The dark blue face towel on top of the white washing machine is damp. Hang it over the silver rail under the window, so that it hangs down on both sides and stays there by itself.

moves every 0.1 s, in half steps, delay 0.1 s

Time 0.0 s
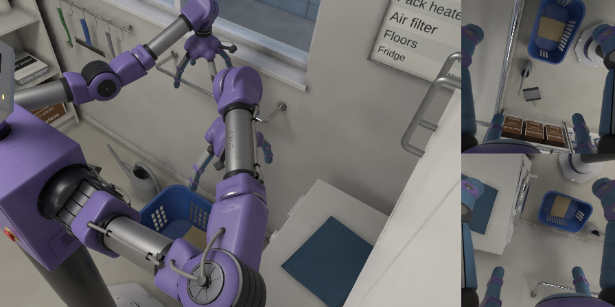C548 R510682398500600500455500589195t500390679i609500679m500609679r391500679 L484706533500600500545500411195t500610679i610500679m500390679r390500679

hold
Ri503500499r497500499
Ri513500494r487500494
Ri523500489r477500489
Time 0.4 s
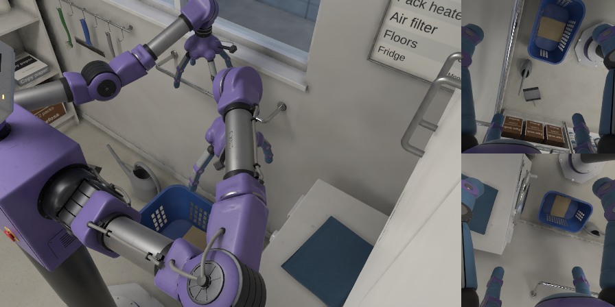C548 R510682398500600500455500589195t500390679i611500678m500609679r389500678 L484706533500600500545500411195t500610679i610500679m500390679r390500679

Ri526500486r474500486
Ri521500486r479500486
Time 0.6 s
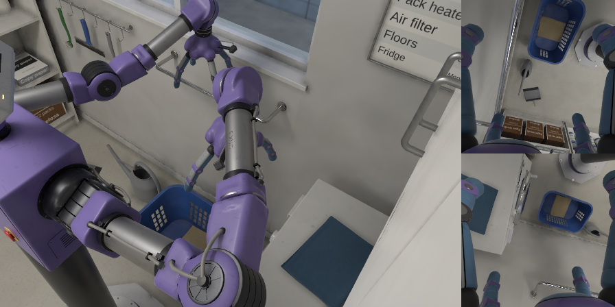C548 R510682398500600500455500589195t500390679i627500672m500609679r373500672 L484706533500600500545500411195t500610679i610500679m500390679r390500679

Ri514500489r486500489
Ri509500493r491500493
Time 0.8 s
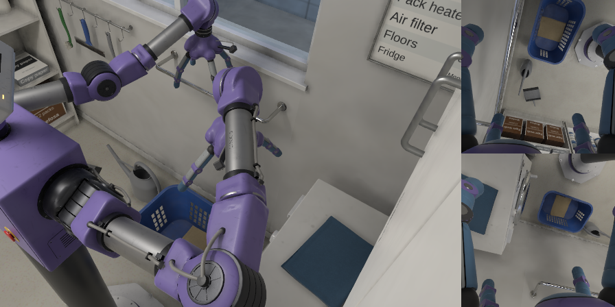C548 R510682398500600500455500589195t500390679i639500663m500609679r361500663 L484706533500600500545500411195t500610679i610500679m500390679r390500679

hold
Rt500501500m500499500
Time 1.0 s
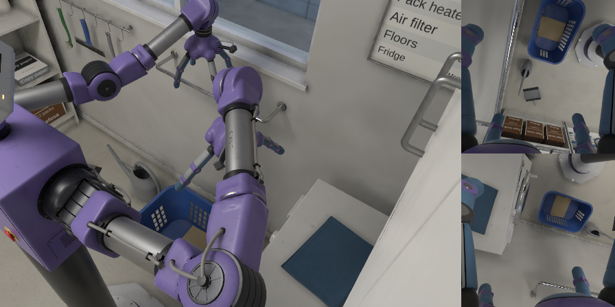C548 R510682398500600500455500589195t500390679i646500658m500609679r354500658 L484706533500600500545500411195t500610679i610500679m500390679r390500679

R507506507501500501500t500512500m500488500 L497506503
R517512517505502503500 L492514509499498499500
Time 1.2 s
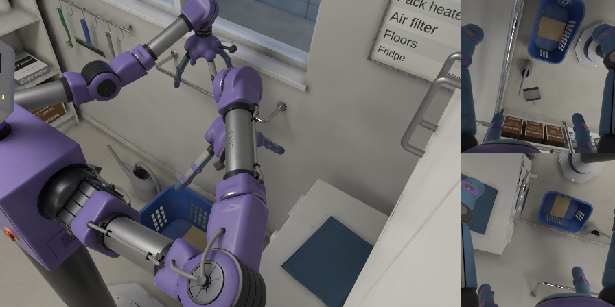C548 R510683398500600500455500589195t500391679i645500659m500608679r355500659 L484706533500600500545500411195t500610679i610500679m500390679r390500679

R533524532508502506500t500510500m500489500 L483528520497494497500
R552538550514504509500t500506499m500490499 L475544530496490498500
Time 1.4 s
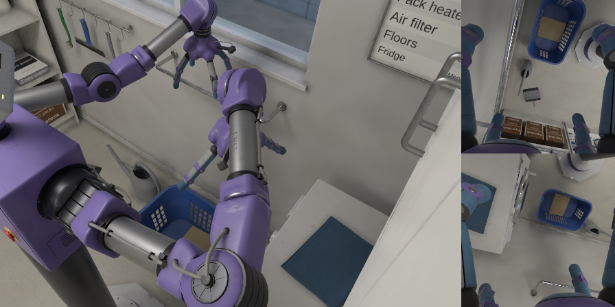C548 R512684400498600503456497590176t500402679i644500659m500598679r356500659 L483708534501600500546499411195t500610679i610500679m500390679r390500679

R564546561519506513500t500505500m500489500 L464560535496488498500
R571550565523506514500t500506500m500489500 L456570541495486497500
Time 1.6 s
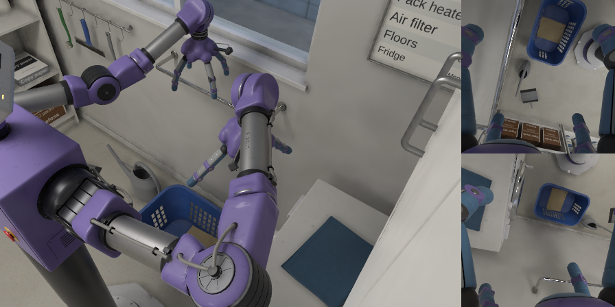C548 R517689406494600507457491590166t500405679i644500659m500592679r356500659 L480713537501600498549498413195t500610679i610500679m500390679r390500679

R574552566525506513500t500507500m500488500 L452574537495486497500
R574552566528508510500t500508500m500489500 L447572539496486498500
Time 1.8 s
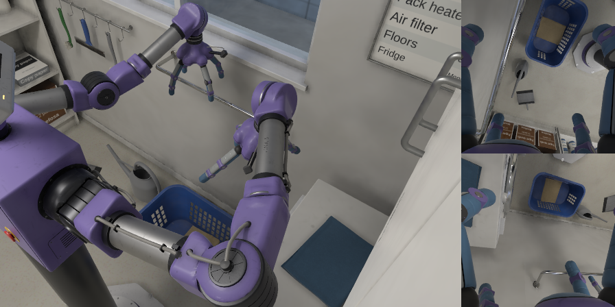C548 R525694413488598516460481590156t500409679i644500659m500585679r356500659 L476721541503600496554495416195t500610679i610500679m500390679r390500679

R577554563532508512500t500508500m500489500 L445572535497488500500
R578558562535508512500t500508500m500488500 L444572531497488500500
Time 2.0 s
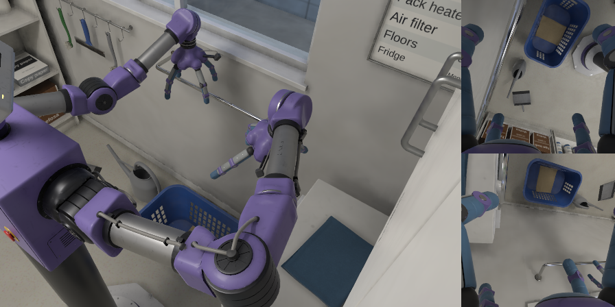C548 R532700420484595526463470588144t500414679i644500659m500578679r356500659 L470728545504600495558494419195t500610679i610500679m500390679r390500679

R574558560535510509500t500508500m500488500 L439572527499486499500
R570560555538512507500t500508500m500488500 L437572526499486499500
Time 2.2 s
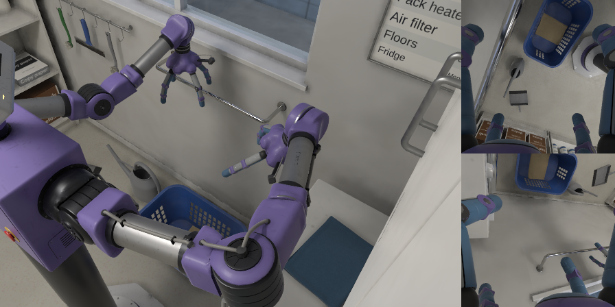C548 R540706427480591537467458585132t500419679i644500659m500571679r356500659 L464736548504600494561493421195t500610679i610500679m500390679r390500679

R566562548539512505500t500508500m500488500 L436570522499488501500
R561564545538512504500t500508500m500488500 L435568520500488503500
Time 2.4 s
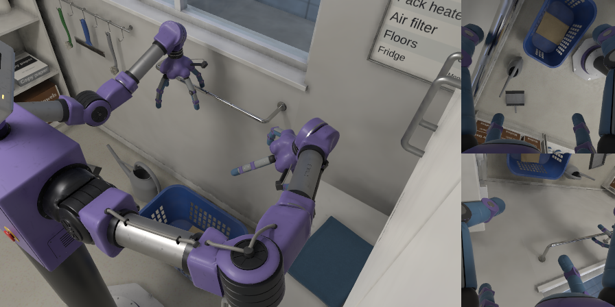C548 R547712433479584550472446579120t500424679i644500659m500564679r356500659 L457744551506600494565492425195t500610679i610500679m500390679r390500679

R557564540538514501500t500511500m500488500 L430568517500488503500
R552562534537516499500t500512500m500488500 L424570514498488504500i491499504
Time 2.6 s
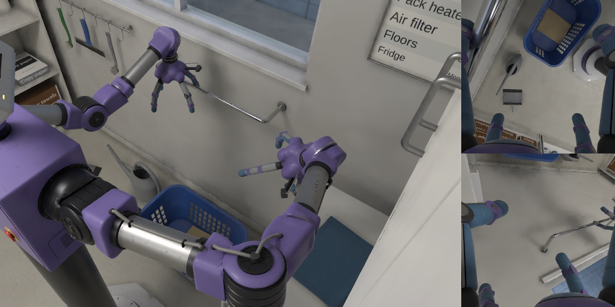C548 R553719437480576561476436573107t500430679i644500659m500557679r356500659 L451750553506600495569492428195t500610679i621501673m500390679r390500679

R548560527536520498500t500512500m500487500 L422576508498488507500i481497509
R544558523534522494500t500512500m500487500 L413584504498488510500i467495517
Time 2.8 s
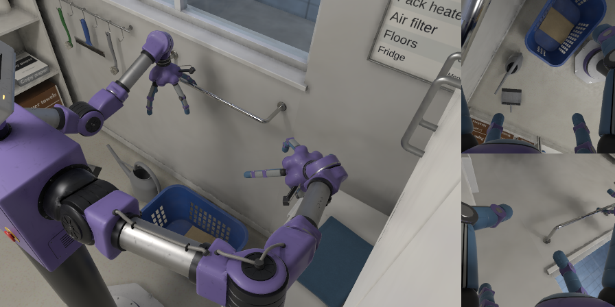C548 R559725440484568572480426565092t500438679i644500659m500550679r356500659 L445754555507600497571493430195t500610679i638505662m500390679r390500679

R537556521534524494500t500512500m500487500 L402594498495486512500i458495523
R533554516530526492500t500512500m500487500 L393612490490486516500i448491528
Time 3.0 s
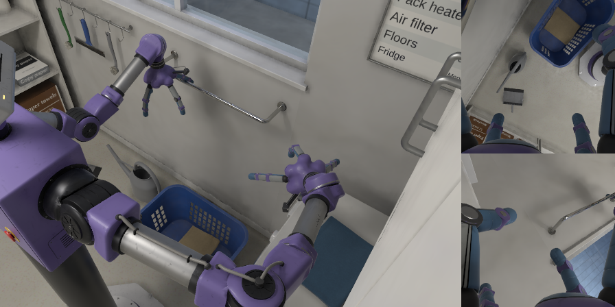C548 R564731442491558581484419557076t500445679i644500659m500542679r356500659 L440756557510600502572494431195t500610679i647507654m500390679r390500679

R490486498493496501500t500512500m500489500 L500500500500500500500i431489533
Rt500513500m500494500 L529496496i420486536
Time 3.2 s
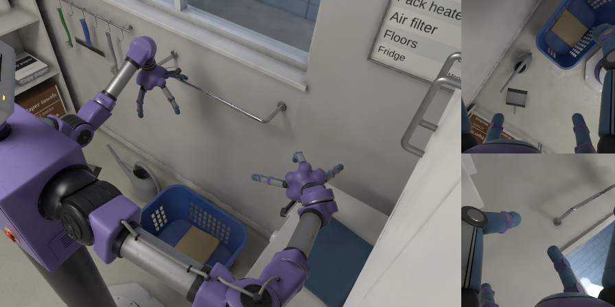C548 R566735444497552586486415551061t500453679i644500659m500534679r356500659 L434757558514599508573495432195t500610679i652508651m500390679r390500679

Rt500513500m500496500 Li417490530
R497502497500498500500t500512500 L492528488i431497518
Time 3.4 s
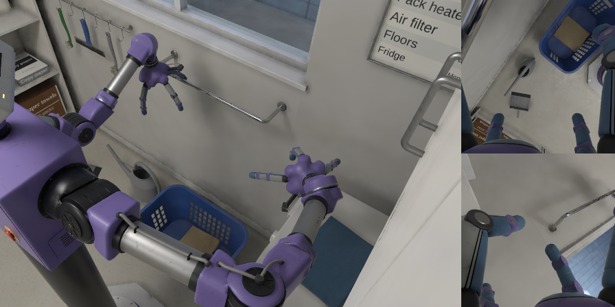C548 R563730444491559580484419557049t500462679i644500659m500530679r356500659 L438753559516598509573494431195t500610679i630496668m500390679r390500679

Rt500502499i500500499m500494498r500500499 L491530490487500512500
Rt500501498i498500502r502500502 L489530491i432502517
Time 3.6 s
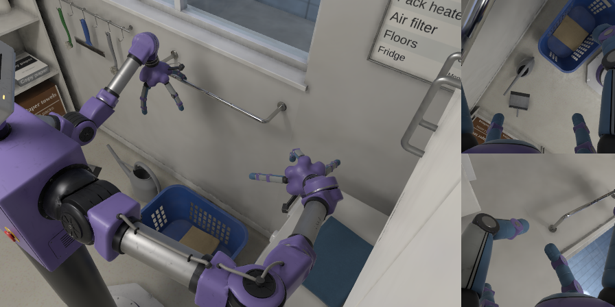C548 R563731443490558581484419557040t500469679i644500659m500529679r356500659 L439752559515598508573494431195t500610679i628493669m500390679r390500679

Rt500500499i497500503m500496498r503500503 Li433503517
R499498499500500500500i498500502r502500502 L492530491i433504517
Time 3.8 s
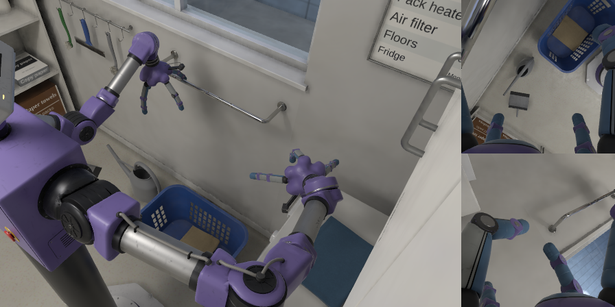C548 R563731443490558581483419557037t500468678i641500662m500525678r359500662 L439752559515599508573494432195t500610679i627493670m500390679r390500679

L492530491i434502516
R500500500i498500501r502500502 L492528491i435503516
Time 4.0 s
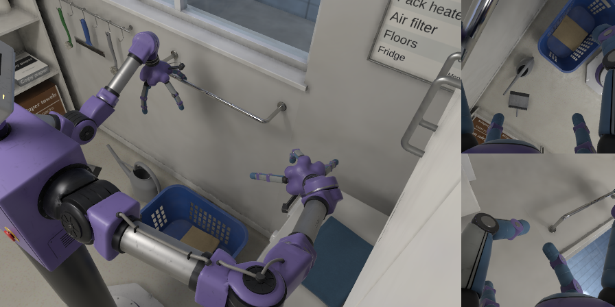C548 R563730443490558581484419557036t500469678i640500663m500524677r360500663 L439752560515599508573494432195t500610679i625494671m500390679r390500679

Ri499500501 L492528491i436504515
L492528491i437505515
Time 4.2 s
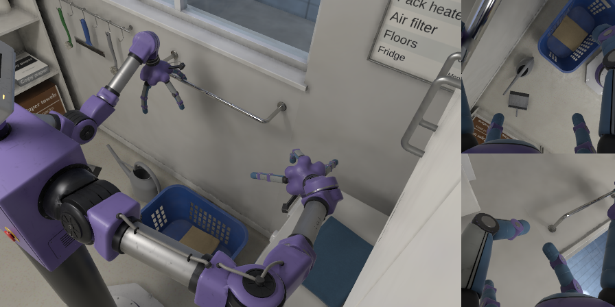C548 R563731443490558581484419556035t500469678i637500666m500524677r362500664 L439752560515599508573494432195t500610679i623495672m500390679r390500679

Ri502500498 L493528493i438506514
L493528493i438507514
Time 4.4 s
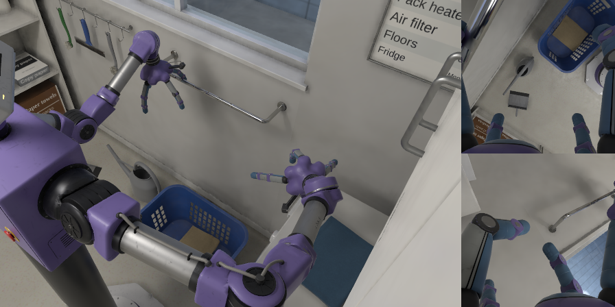C548 R563731443490558581484419557035t500469678i637500665m500524677r362500665 L440752560515599508573494432195t500610679i622496672m500390679r390500679

Rr501500500 L495528491i439507513
R503504500501502499500t500504498m500494497 L495526491i440507513
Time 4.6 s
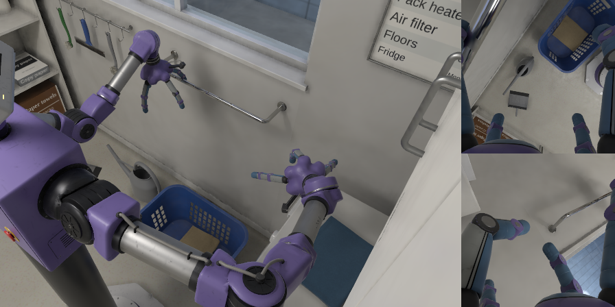C548 R563731443490558581484419557035t500469678i634500668m500524677r362500665 L440751561515599507574494432195t500610679i620498673m500390679r390500679

R508514501507506499500t500500501i513500490m500501500r492500493 L495520491
R513522502510510499500t500504499i511500491m500495498r495500496 L496514493491504511500i442506512
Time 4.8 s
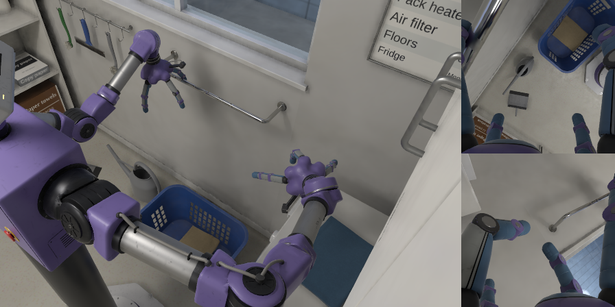C548 R564731443491558581484419556031t500471677i633500668m500522676r363500665 L440751561515599507574494433195t500610679i618499674m500390679r390500679

R517530504511514498500t500508496i505500496m500490495r504500503 L496508493492504509500i443506512
R515532502513514497500t500501501i506500494m500506503r496500497 L495502494494504508500
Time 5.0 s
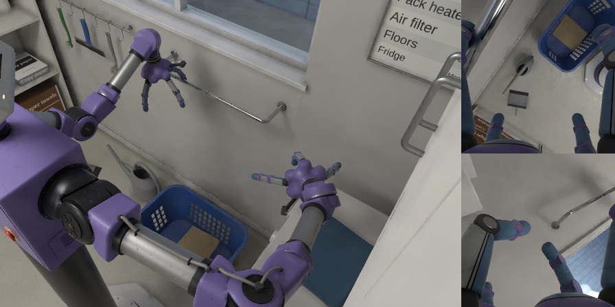C548 R565734444495554584486417553029t500472677i640500663m500521676r358500661 L440750561514599507574494433195t500610679i615500676m500390679r390500679

R513532499514514498500i505500496m500510504 L493494493498504507500
R514532498514520495500i505500496 L488480489501502504500
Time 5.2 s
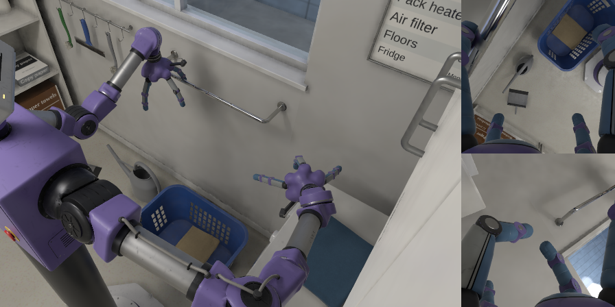C548 R567737444500550586488414550027t500474677i639500663m500521676r358500661 L440750562513599506574495433195t500610679i613501677m500390679r390500679

R514536495514524495500 L480464486505502503500
R512534495513526494500i505500496 L469458482510502499500i448504509
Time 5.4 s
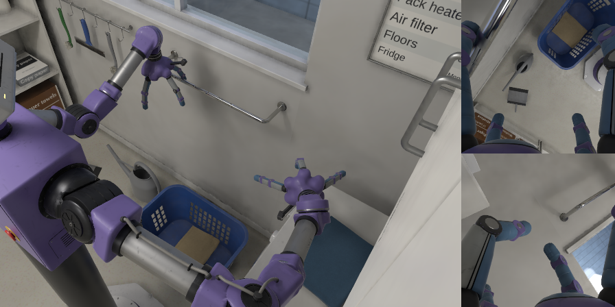C548 R569741444507546589490412546036t500472679i642500661m500528678r354500658 L439747562511599506574496433195t500610679i613502677m500390679r390500679

R507530493510528494500 L455474473510502499500i447502509
R506528495506528495500 L447498470507502502500
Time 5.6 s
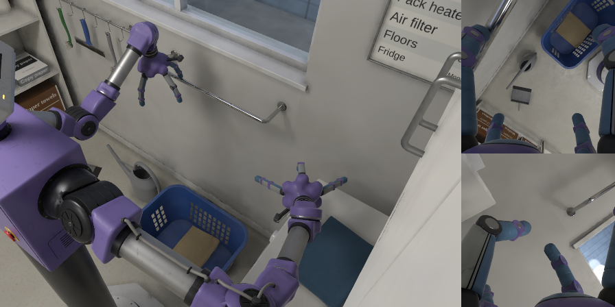C548 R571744444516541590492410543037t500471679i644500660m500528679r354500658 L436742560513599512574498433195t500610679i588505685m500390679r390500679

R507526496504526496500 L452512479504500502500i515497498
R506526492500526497500 L453520477i540496494
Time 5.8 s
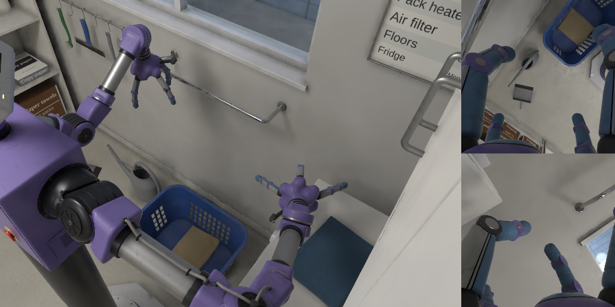C548 R572747444525539588495409542037t500471679i644500659m500528679r354500658 L430743557512598514574500433195t500610679i564505686m500390679r390500679

R503522492499528499500 L450532480500500503500i541496493
R503518492496530501500 L449544484498500507500i525498494
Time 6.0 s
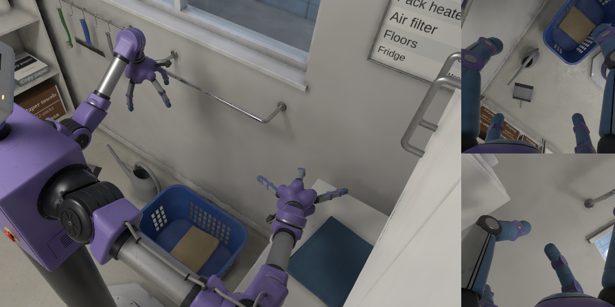C548 R573750442534539586498409542037t500471679i644500659m500528679r354500658 L425745555512598515574501433195t500610679i593502684m500390679r390500679

R506516489491530502500 L447554485495498507500
R507516486486528505500 L447560488494498508500
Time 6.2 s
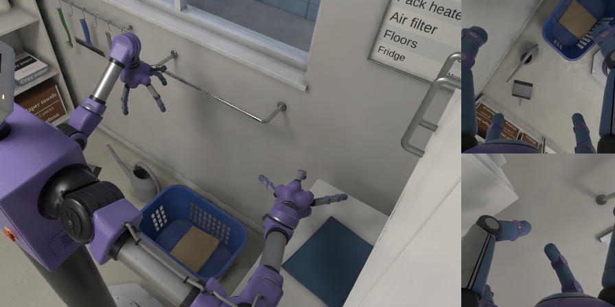C548 R574751441543540581503410543037t500471679i644500659m500528679r354500658 L419750553510598514574502433195t500610679i607500680m500390679r390500679

R505514485483526507500 L448562492494498508500
R508512479480524510500 L452562494492498509500
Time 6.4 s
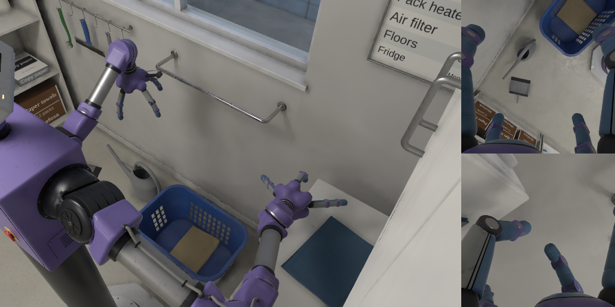C548 R575753439550546574509413548037t500471679i644500659m500528679r354500658 L413756552507599512575503434195t500610679i609500680m500390679r390500679

R510512475478522514500 L451564498494496511500
R512510471476520516500 L452564500494496511500
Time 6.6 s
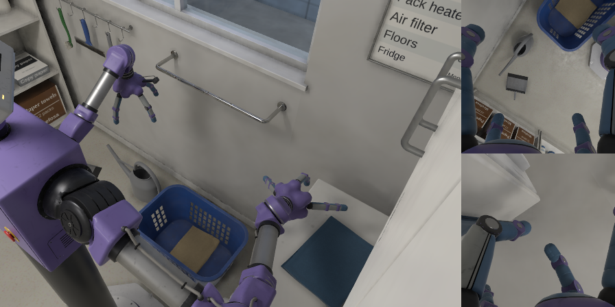C548 R576755436553553566517417553037t500471679i644500659m500528679r354500658 L408763551504599510575504434195t500610679i609500680m500390679r390500679

R515508466473518518500 L452562500495496512500
R517508459472516519500 L453562498493498514500
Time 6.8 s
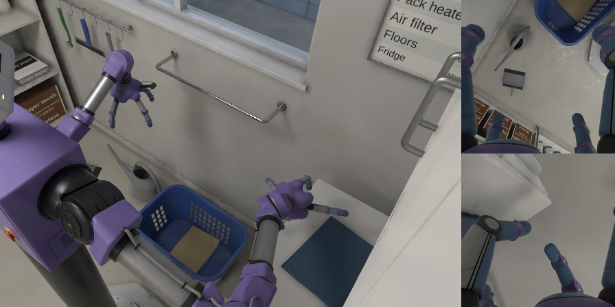C548 R577756433554561557526423558037t500471679i644500659m500528679r354500658 L403770551500600508576505435195t500610679i609500680m500390679r390500679

R517506453472516522500 L454562496493498514500
R519504446472516522500 L458558495493498514500
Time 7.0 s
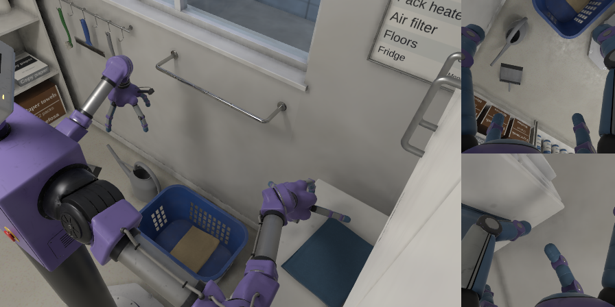C548 R579758428552571548535431564037t500471679i644500659m500529679r354500658 L398777551494600505576508436195t500610679i609500680m500390679r390500679

R519502440473514524500 L462550493495498512500
R521502433473512524500 L469540495496498511500
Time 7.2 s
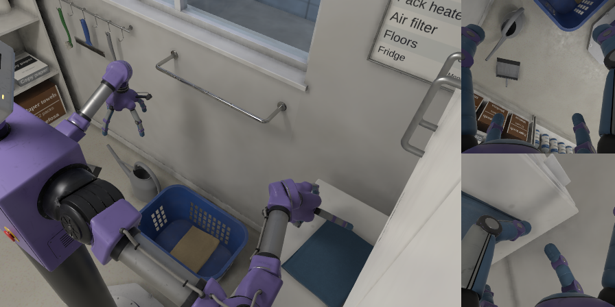C548 R580758422548579538543441568037t500472679i644500659m500529679r354500658 L393783550490599503576510436195t500610679i609500680m500390679r390500679

R519500427473512527500 L475530496497498508500
R518502423473512527500 L483520499497498505500
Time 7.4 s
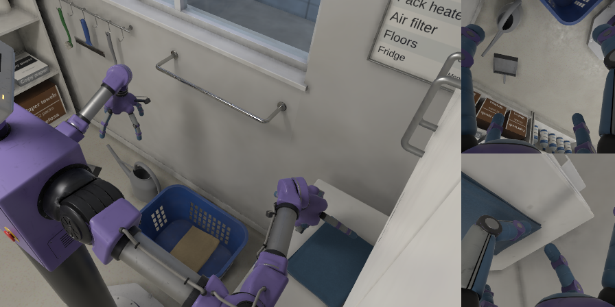C548 R582759415542586528551452572037t500472679i644500659m500529679r354500658 L390787549486599501576512437195t500610679i609500680m500390679r390500679

R518506418474512528500 L489512499
R513512412475512530500
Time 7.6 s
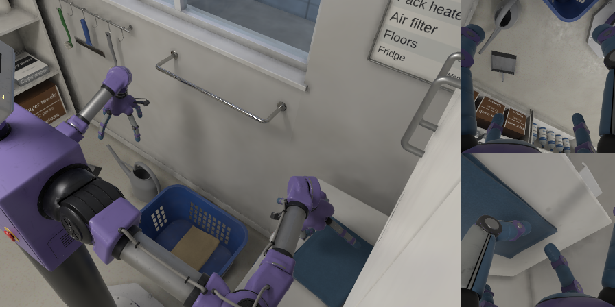C548 R583760407534592518558464573037t500472679i644500659m500529679r354500658 L388788549484599500577512437195t500610679i609500680m500390679r390500679

R510520409478512530500 L500502500
R507530406480510528500
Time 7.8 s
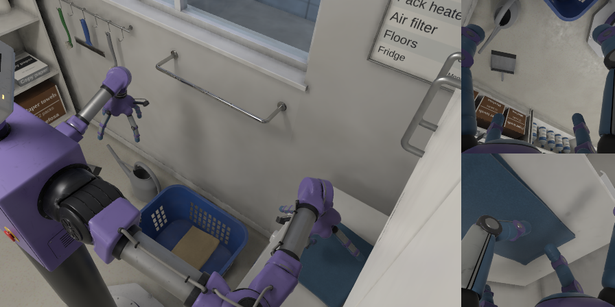C548 R584761397524597510564477574037t500472679i644500659m500529679r354500658 L388789549484599500577512437195t500610679i609500680m500390679r390500679

R504536408481508527500
R502538424484508525500
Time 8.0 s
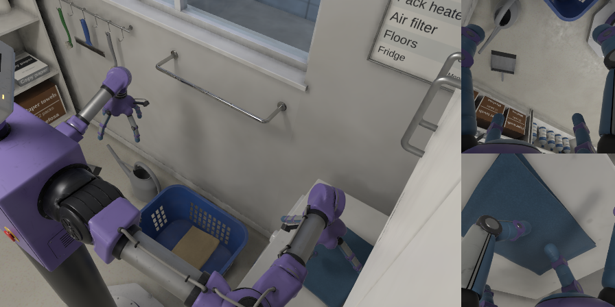C548 R584765387514599503567488573037t500472679i644500659m500529679r354500658 L388789549484599500577512437195t500610679i609500680m500390679r390500679

R501534441490508519500
R500526460493506514500
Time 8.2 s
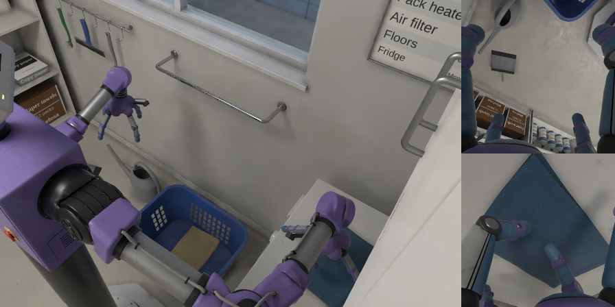C548 R583769380506600498570497572037t500472679i644500659m500529679r354500658 L388789549484599500577512437195t500610679i609500680m500390679r390500679

R500516473
R501508489497502503500
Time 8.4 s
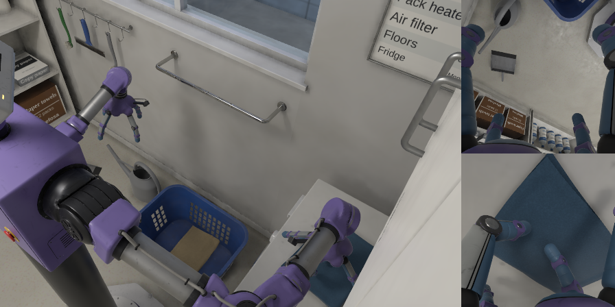C548 R583771376501600496571502571037t500472679i644500659m500529679r354500658 L388789549484599500577512437195t500610679i609500680m500390679r390500679

hold
hold
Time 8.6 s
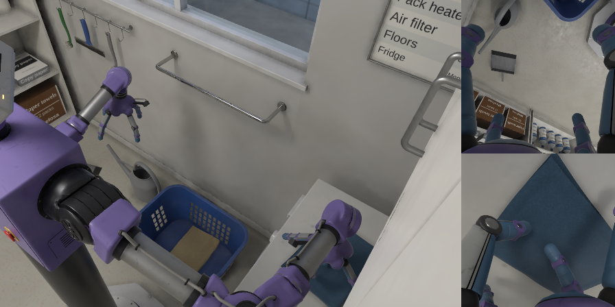C548 R583772376501600496571503570037t500472679i644500659m500529679r354500658 L388789549484599500577512437195t500610679i609500680m500390679r390500679

hold
R500508500499506499500
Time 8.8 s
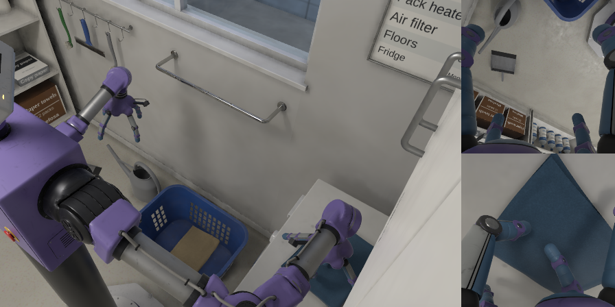C548 R583772375501600495571503570037t500472679i644500659m500529679r354500658 L388789549484599500577512437195t500610679i609500680m500390679r390500679

R500520497497516497500
R502526496496518496500
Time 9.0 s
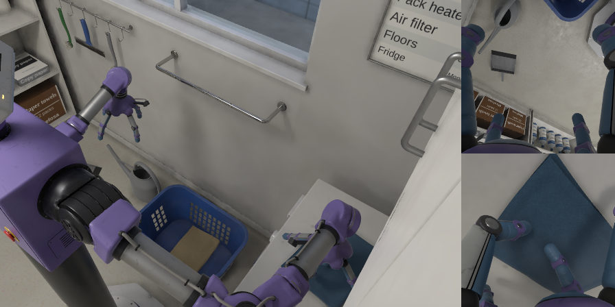C548 R583773375501600495573503568037t500472679i644500659m500529679r354500658 L388789549484599500577512437195t500610679i609500680m500390679r390500679

R500524497497514497500
R500518500
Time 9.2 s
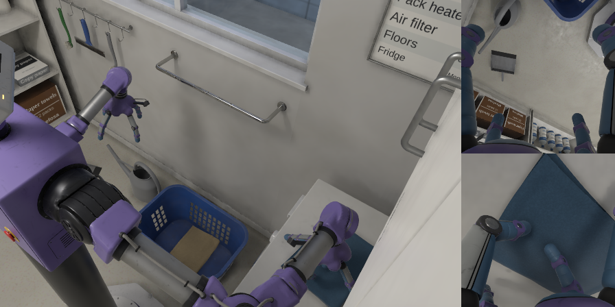C548 R583776375502600493578503563037t500472679i644500659m500529679r354500658 L388789549484599500577512437195t500610679i609500680m500390679r390500679

R500510500499502499500
hold
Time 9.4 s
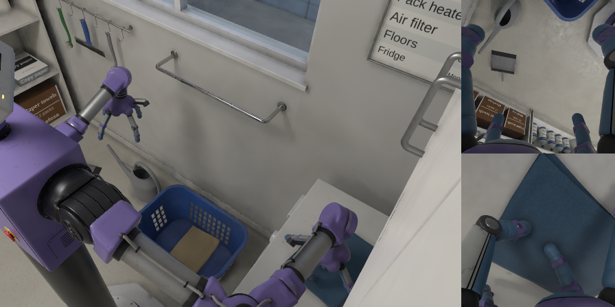C548 R583777375502600493579502562036t500472679i644500659m500528678r354500658 L388789549484599500577512437195t500610679i609500680m500390679r390500679

R499504499
hold
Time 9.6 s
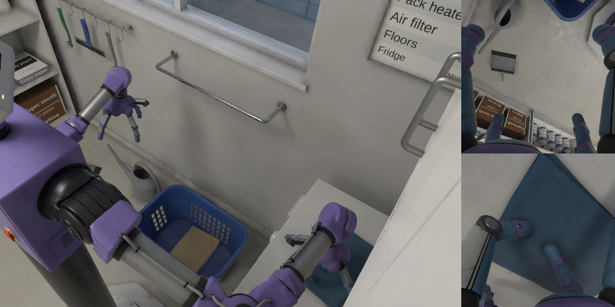C548 R584777375503600493579502561036t500472679i644500659m500528678r354500658 L388789549484599500577512437195t500610679i609500680m500390679r390500679

Rm499501501
Rt500499500
R500506497m499502501
Rm499502502
hold
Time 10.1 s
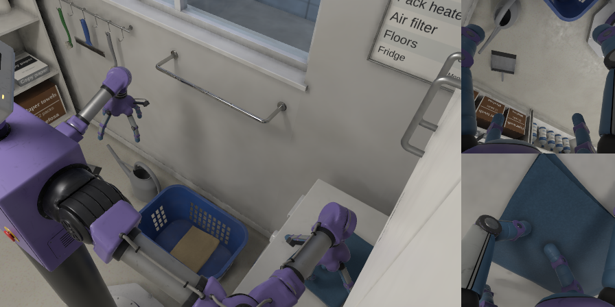C548 R584777375503600493579502562036t500472678i644500659m500528678r354500658 L388789549484599500577512437195t500610679i609500680m500390679r390500679

hold
R499506499t500499501
Rm499503502
Rt500504501m500496501
Rt500505500
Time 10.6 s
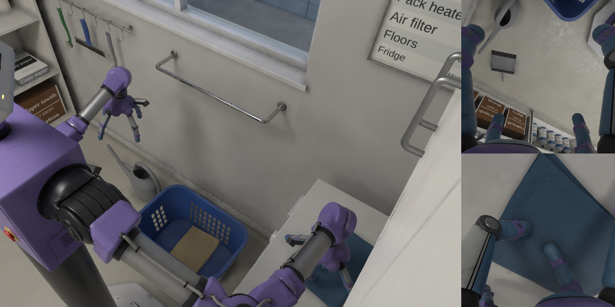C548 R584777375503600493579502562036t500472679i644500659m500527679r354500658 L388789549484599500577512437195t500610679i609500680m500390679r390500679

Rt500506500m500495500
Rt500506500m500494500
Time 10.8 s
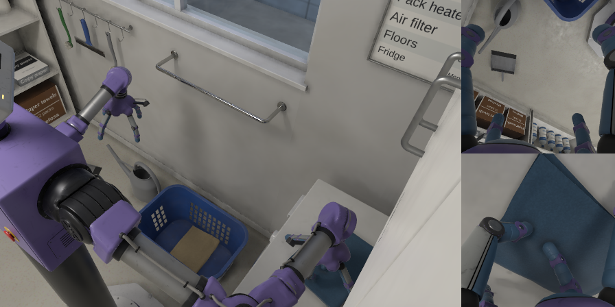C548 R584777375503600493579502562029t500475679i644500659m500524679r354500658 L388789549484599500577512437195t500610679i609500680m500390679r390500679

R499506499t500505500m500495500
Rt500506500m500495500
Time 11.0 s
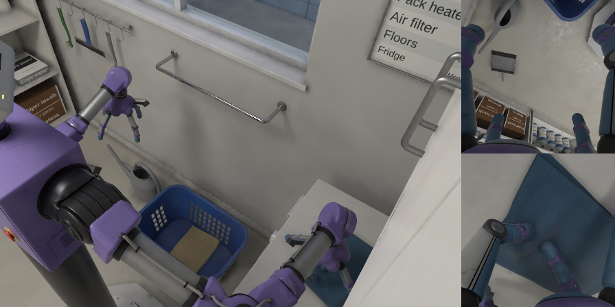C548 R584777375503600493579502562022t500479679i644500659m500520679r354500658 L388789549484599500577512437195t500610679i609500680m500390679r390500679

Rt500506500m500495500
Rt500506500m500495500
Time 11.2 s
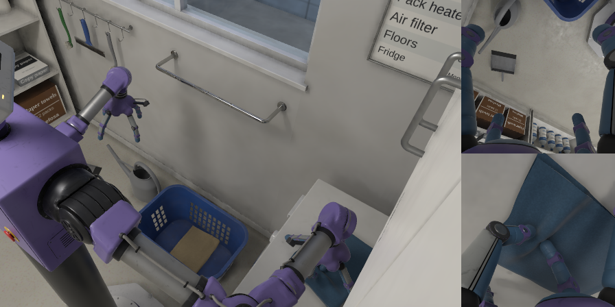C548 R584777375503600493579502562016t500482679i644500659m500518679r354500658 L388789549484599500577512437195t500610679i609500680m500390679r390500679

Rt500506499m500495500
Rt500506499m500495500
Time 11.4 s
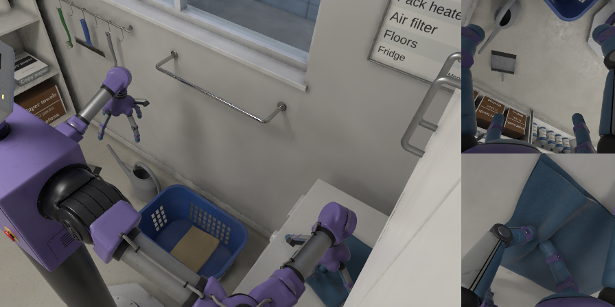C548 R584777375503600493579502561011t500485680i644500659m500516679r354500658 L388789549484599500577512437195t500610679i609500680m500390679r390500679

Rt500509495i501500499m500489494r501500501
Rt500520487i498500502m500472481r504500503
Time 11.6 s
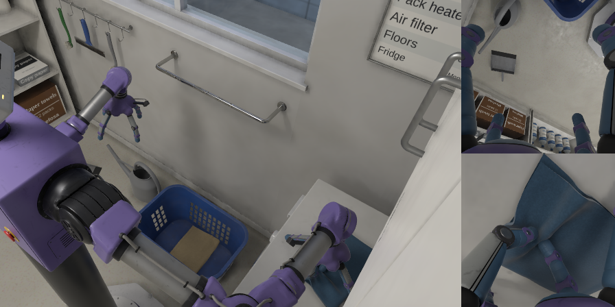C548 R584776375503600493579502561008t500487680i644500659m500514680r354500658 L388789549484599500577512437195t500610679i609500680m500390679r390500679

R499506499t500530478i494500505m500459467r508500507
Rt500530478i491500507m500460467r508500506
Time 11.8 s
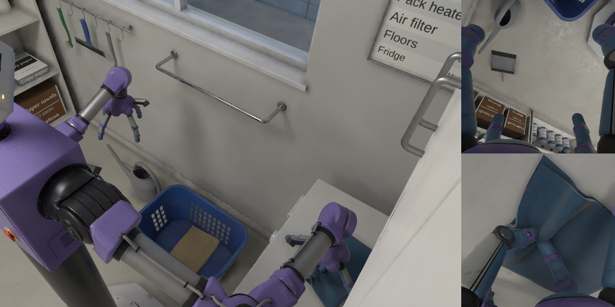C548 R583777375503600493579502561002t500489678i642500661m500511677r357500660 L388789549484599500577512437195t500610679i609500680m500390679r390500679

R500504500t500529479i491500507m500461468r508500506
Ri494500504r508500506
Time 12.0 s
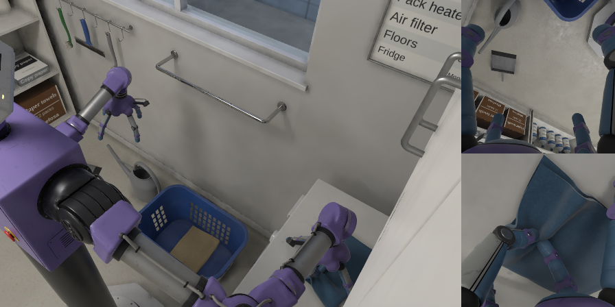C548 R583777375503600493579502561001t500490678i635500667m500510677r362500665 L388789549484599500577512437195t500610679i609500680m500390679r390500679

Ri497500502r508500505
Rr508500505
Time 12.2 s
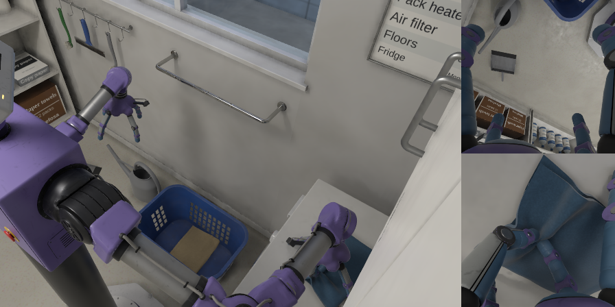C548 R583777375503600493579502561001t500490678i630500671m500510677r367500668 L388789549484599500577512437195t500610679i609500680m500390679r390500679

Ri501500499r508500505
Rr508500505
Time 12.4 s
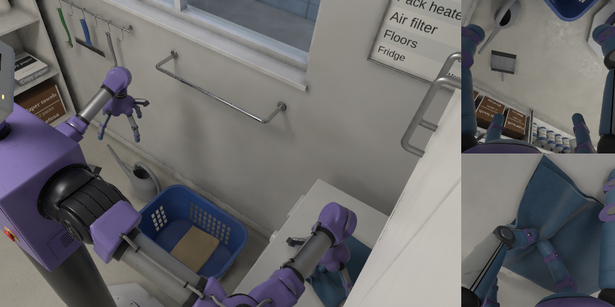C548 R583777375503600493579502561001t500490678i627500672m500510677r372500671 L388789549484599500577512437195t500610679i609500680m500390679r390500679

R500498500r507500504
R501488501
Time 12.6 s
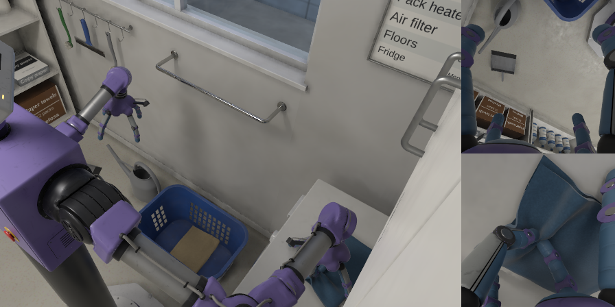C548 R583777375503600493579502561001t500490678i625500674m500510677r377500674 L388789549484599500577512437195t500610679i609500680m500390679r390500679

R502474506
R504456510i505500497r502500501
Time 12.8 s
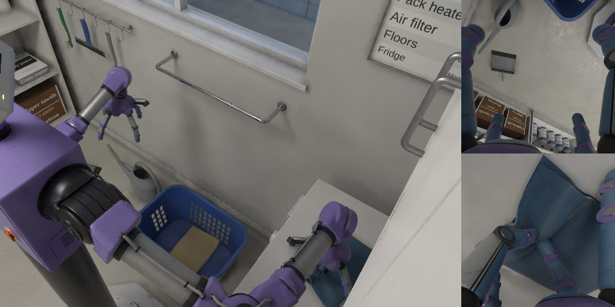C548 R584775375503600493579502561001t500490678i624500674m500510677r379500675 L388789549484599500577512437195t500610679i609500680m500390679r390500679

R505438517501500499500r502500501
R506424524503498497500
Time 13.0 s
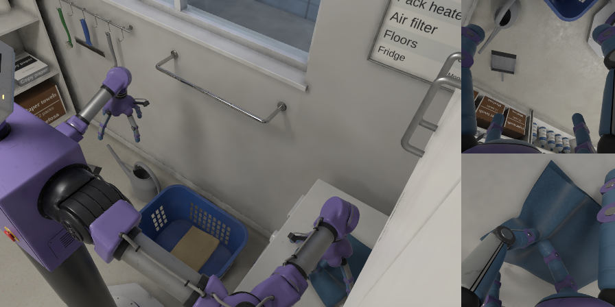C548 R584770377503600493579502561001t500490678i626500673m500510677r380500676 L388789549484599500577512437195t500610679i609500680m500390679r390500679

R503414537506496498500
R504408547509496495500r501500500
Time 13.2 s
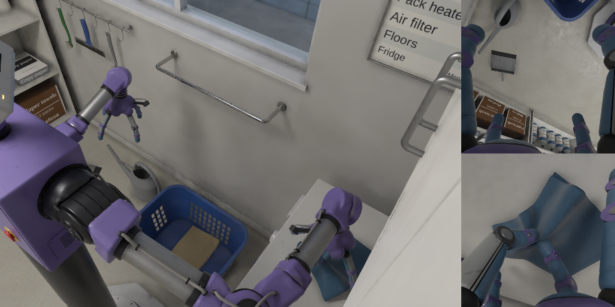C548 R585762380504600494578500562001t500490678i629500671m500510677r381500676 L388789549484599500577512437195t500610679i609500680m500390679r390500679

R502408554512496495500
R501410558513494494500r501500500
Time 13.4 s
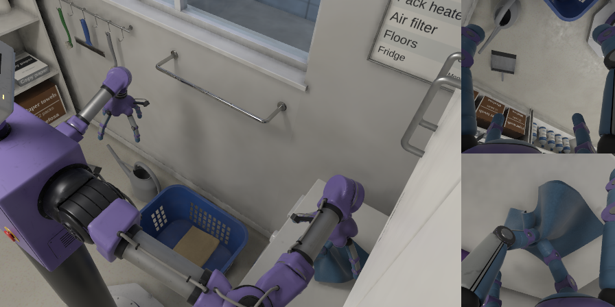C548 R585752385507600498577496563001t500490678i629500671m500510677r382500676 L388789549484599500577512437195t500610679i609500680m500390679r390500679

R499416565515492490500r502500501
R499418568516492488500
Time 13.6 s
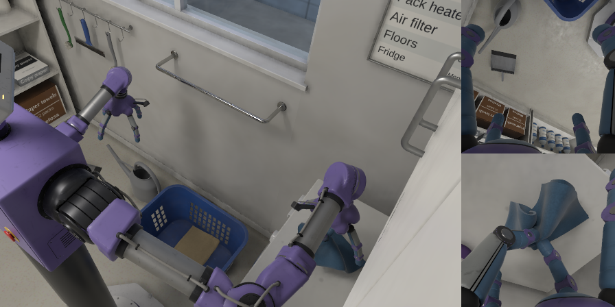C548 R585742392509600503576491565001t500490678i629500671m500510677r383500676 L388789549484599500577512437195t500610679i609500680m500390679r390500679

R497422572518492490500
R495426576518490490500r501500500
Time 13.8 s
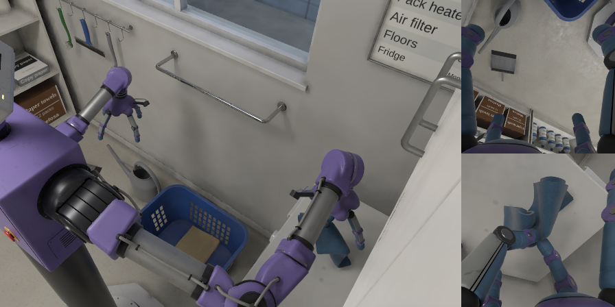C548 R585733399513599509573484566001t500490678i629500671m500511677r384500677 L388789549484599500577512437195t500610679i609500680m500390679r390500679

R494430580519490488500
R492432582521492487500
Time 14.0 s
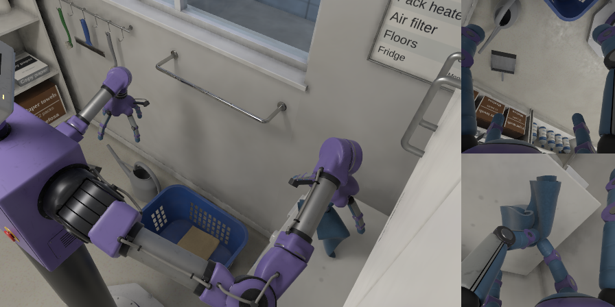C548 R584726407516597516570477567001t500490678i629500671m500511677r385500677 L388789549484599500577512437195t500610679i609500680m500390679r390500679

R490434586519492486500
R487438588519490486500
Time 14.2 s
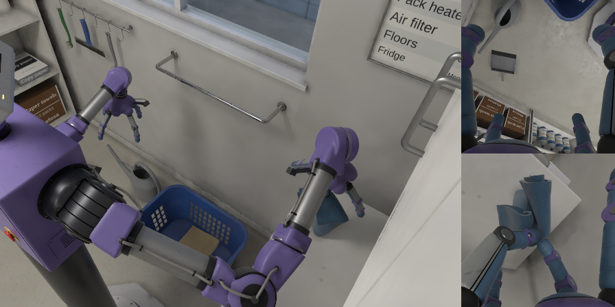C548 R584718416520595524567469567001t500490678i629500671m500511677r385500677 L388789549484599500577513437195t500610679i609500680m500390679r390500679

R486442590521490487500 L500500500
R485444588521490487500
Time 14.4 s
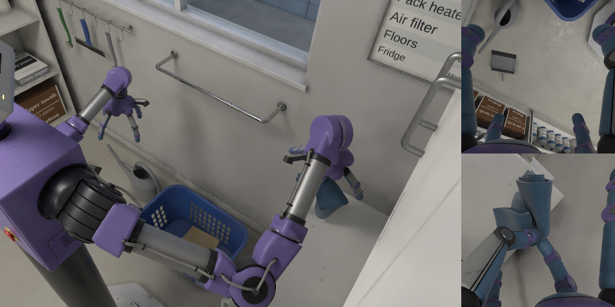C548 R582712426524592531563461567001t500490677i629500671m500511678r385500677 L388789549484599500577513437195t500610679i609500680m500390679r390500679

R483448592519492486500
R481452594518492487500
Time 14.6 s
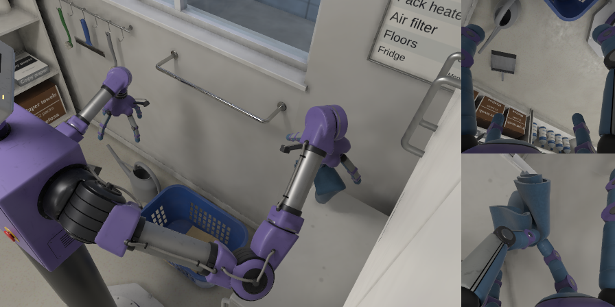C548 R581706436526588539559454566001t500491677i629500671m500511678r385500677 L388789549484599500577513437195t500610679i609500680m500390679r390500679

R477454595518492487500
R476456596518492487500
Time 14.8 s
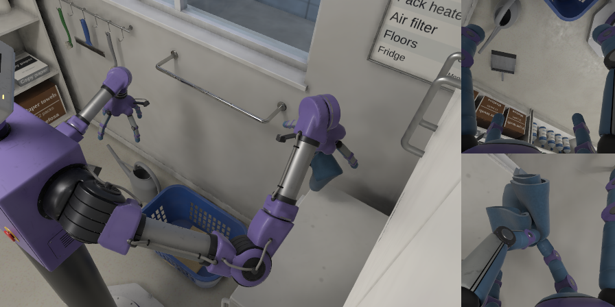C548 R579701446529585545555447565001t500491677i629500671m500511678r385500677 L388789549484599500577513437195t500610679i609500680m500390679r390500679

R473460596516492488500
R471464597516494491500
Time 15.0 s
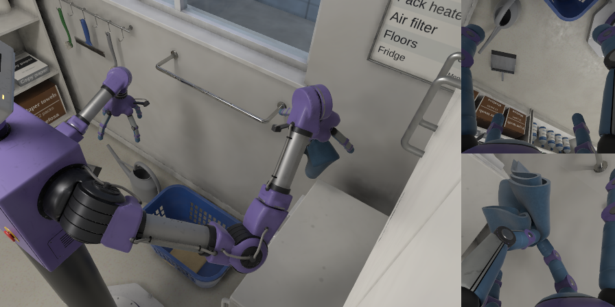C548 R576696456531581551550441563001t500491677i629500671m500511678r385500677 L388789549484599500577513437195t500610679i609500680m500390679r390500679

R468468597513494491500
R467472599513496491500
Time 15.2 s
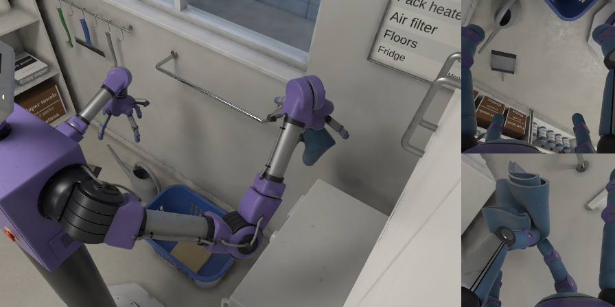C548 R573692467532577555547437561001t500491677i629500671m500511678r385500677 L388789549484599500577513437195t500610679i609500680m500390679r390500679

R464474598512496492500
R460476597509496495500
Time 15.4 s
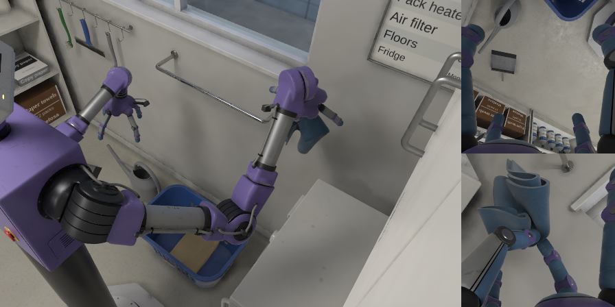C548 R570689477533574559544433559001t500491677i629500671m500512678r385500677 L388789549484599500577513437195t500610679i609500680m500390679r390500679

R457480597506498495500
R456484598
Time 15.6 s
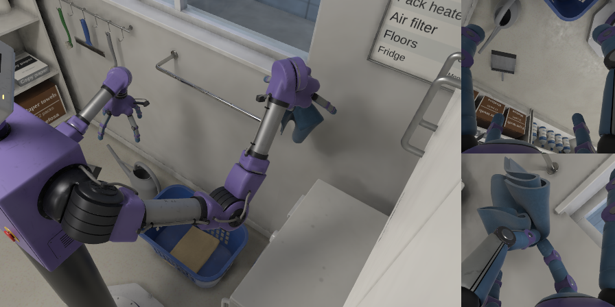C548 R565687487533572561543431558001t500491677i629500671m499512678r385500677 L388789549484599500577513437195t500610679i609500680m500390679r390500679

R453486598
R449488596501500499500
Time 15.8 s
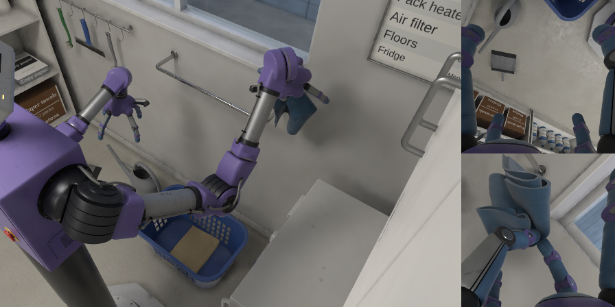C548 R561685498533571562542430558001t500491677i629500671m499512678r385500677 L388789549484599500577513437195t500610679i609500680m500390679r390500679

R445492594
R443494593
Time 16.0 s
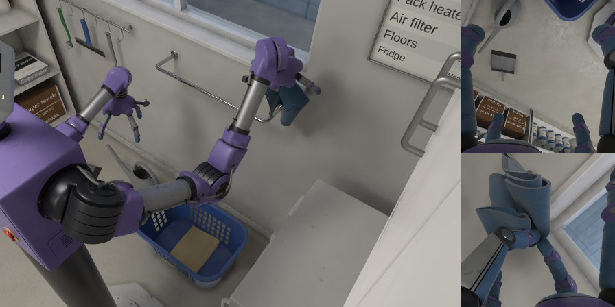C548 R555684508533571562542430558001t500491677i629500671m499512678r385500677 L388789549484599500577513437195t500610679i609500680m500390679r390500679

R439496591
R436500588
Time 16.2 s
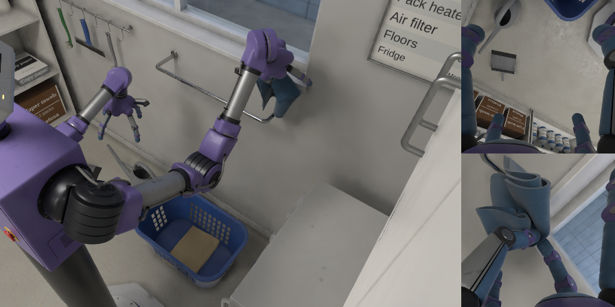C548 R549683518533571562542430558001t500491677i629500671m499512678r385500677 L388789549484599500577513437195t500610679i609500680m500390679r390500679

R435502584
R435504581
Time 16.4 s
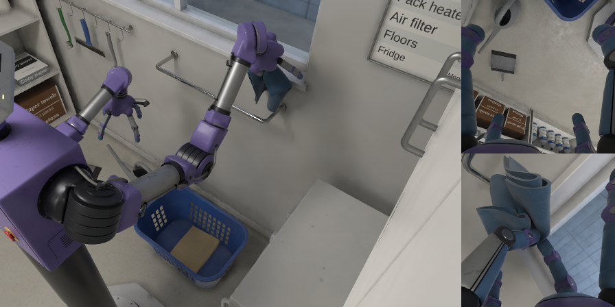C548 R542683527533571562542430558001t500491677i629500671m499512678r385500677 L388789549484599500577513437195t500610679i609500680m500390679r390500679

R440504571
R450504558
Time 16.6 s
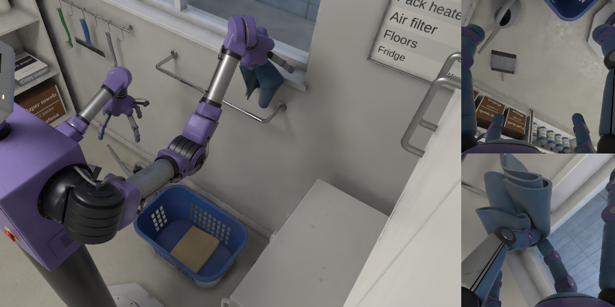C548 R535683535533571562542430558001t500491677i629500671m499512678r385500677 L388789549484599500577513437195t500610679i609500680m500390679r390500679

R462504539
R476504524
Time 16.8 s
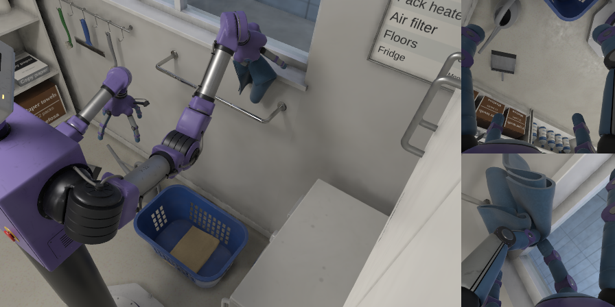C548 R530684541534571562542430558001t500491677i629500671m499512678r385500677 L388789549484599500577512437195t500610679i609500680m500390679r390500679

R488502513
hold
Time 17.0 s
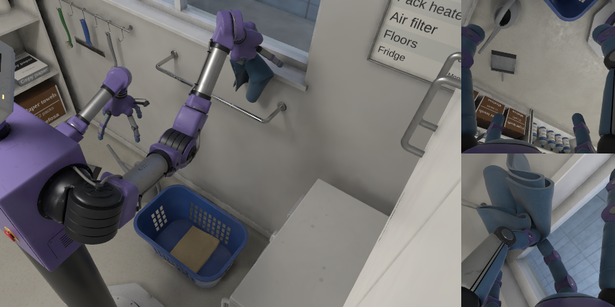C548 R528684543534571562542430558001t500491677i629500671m499512678r385500677 L388789549484599500577512437195t500610679i609500680m500390679r390500679

R500500500
hold
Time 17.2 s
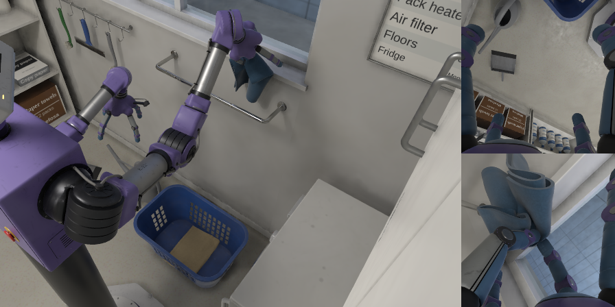C548 R528684543534571562542430558001t500491677i629500671m499512678r385500677 L388789549484599500577512437195t500610679i609500680m500390679r390500679

hold
hold
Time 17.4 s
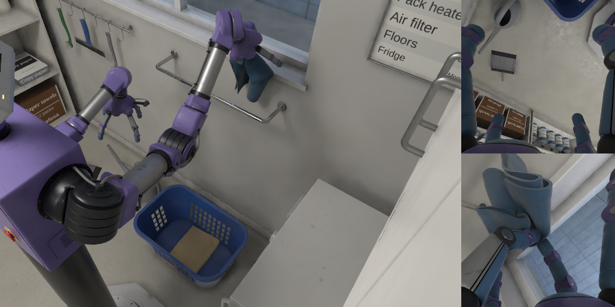C548 R528684543534571562542430558001t500491677i629500671m499512678r385500677 L388789549484599500577512437195t500610679i609500680m500390679r390500679

hold
hold
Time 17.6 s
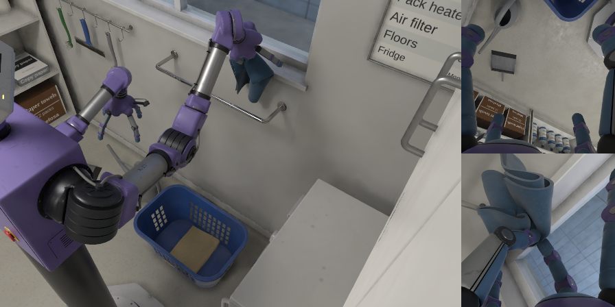C548 R528684543534571562542430558001t500491677i629500671m499512678r385500677 L388789549484599500577512437195t500610679i609500680m500390679r390500679

hold
hold
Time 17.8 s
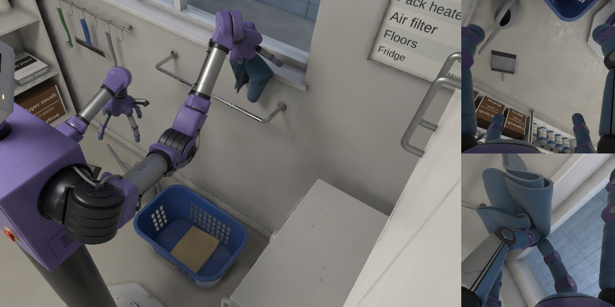C548 R528684543534571562542430558001t500491677i629500671m499512678r385500677 L388789549484599500577512437195t500610679i609500680m500390679r390500679

hold
hold
hold
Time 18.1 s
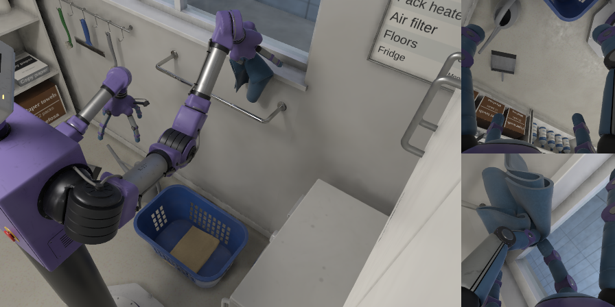C548 R528684543534571562542430558001t500491677i629500671m499512678r385500677 L388789549484599500577512437195t500610679i609500680m500390679r390500679

hold
hold
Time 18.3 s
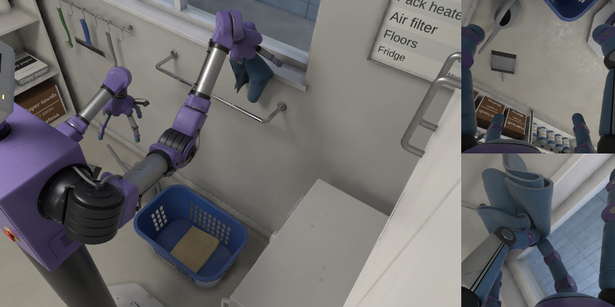C548 R528684543534571562542430558001t500491677i629500671m499512678r385500677 L388789549484599500577512437195t500610679i609500680m500390679r390500679

hold
hold
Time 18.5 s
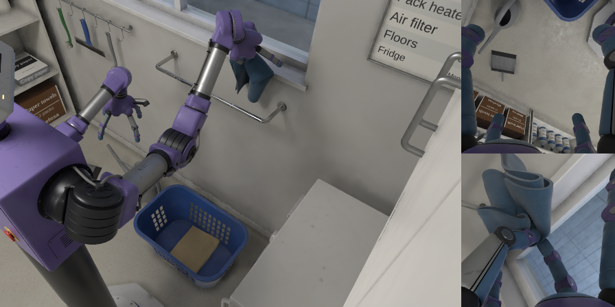C548 R528684543534571562542430558001t500491677i629500671m499512678r385500677 L388789549484599500577512437195t500610679i609500680m500390679r390500679

hold
hold
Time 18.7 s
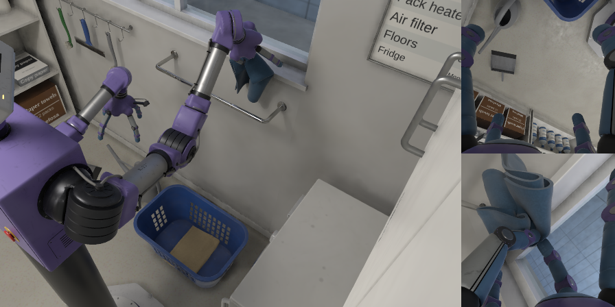C548 R528684543534571562542430558001t500491677i629500671m500512678r385500677 L388789549484599500577512437195t500610679i609500680m500390679r390500679

hold
hold
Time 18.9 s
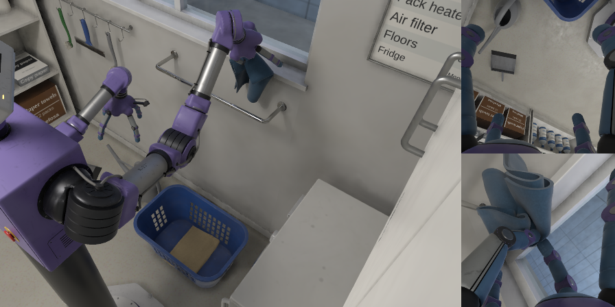C548 R528684543534571562542430558001t500491677i629500671m499512678r385500677 L388789549484599500577512437195t500610679i609500680m500390679r390500679

hold
R500510500
R500524500
R500546500
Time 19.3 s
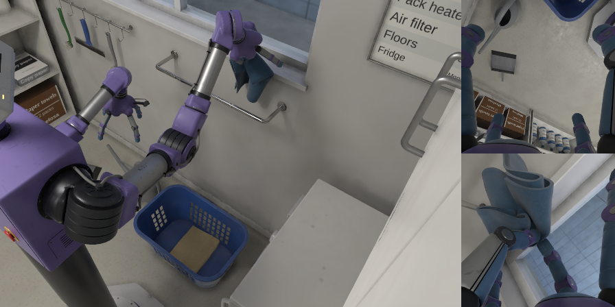C548 R528685543534571562542430558001t500491677i629500671m500512678r385500677 L388789549484599500577512437195t500610679i609500680m500390679r390500679

R500564500
R499582501
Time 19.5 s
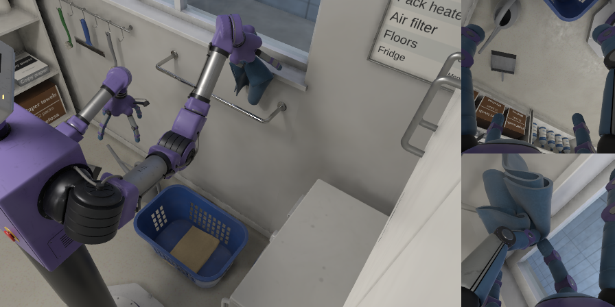C548 R528689543534571562542430558001t500491677i629500671m500512678r385500677 L388789549484599500577512437195t500610679i609500680m500390679r390500679

R499592499
R497594497
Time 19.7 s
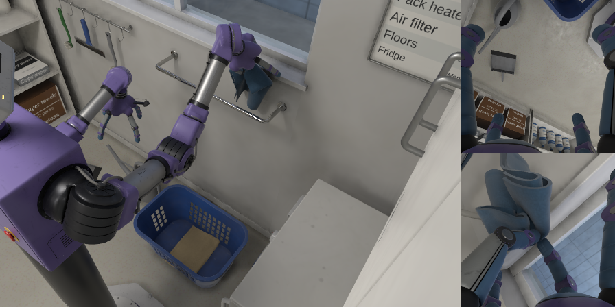C548 R528697543534571562542430558001t500491677i629500671m500512678r385500677 L388789549484599500577512437195t500610679i609500680m500390679r390500679

R495590494
R489586488503496503500
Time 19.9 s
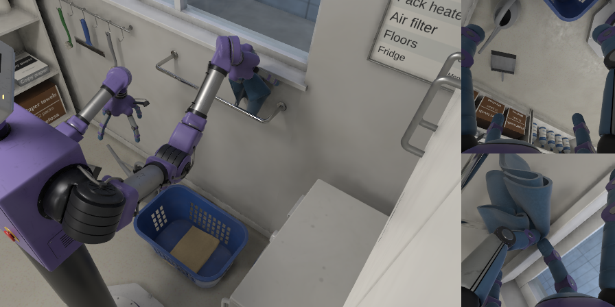C548 R528707543534571562542430558001t500491677i629500671m500512678r385500677 L388789549484599500577512437195t500610679i609500680m500390679r390500679

R486578481505492506500
R481564466508488509500
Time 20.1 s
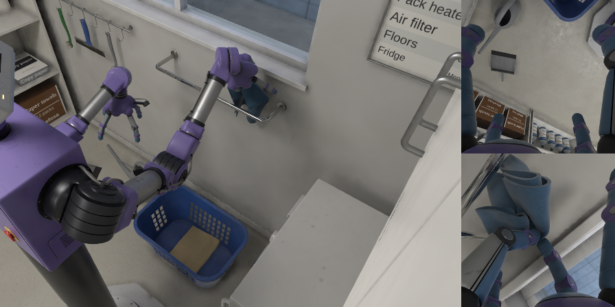C548 R527717542532571563542430558001t500491677i629500671m500511678r385500677 L388789549484599500577512437195t500610679i609500680m500390679r390500679

R472550456509486510500
R464536447511486509500
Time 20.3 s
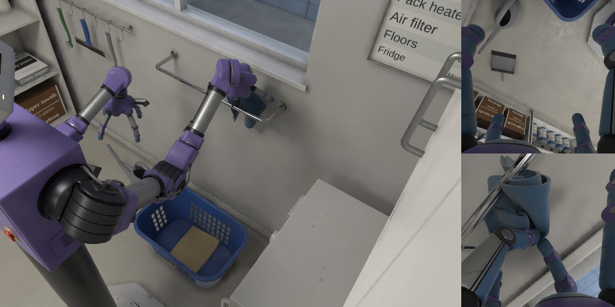C548 R525724539528570566541429557001t500491677i629500671m500511678r385500677 L388789549484599500577512437195t500610679i609500680m500390679r390500679

R460528442511486509500
R461528441511486509500
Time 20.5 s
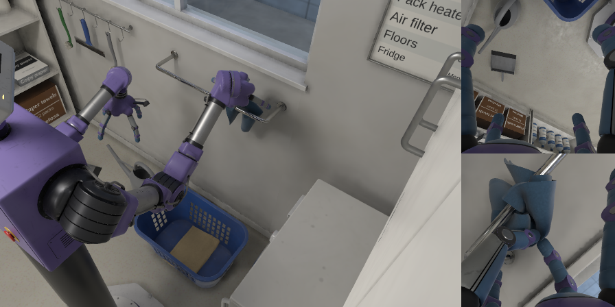C548 R521728534522568570541428557001t500491677i629500671m500512678r385500677 L388789549484599500577512437195t500610679i609500680m500390679r390500679

R464534444511486506500
R466546453510490505500
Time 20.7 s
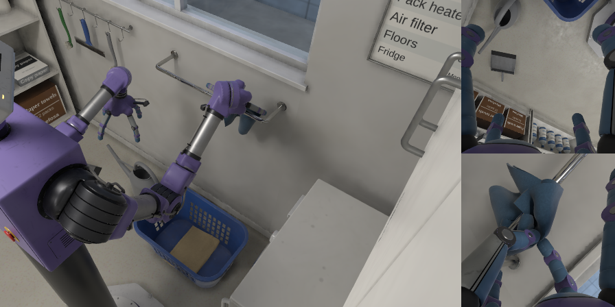C548 R516730528517566573540427556001t500491677i629500671m500512678r385500677 L388789549484599500577512437195t500610679i609500680m500390679r390500679

R471556461507492502500
R482566476506496500500
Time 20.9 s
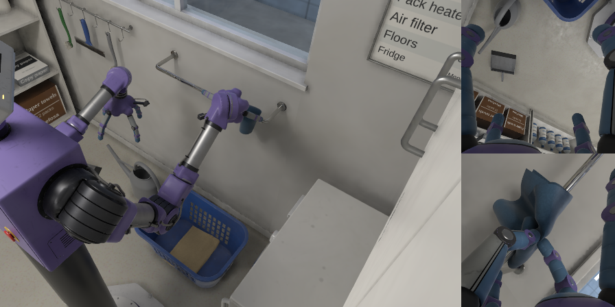C548 R513735522513563576540426554001t500491677i629500671m499512678r385500677 L388789549484599500577512437195t500610679i609500680m500390679r390500679

R492572488504498499500
R500568500503500497500
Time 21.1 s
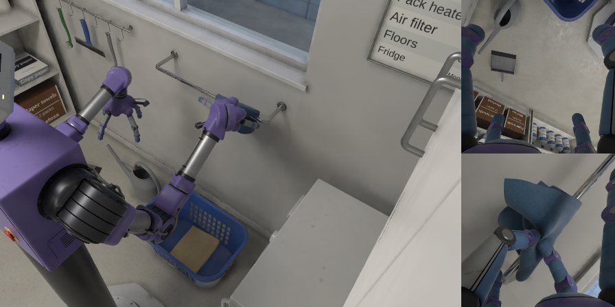C548 R510741519512561578539425553001t500491677i629500671m499512678r385500677 L388789549484599500577512437195t500610679i609500680m500390679r390500679

R507556507
R506538510
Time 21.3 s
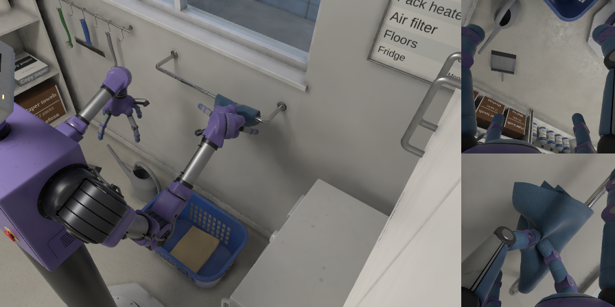C548 R510749519512561579538424553001t500491677i629500671m499512678r385500677 L388789549484599500577512437195t500610679i609500680m500390679r390500679

R507524507
R503512503
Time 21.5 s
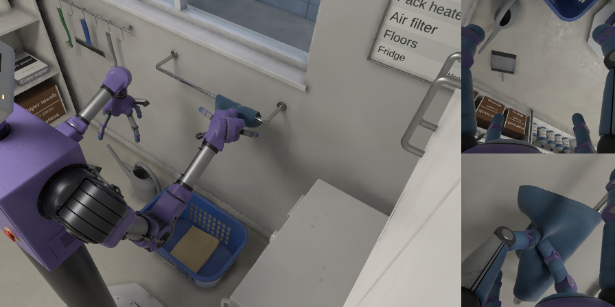C548 R511753521513560579538424552001t500491677i629500671m499512678r385500677 L388789549484599500577512437195t500610679i609500680m500390679r390500679

hold
R500500500
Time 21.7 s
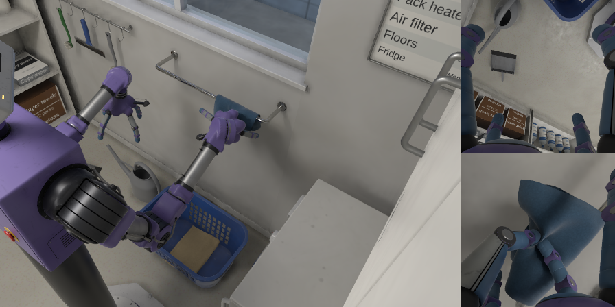C548 R511755521513560579538424552001t500491677i629500671m499512678r385500677 L388789549484599500577512437195t500610679i609500680m500390679r390500679

hold
hold
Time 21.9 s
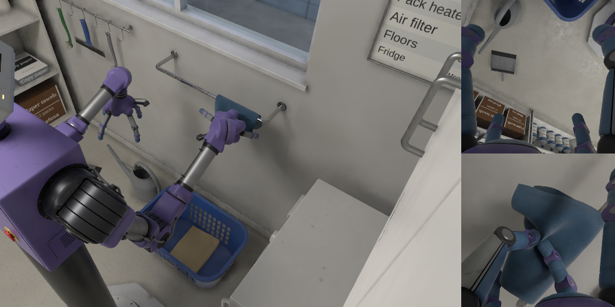C548 R511755521513560579538424552001t500491677i629500671m499512678r385500677 L388789549484599500577512437195t500610679i609500680m500390679r390500679

hold
hold
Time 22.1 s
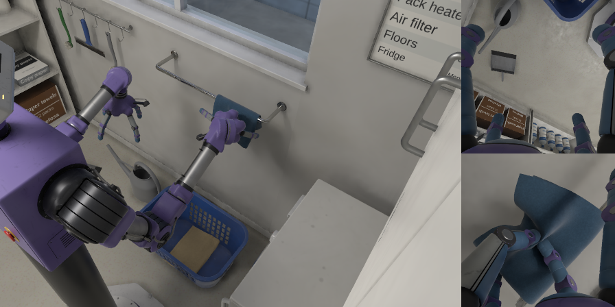C548 R511755521513560579538424552001t500491677i629500671m499512678r385500677 L388789549484599500577512437195t500610679i609500680m500390679r390500679

hold
hold
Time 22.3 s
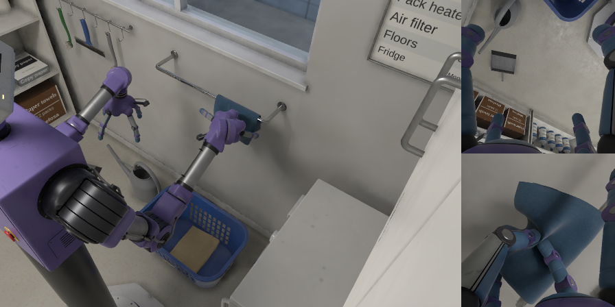C548 R511755521513560579538424552001t500491677i629500671m499512678r385500677 L388789549484599500577512437195t500610679i609500680m500390679r390500679

hold
hold
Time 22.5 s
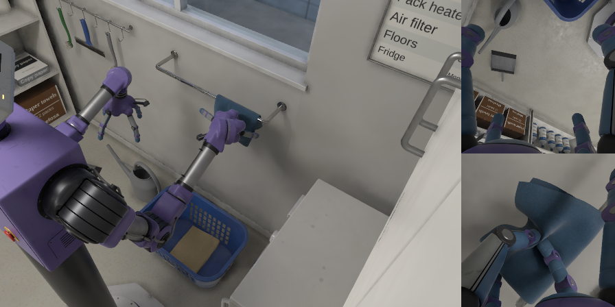C548 R511755521513560579538424552001t500491677i629500671m499512678r385500677 L388789549484599500577512437195t500610679i609500680m500390679r390500679

hold
hold
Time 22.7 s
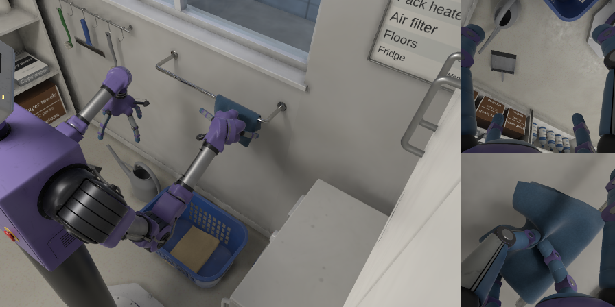C548 R511755521513560579538424552001t500491677i629500671m499512678r385500677 L388789549484599500577512437195t500610679i609500680m500390679r390500679

hold
hold
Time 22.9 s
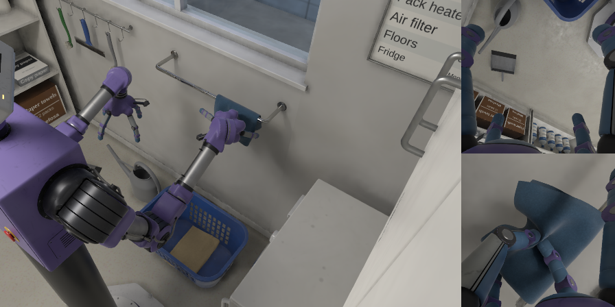C548 R511755521513560579538424552001t500491677i629500671m499512678r385500677 L388789549484599500577512437195t500610679i609500680m500390679r390500679

hold
hold
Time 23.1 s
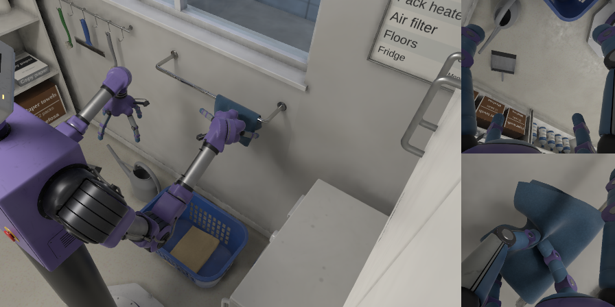C548 R511755521513560579538424552001t500491677i629500671m499512678r385500677 L388789549484599500577512437195t500610679i609500680m500390679r390500679

hold
hold
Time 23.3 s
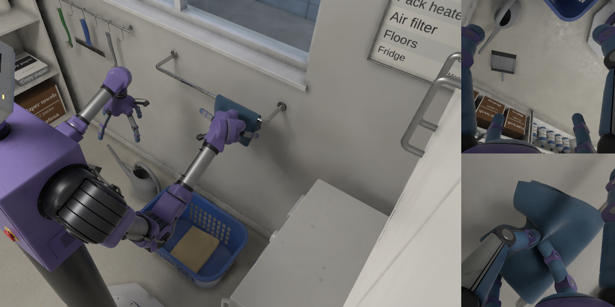C548 R511755521513560579538424552001t500491677i629500671m499512678r385500677 L388789549484599500577512437195t500610679i609500680m500390679r390500679

hold
hold
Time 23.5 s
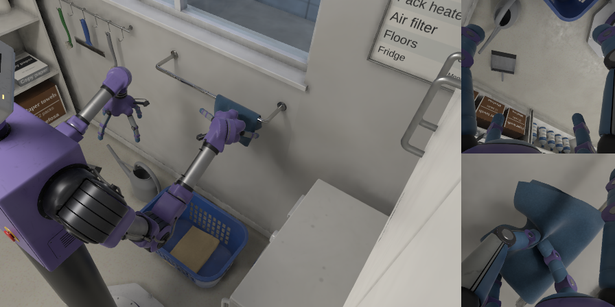C548 R511755521513560579538424552001t500491677i629500671m499512678r385500677 L388789549484599500577512437195t500610679i609500680m500390679r390500679

hold
hold
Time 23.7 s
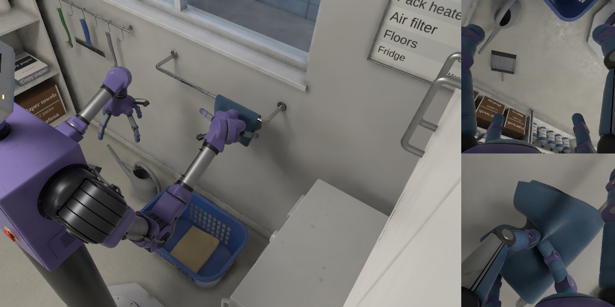C548 R511755521513560579538424552001t500491677i629500671m499512678r385500677 L388789549484599500577512437195t500610679i609500680m500390679r390500679

hold
hold
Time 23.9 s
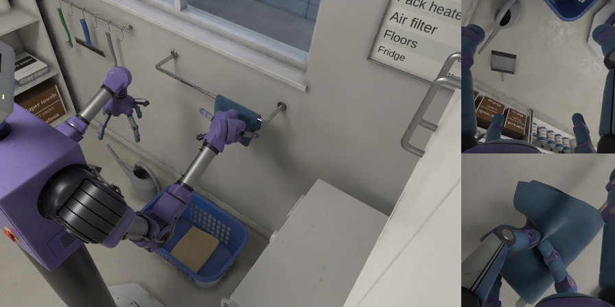C548 R511755521513560579538424552001t500491677i629500671m499512678r385500677 L388789549484599500577512437195t500610679i609500680m500390679r390500679

hold
hold
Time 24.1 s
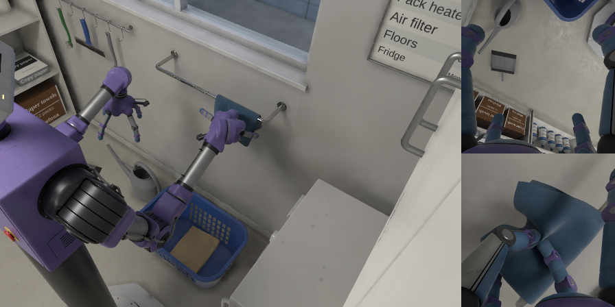C548 R511755521513560579538424552001t500491677i629500671m499512678r385500677 L388789549484599500577512437195t500610679i609500680m500390679r390500679

hold
hold
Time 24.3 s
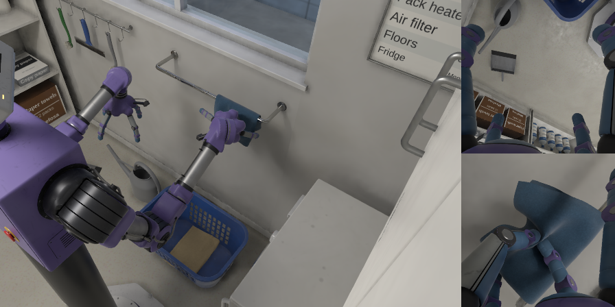C548 R511755521513560579538424552001t500491677i629500671m499512678r385500677 L388789549484599500577512437195t500610679i609500680m500390679r390500679

hold
hold
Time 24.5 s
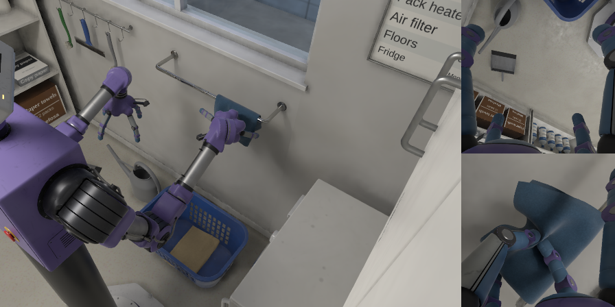C548 R511755521513560579538424552001t500491677i629500671m499512678r385500677 L388789549484599500577512437195t500610679i609500680m500390679r390500679

hold
hold
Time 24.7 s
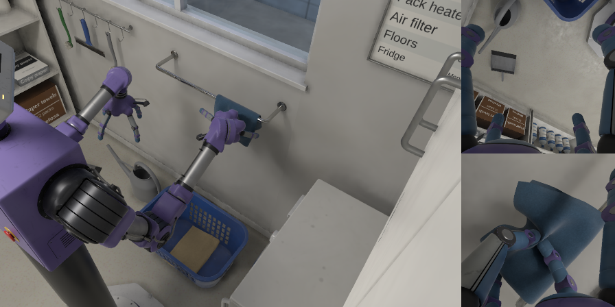C548 R511755521513560579538424552001t500491677i629500671m499512678r385500677 L388789549484599500577512437195t500610679i609500680m500390679r390500679

hold
R500502500
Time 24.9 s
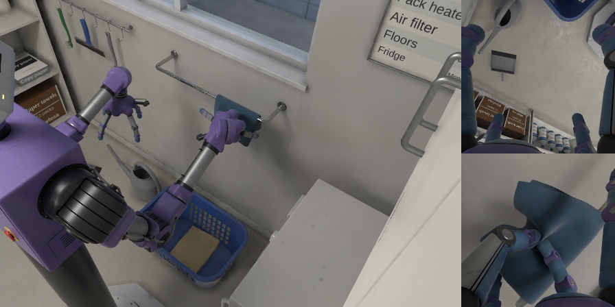C548 R511755521513560579538424552001t500491677i629500671m499512678r385500677 L388789549484599500577512437195t500610679i609500680m500390679r390500679

R500506500t500520485i503500498m501468474r495500498
R500508497t500498496i505500496m501493491r484500492
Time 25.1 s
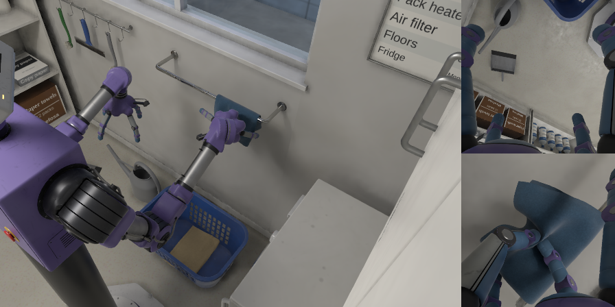C548 R511755521513560579538424552001t500491677i629500671m499512678r385500677 L388789549484599500577512437195t500610679i609500680m500390679r390500679

R499506496t500476502i513500490m501519500r474500484
R498502491t500478501m501526502r477500485
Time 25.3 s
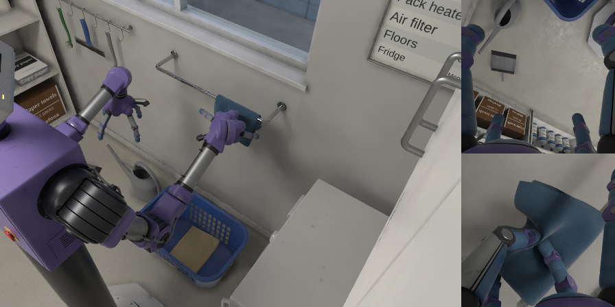C548 R511756521513560579538424552001t500490676i631500670m499512677r379500675 L388789549484599500577512437195t500610679i609500680m500390679r390500679

R497500484t500474503i511500491m500530505r486500489
R495496470t500489501i505500496m500515502r493500494
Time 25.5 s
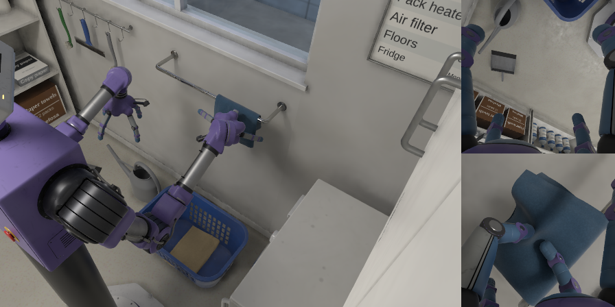C548 R511756520513560579538424552031t500473678i637500665m500524677r361500664 L388789549484599500577512437195t500610679i609500680m500390679r390500679

R491490457t500495501i505500496m500504501r496500496
R487480442t500501500m500499500
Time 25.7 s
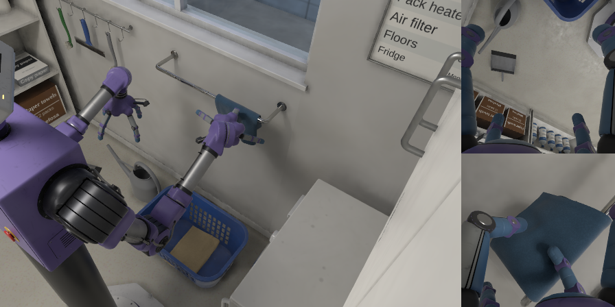C548 R511756517513560579538424552057t500462679i640500663m500538679r358500661 L388789549484599500577512437195t500610679i609500680m500390679r390500679

R484474431i505500496
R484468421r496500496
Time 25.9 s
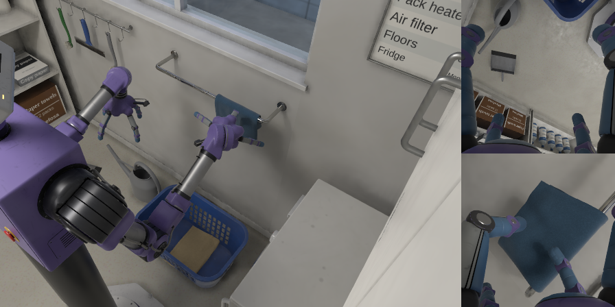C548 R509754511513560579538423552056t500462679i642500661m500538679r357500660 L388789549484599500577512437195t500610679i609500680m500390679r390500679

R484464418r497500497
R484464424
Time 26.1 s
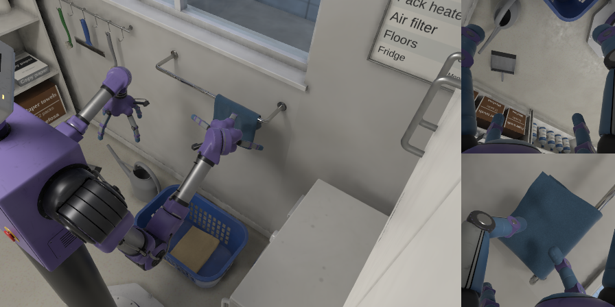C548 R508750503513560579538423552055t500463679i645500659m500538679r357500660 L388789549484599500577512437195t500610679i609500680m500390679r390500679

R486468435
R490476453
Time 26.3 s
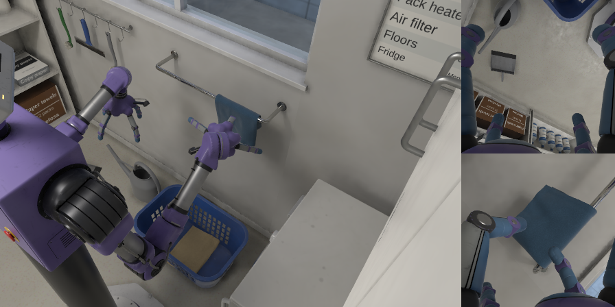C548 R506746495513560579538423552055t500463679i646500658m500538679r358500661 L388789549484599500577512437195t500610679i609500680m500390679r390500679

R495486470r497500497
R498494486
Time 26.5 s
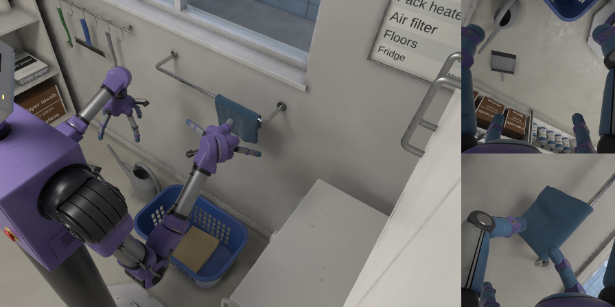C548 R505744489513560579538423552055t500463679i646500658m500538679r358500661 L388789549484599500577512437195t500610679i609500680m500390679r390500679

hold
Rr497500497
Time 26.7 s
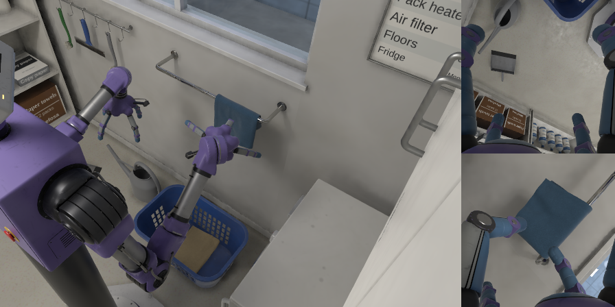C548 R505743487513560579538423552055t500463679i646500658m500538679r359500662 L388789549484599500577512437195t500610679i609500680m500390679r390500679

hold
Rr497500497
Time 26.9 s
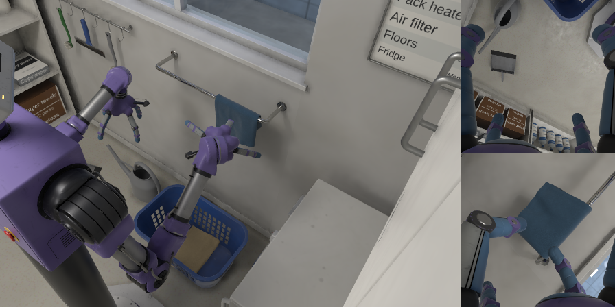C548 R505743487513560579538424552055t500463679i646500658m500538679r359500662 L388789549484599500577512437195t500610679i609500680m500390679r390500679

Rr497500497
Rr494500494
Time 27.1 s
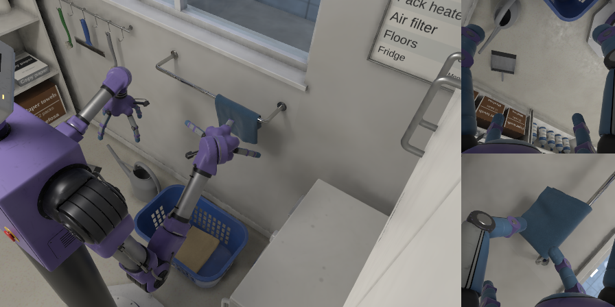C548 R505743487513560579538424552055t500463679i646500658m500538679r360500663 L388789549484599500577512437195t500610679i609500680m500390679r390500679

hold
hold
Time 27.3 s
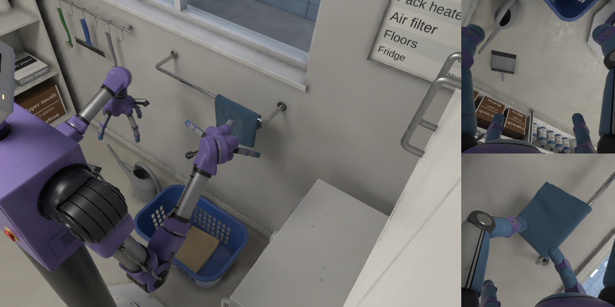C548 R505743487513560579538424552055t500463679i646500658m500538679r361500664 L388789549484599500577512437195t500610679i609500680m500390679r390500679

hold
hold
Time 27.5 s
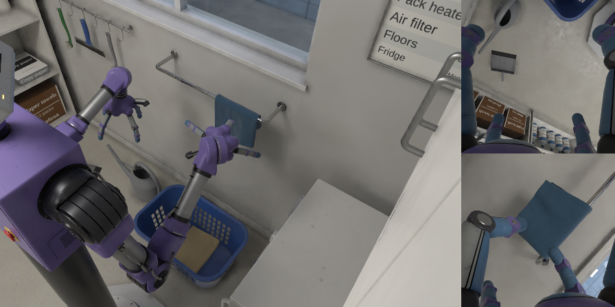C548 R505743487513560579538424552055t500463679i646500658m500538679r360500663 L388789549484599500577512437195t500610679i609500680m500390679r390500679

hold
hold
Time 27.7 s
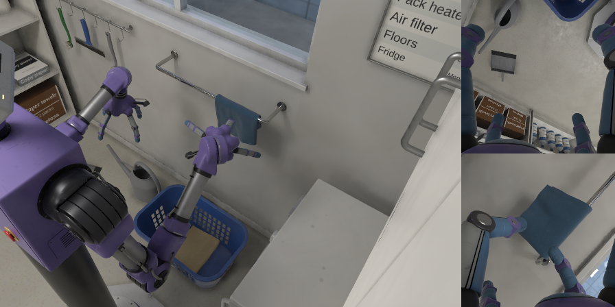C548 R505743487513560579538424552055t500463679i646500658m500538679r360500663 L388789549484599500577512437195t500610679i609500680m500390679r390500679

hold
hold
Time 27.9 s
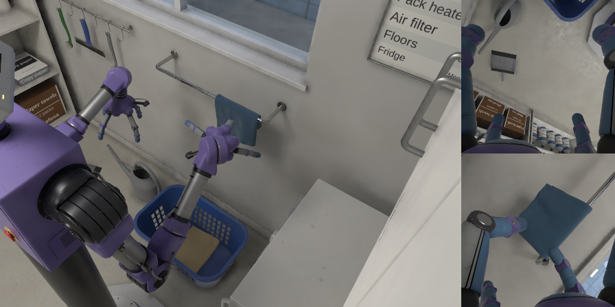C548 R505743487513560579538424552055t500463679i646500658m500538679r360500663 L388789549484599500577512437195t500610679i609500680m500390679r390500679

hold
hold
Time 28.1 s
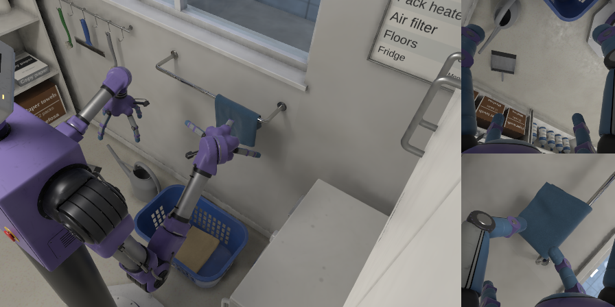C548 R505743487513560579538424552055t500463679i646500658m500538679r360500663 L388789549484599500577512437195t500610679i609500680m500390679r390500679

hold
hold
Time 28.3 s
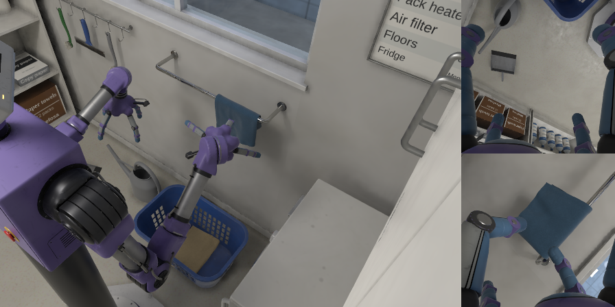C548 R505743487513560579538424552055t500463679i646500658m500538679r360500663 L388789549484599500577512437195t500610679i609500680m500390679r390500679

hold
hold
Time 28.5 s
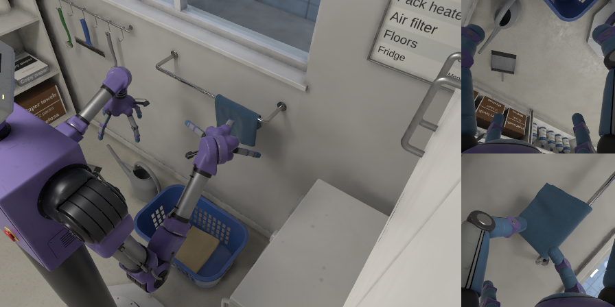C548 R505743487513560579538424552055t500463679i646500658m500538679r360500663 L388789549484599500577512437195t500610679i609500680m500390679r390500679

hold
hold
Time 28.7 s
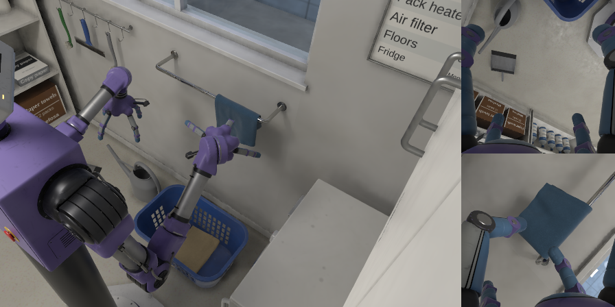C548 R505743487513560579538424552055t500463679i646500658m500538679r360500663 L388789549484599500577512437195t500610679i609500680m500390679r390500679

hold
hold
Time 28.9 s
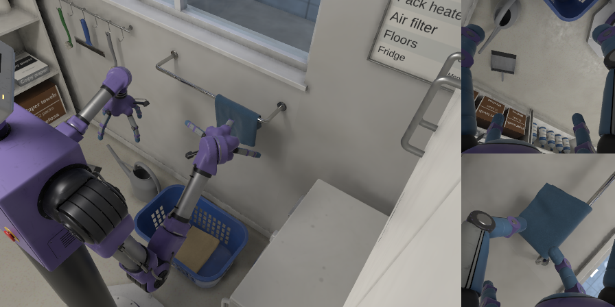C548 R505743487513560579538424552055t500463679i646500658m500538679r360500663 L388789549484599500577512437195t500610679i609500680m500390679r390500679

hold
hold
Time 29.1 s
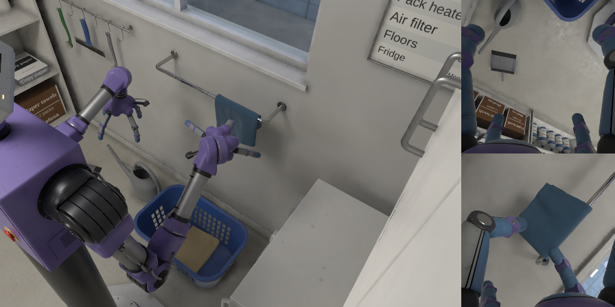C548 R505743487513560579538424552055t500463679i646500658m500538679r360500663 L388789549484599500577512437195t500610679i609500680m500390679r390500679

done
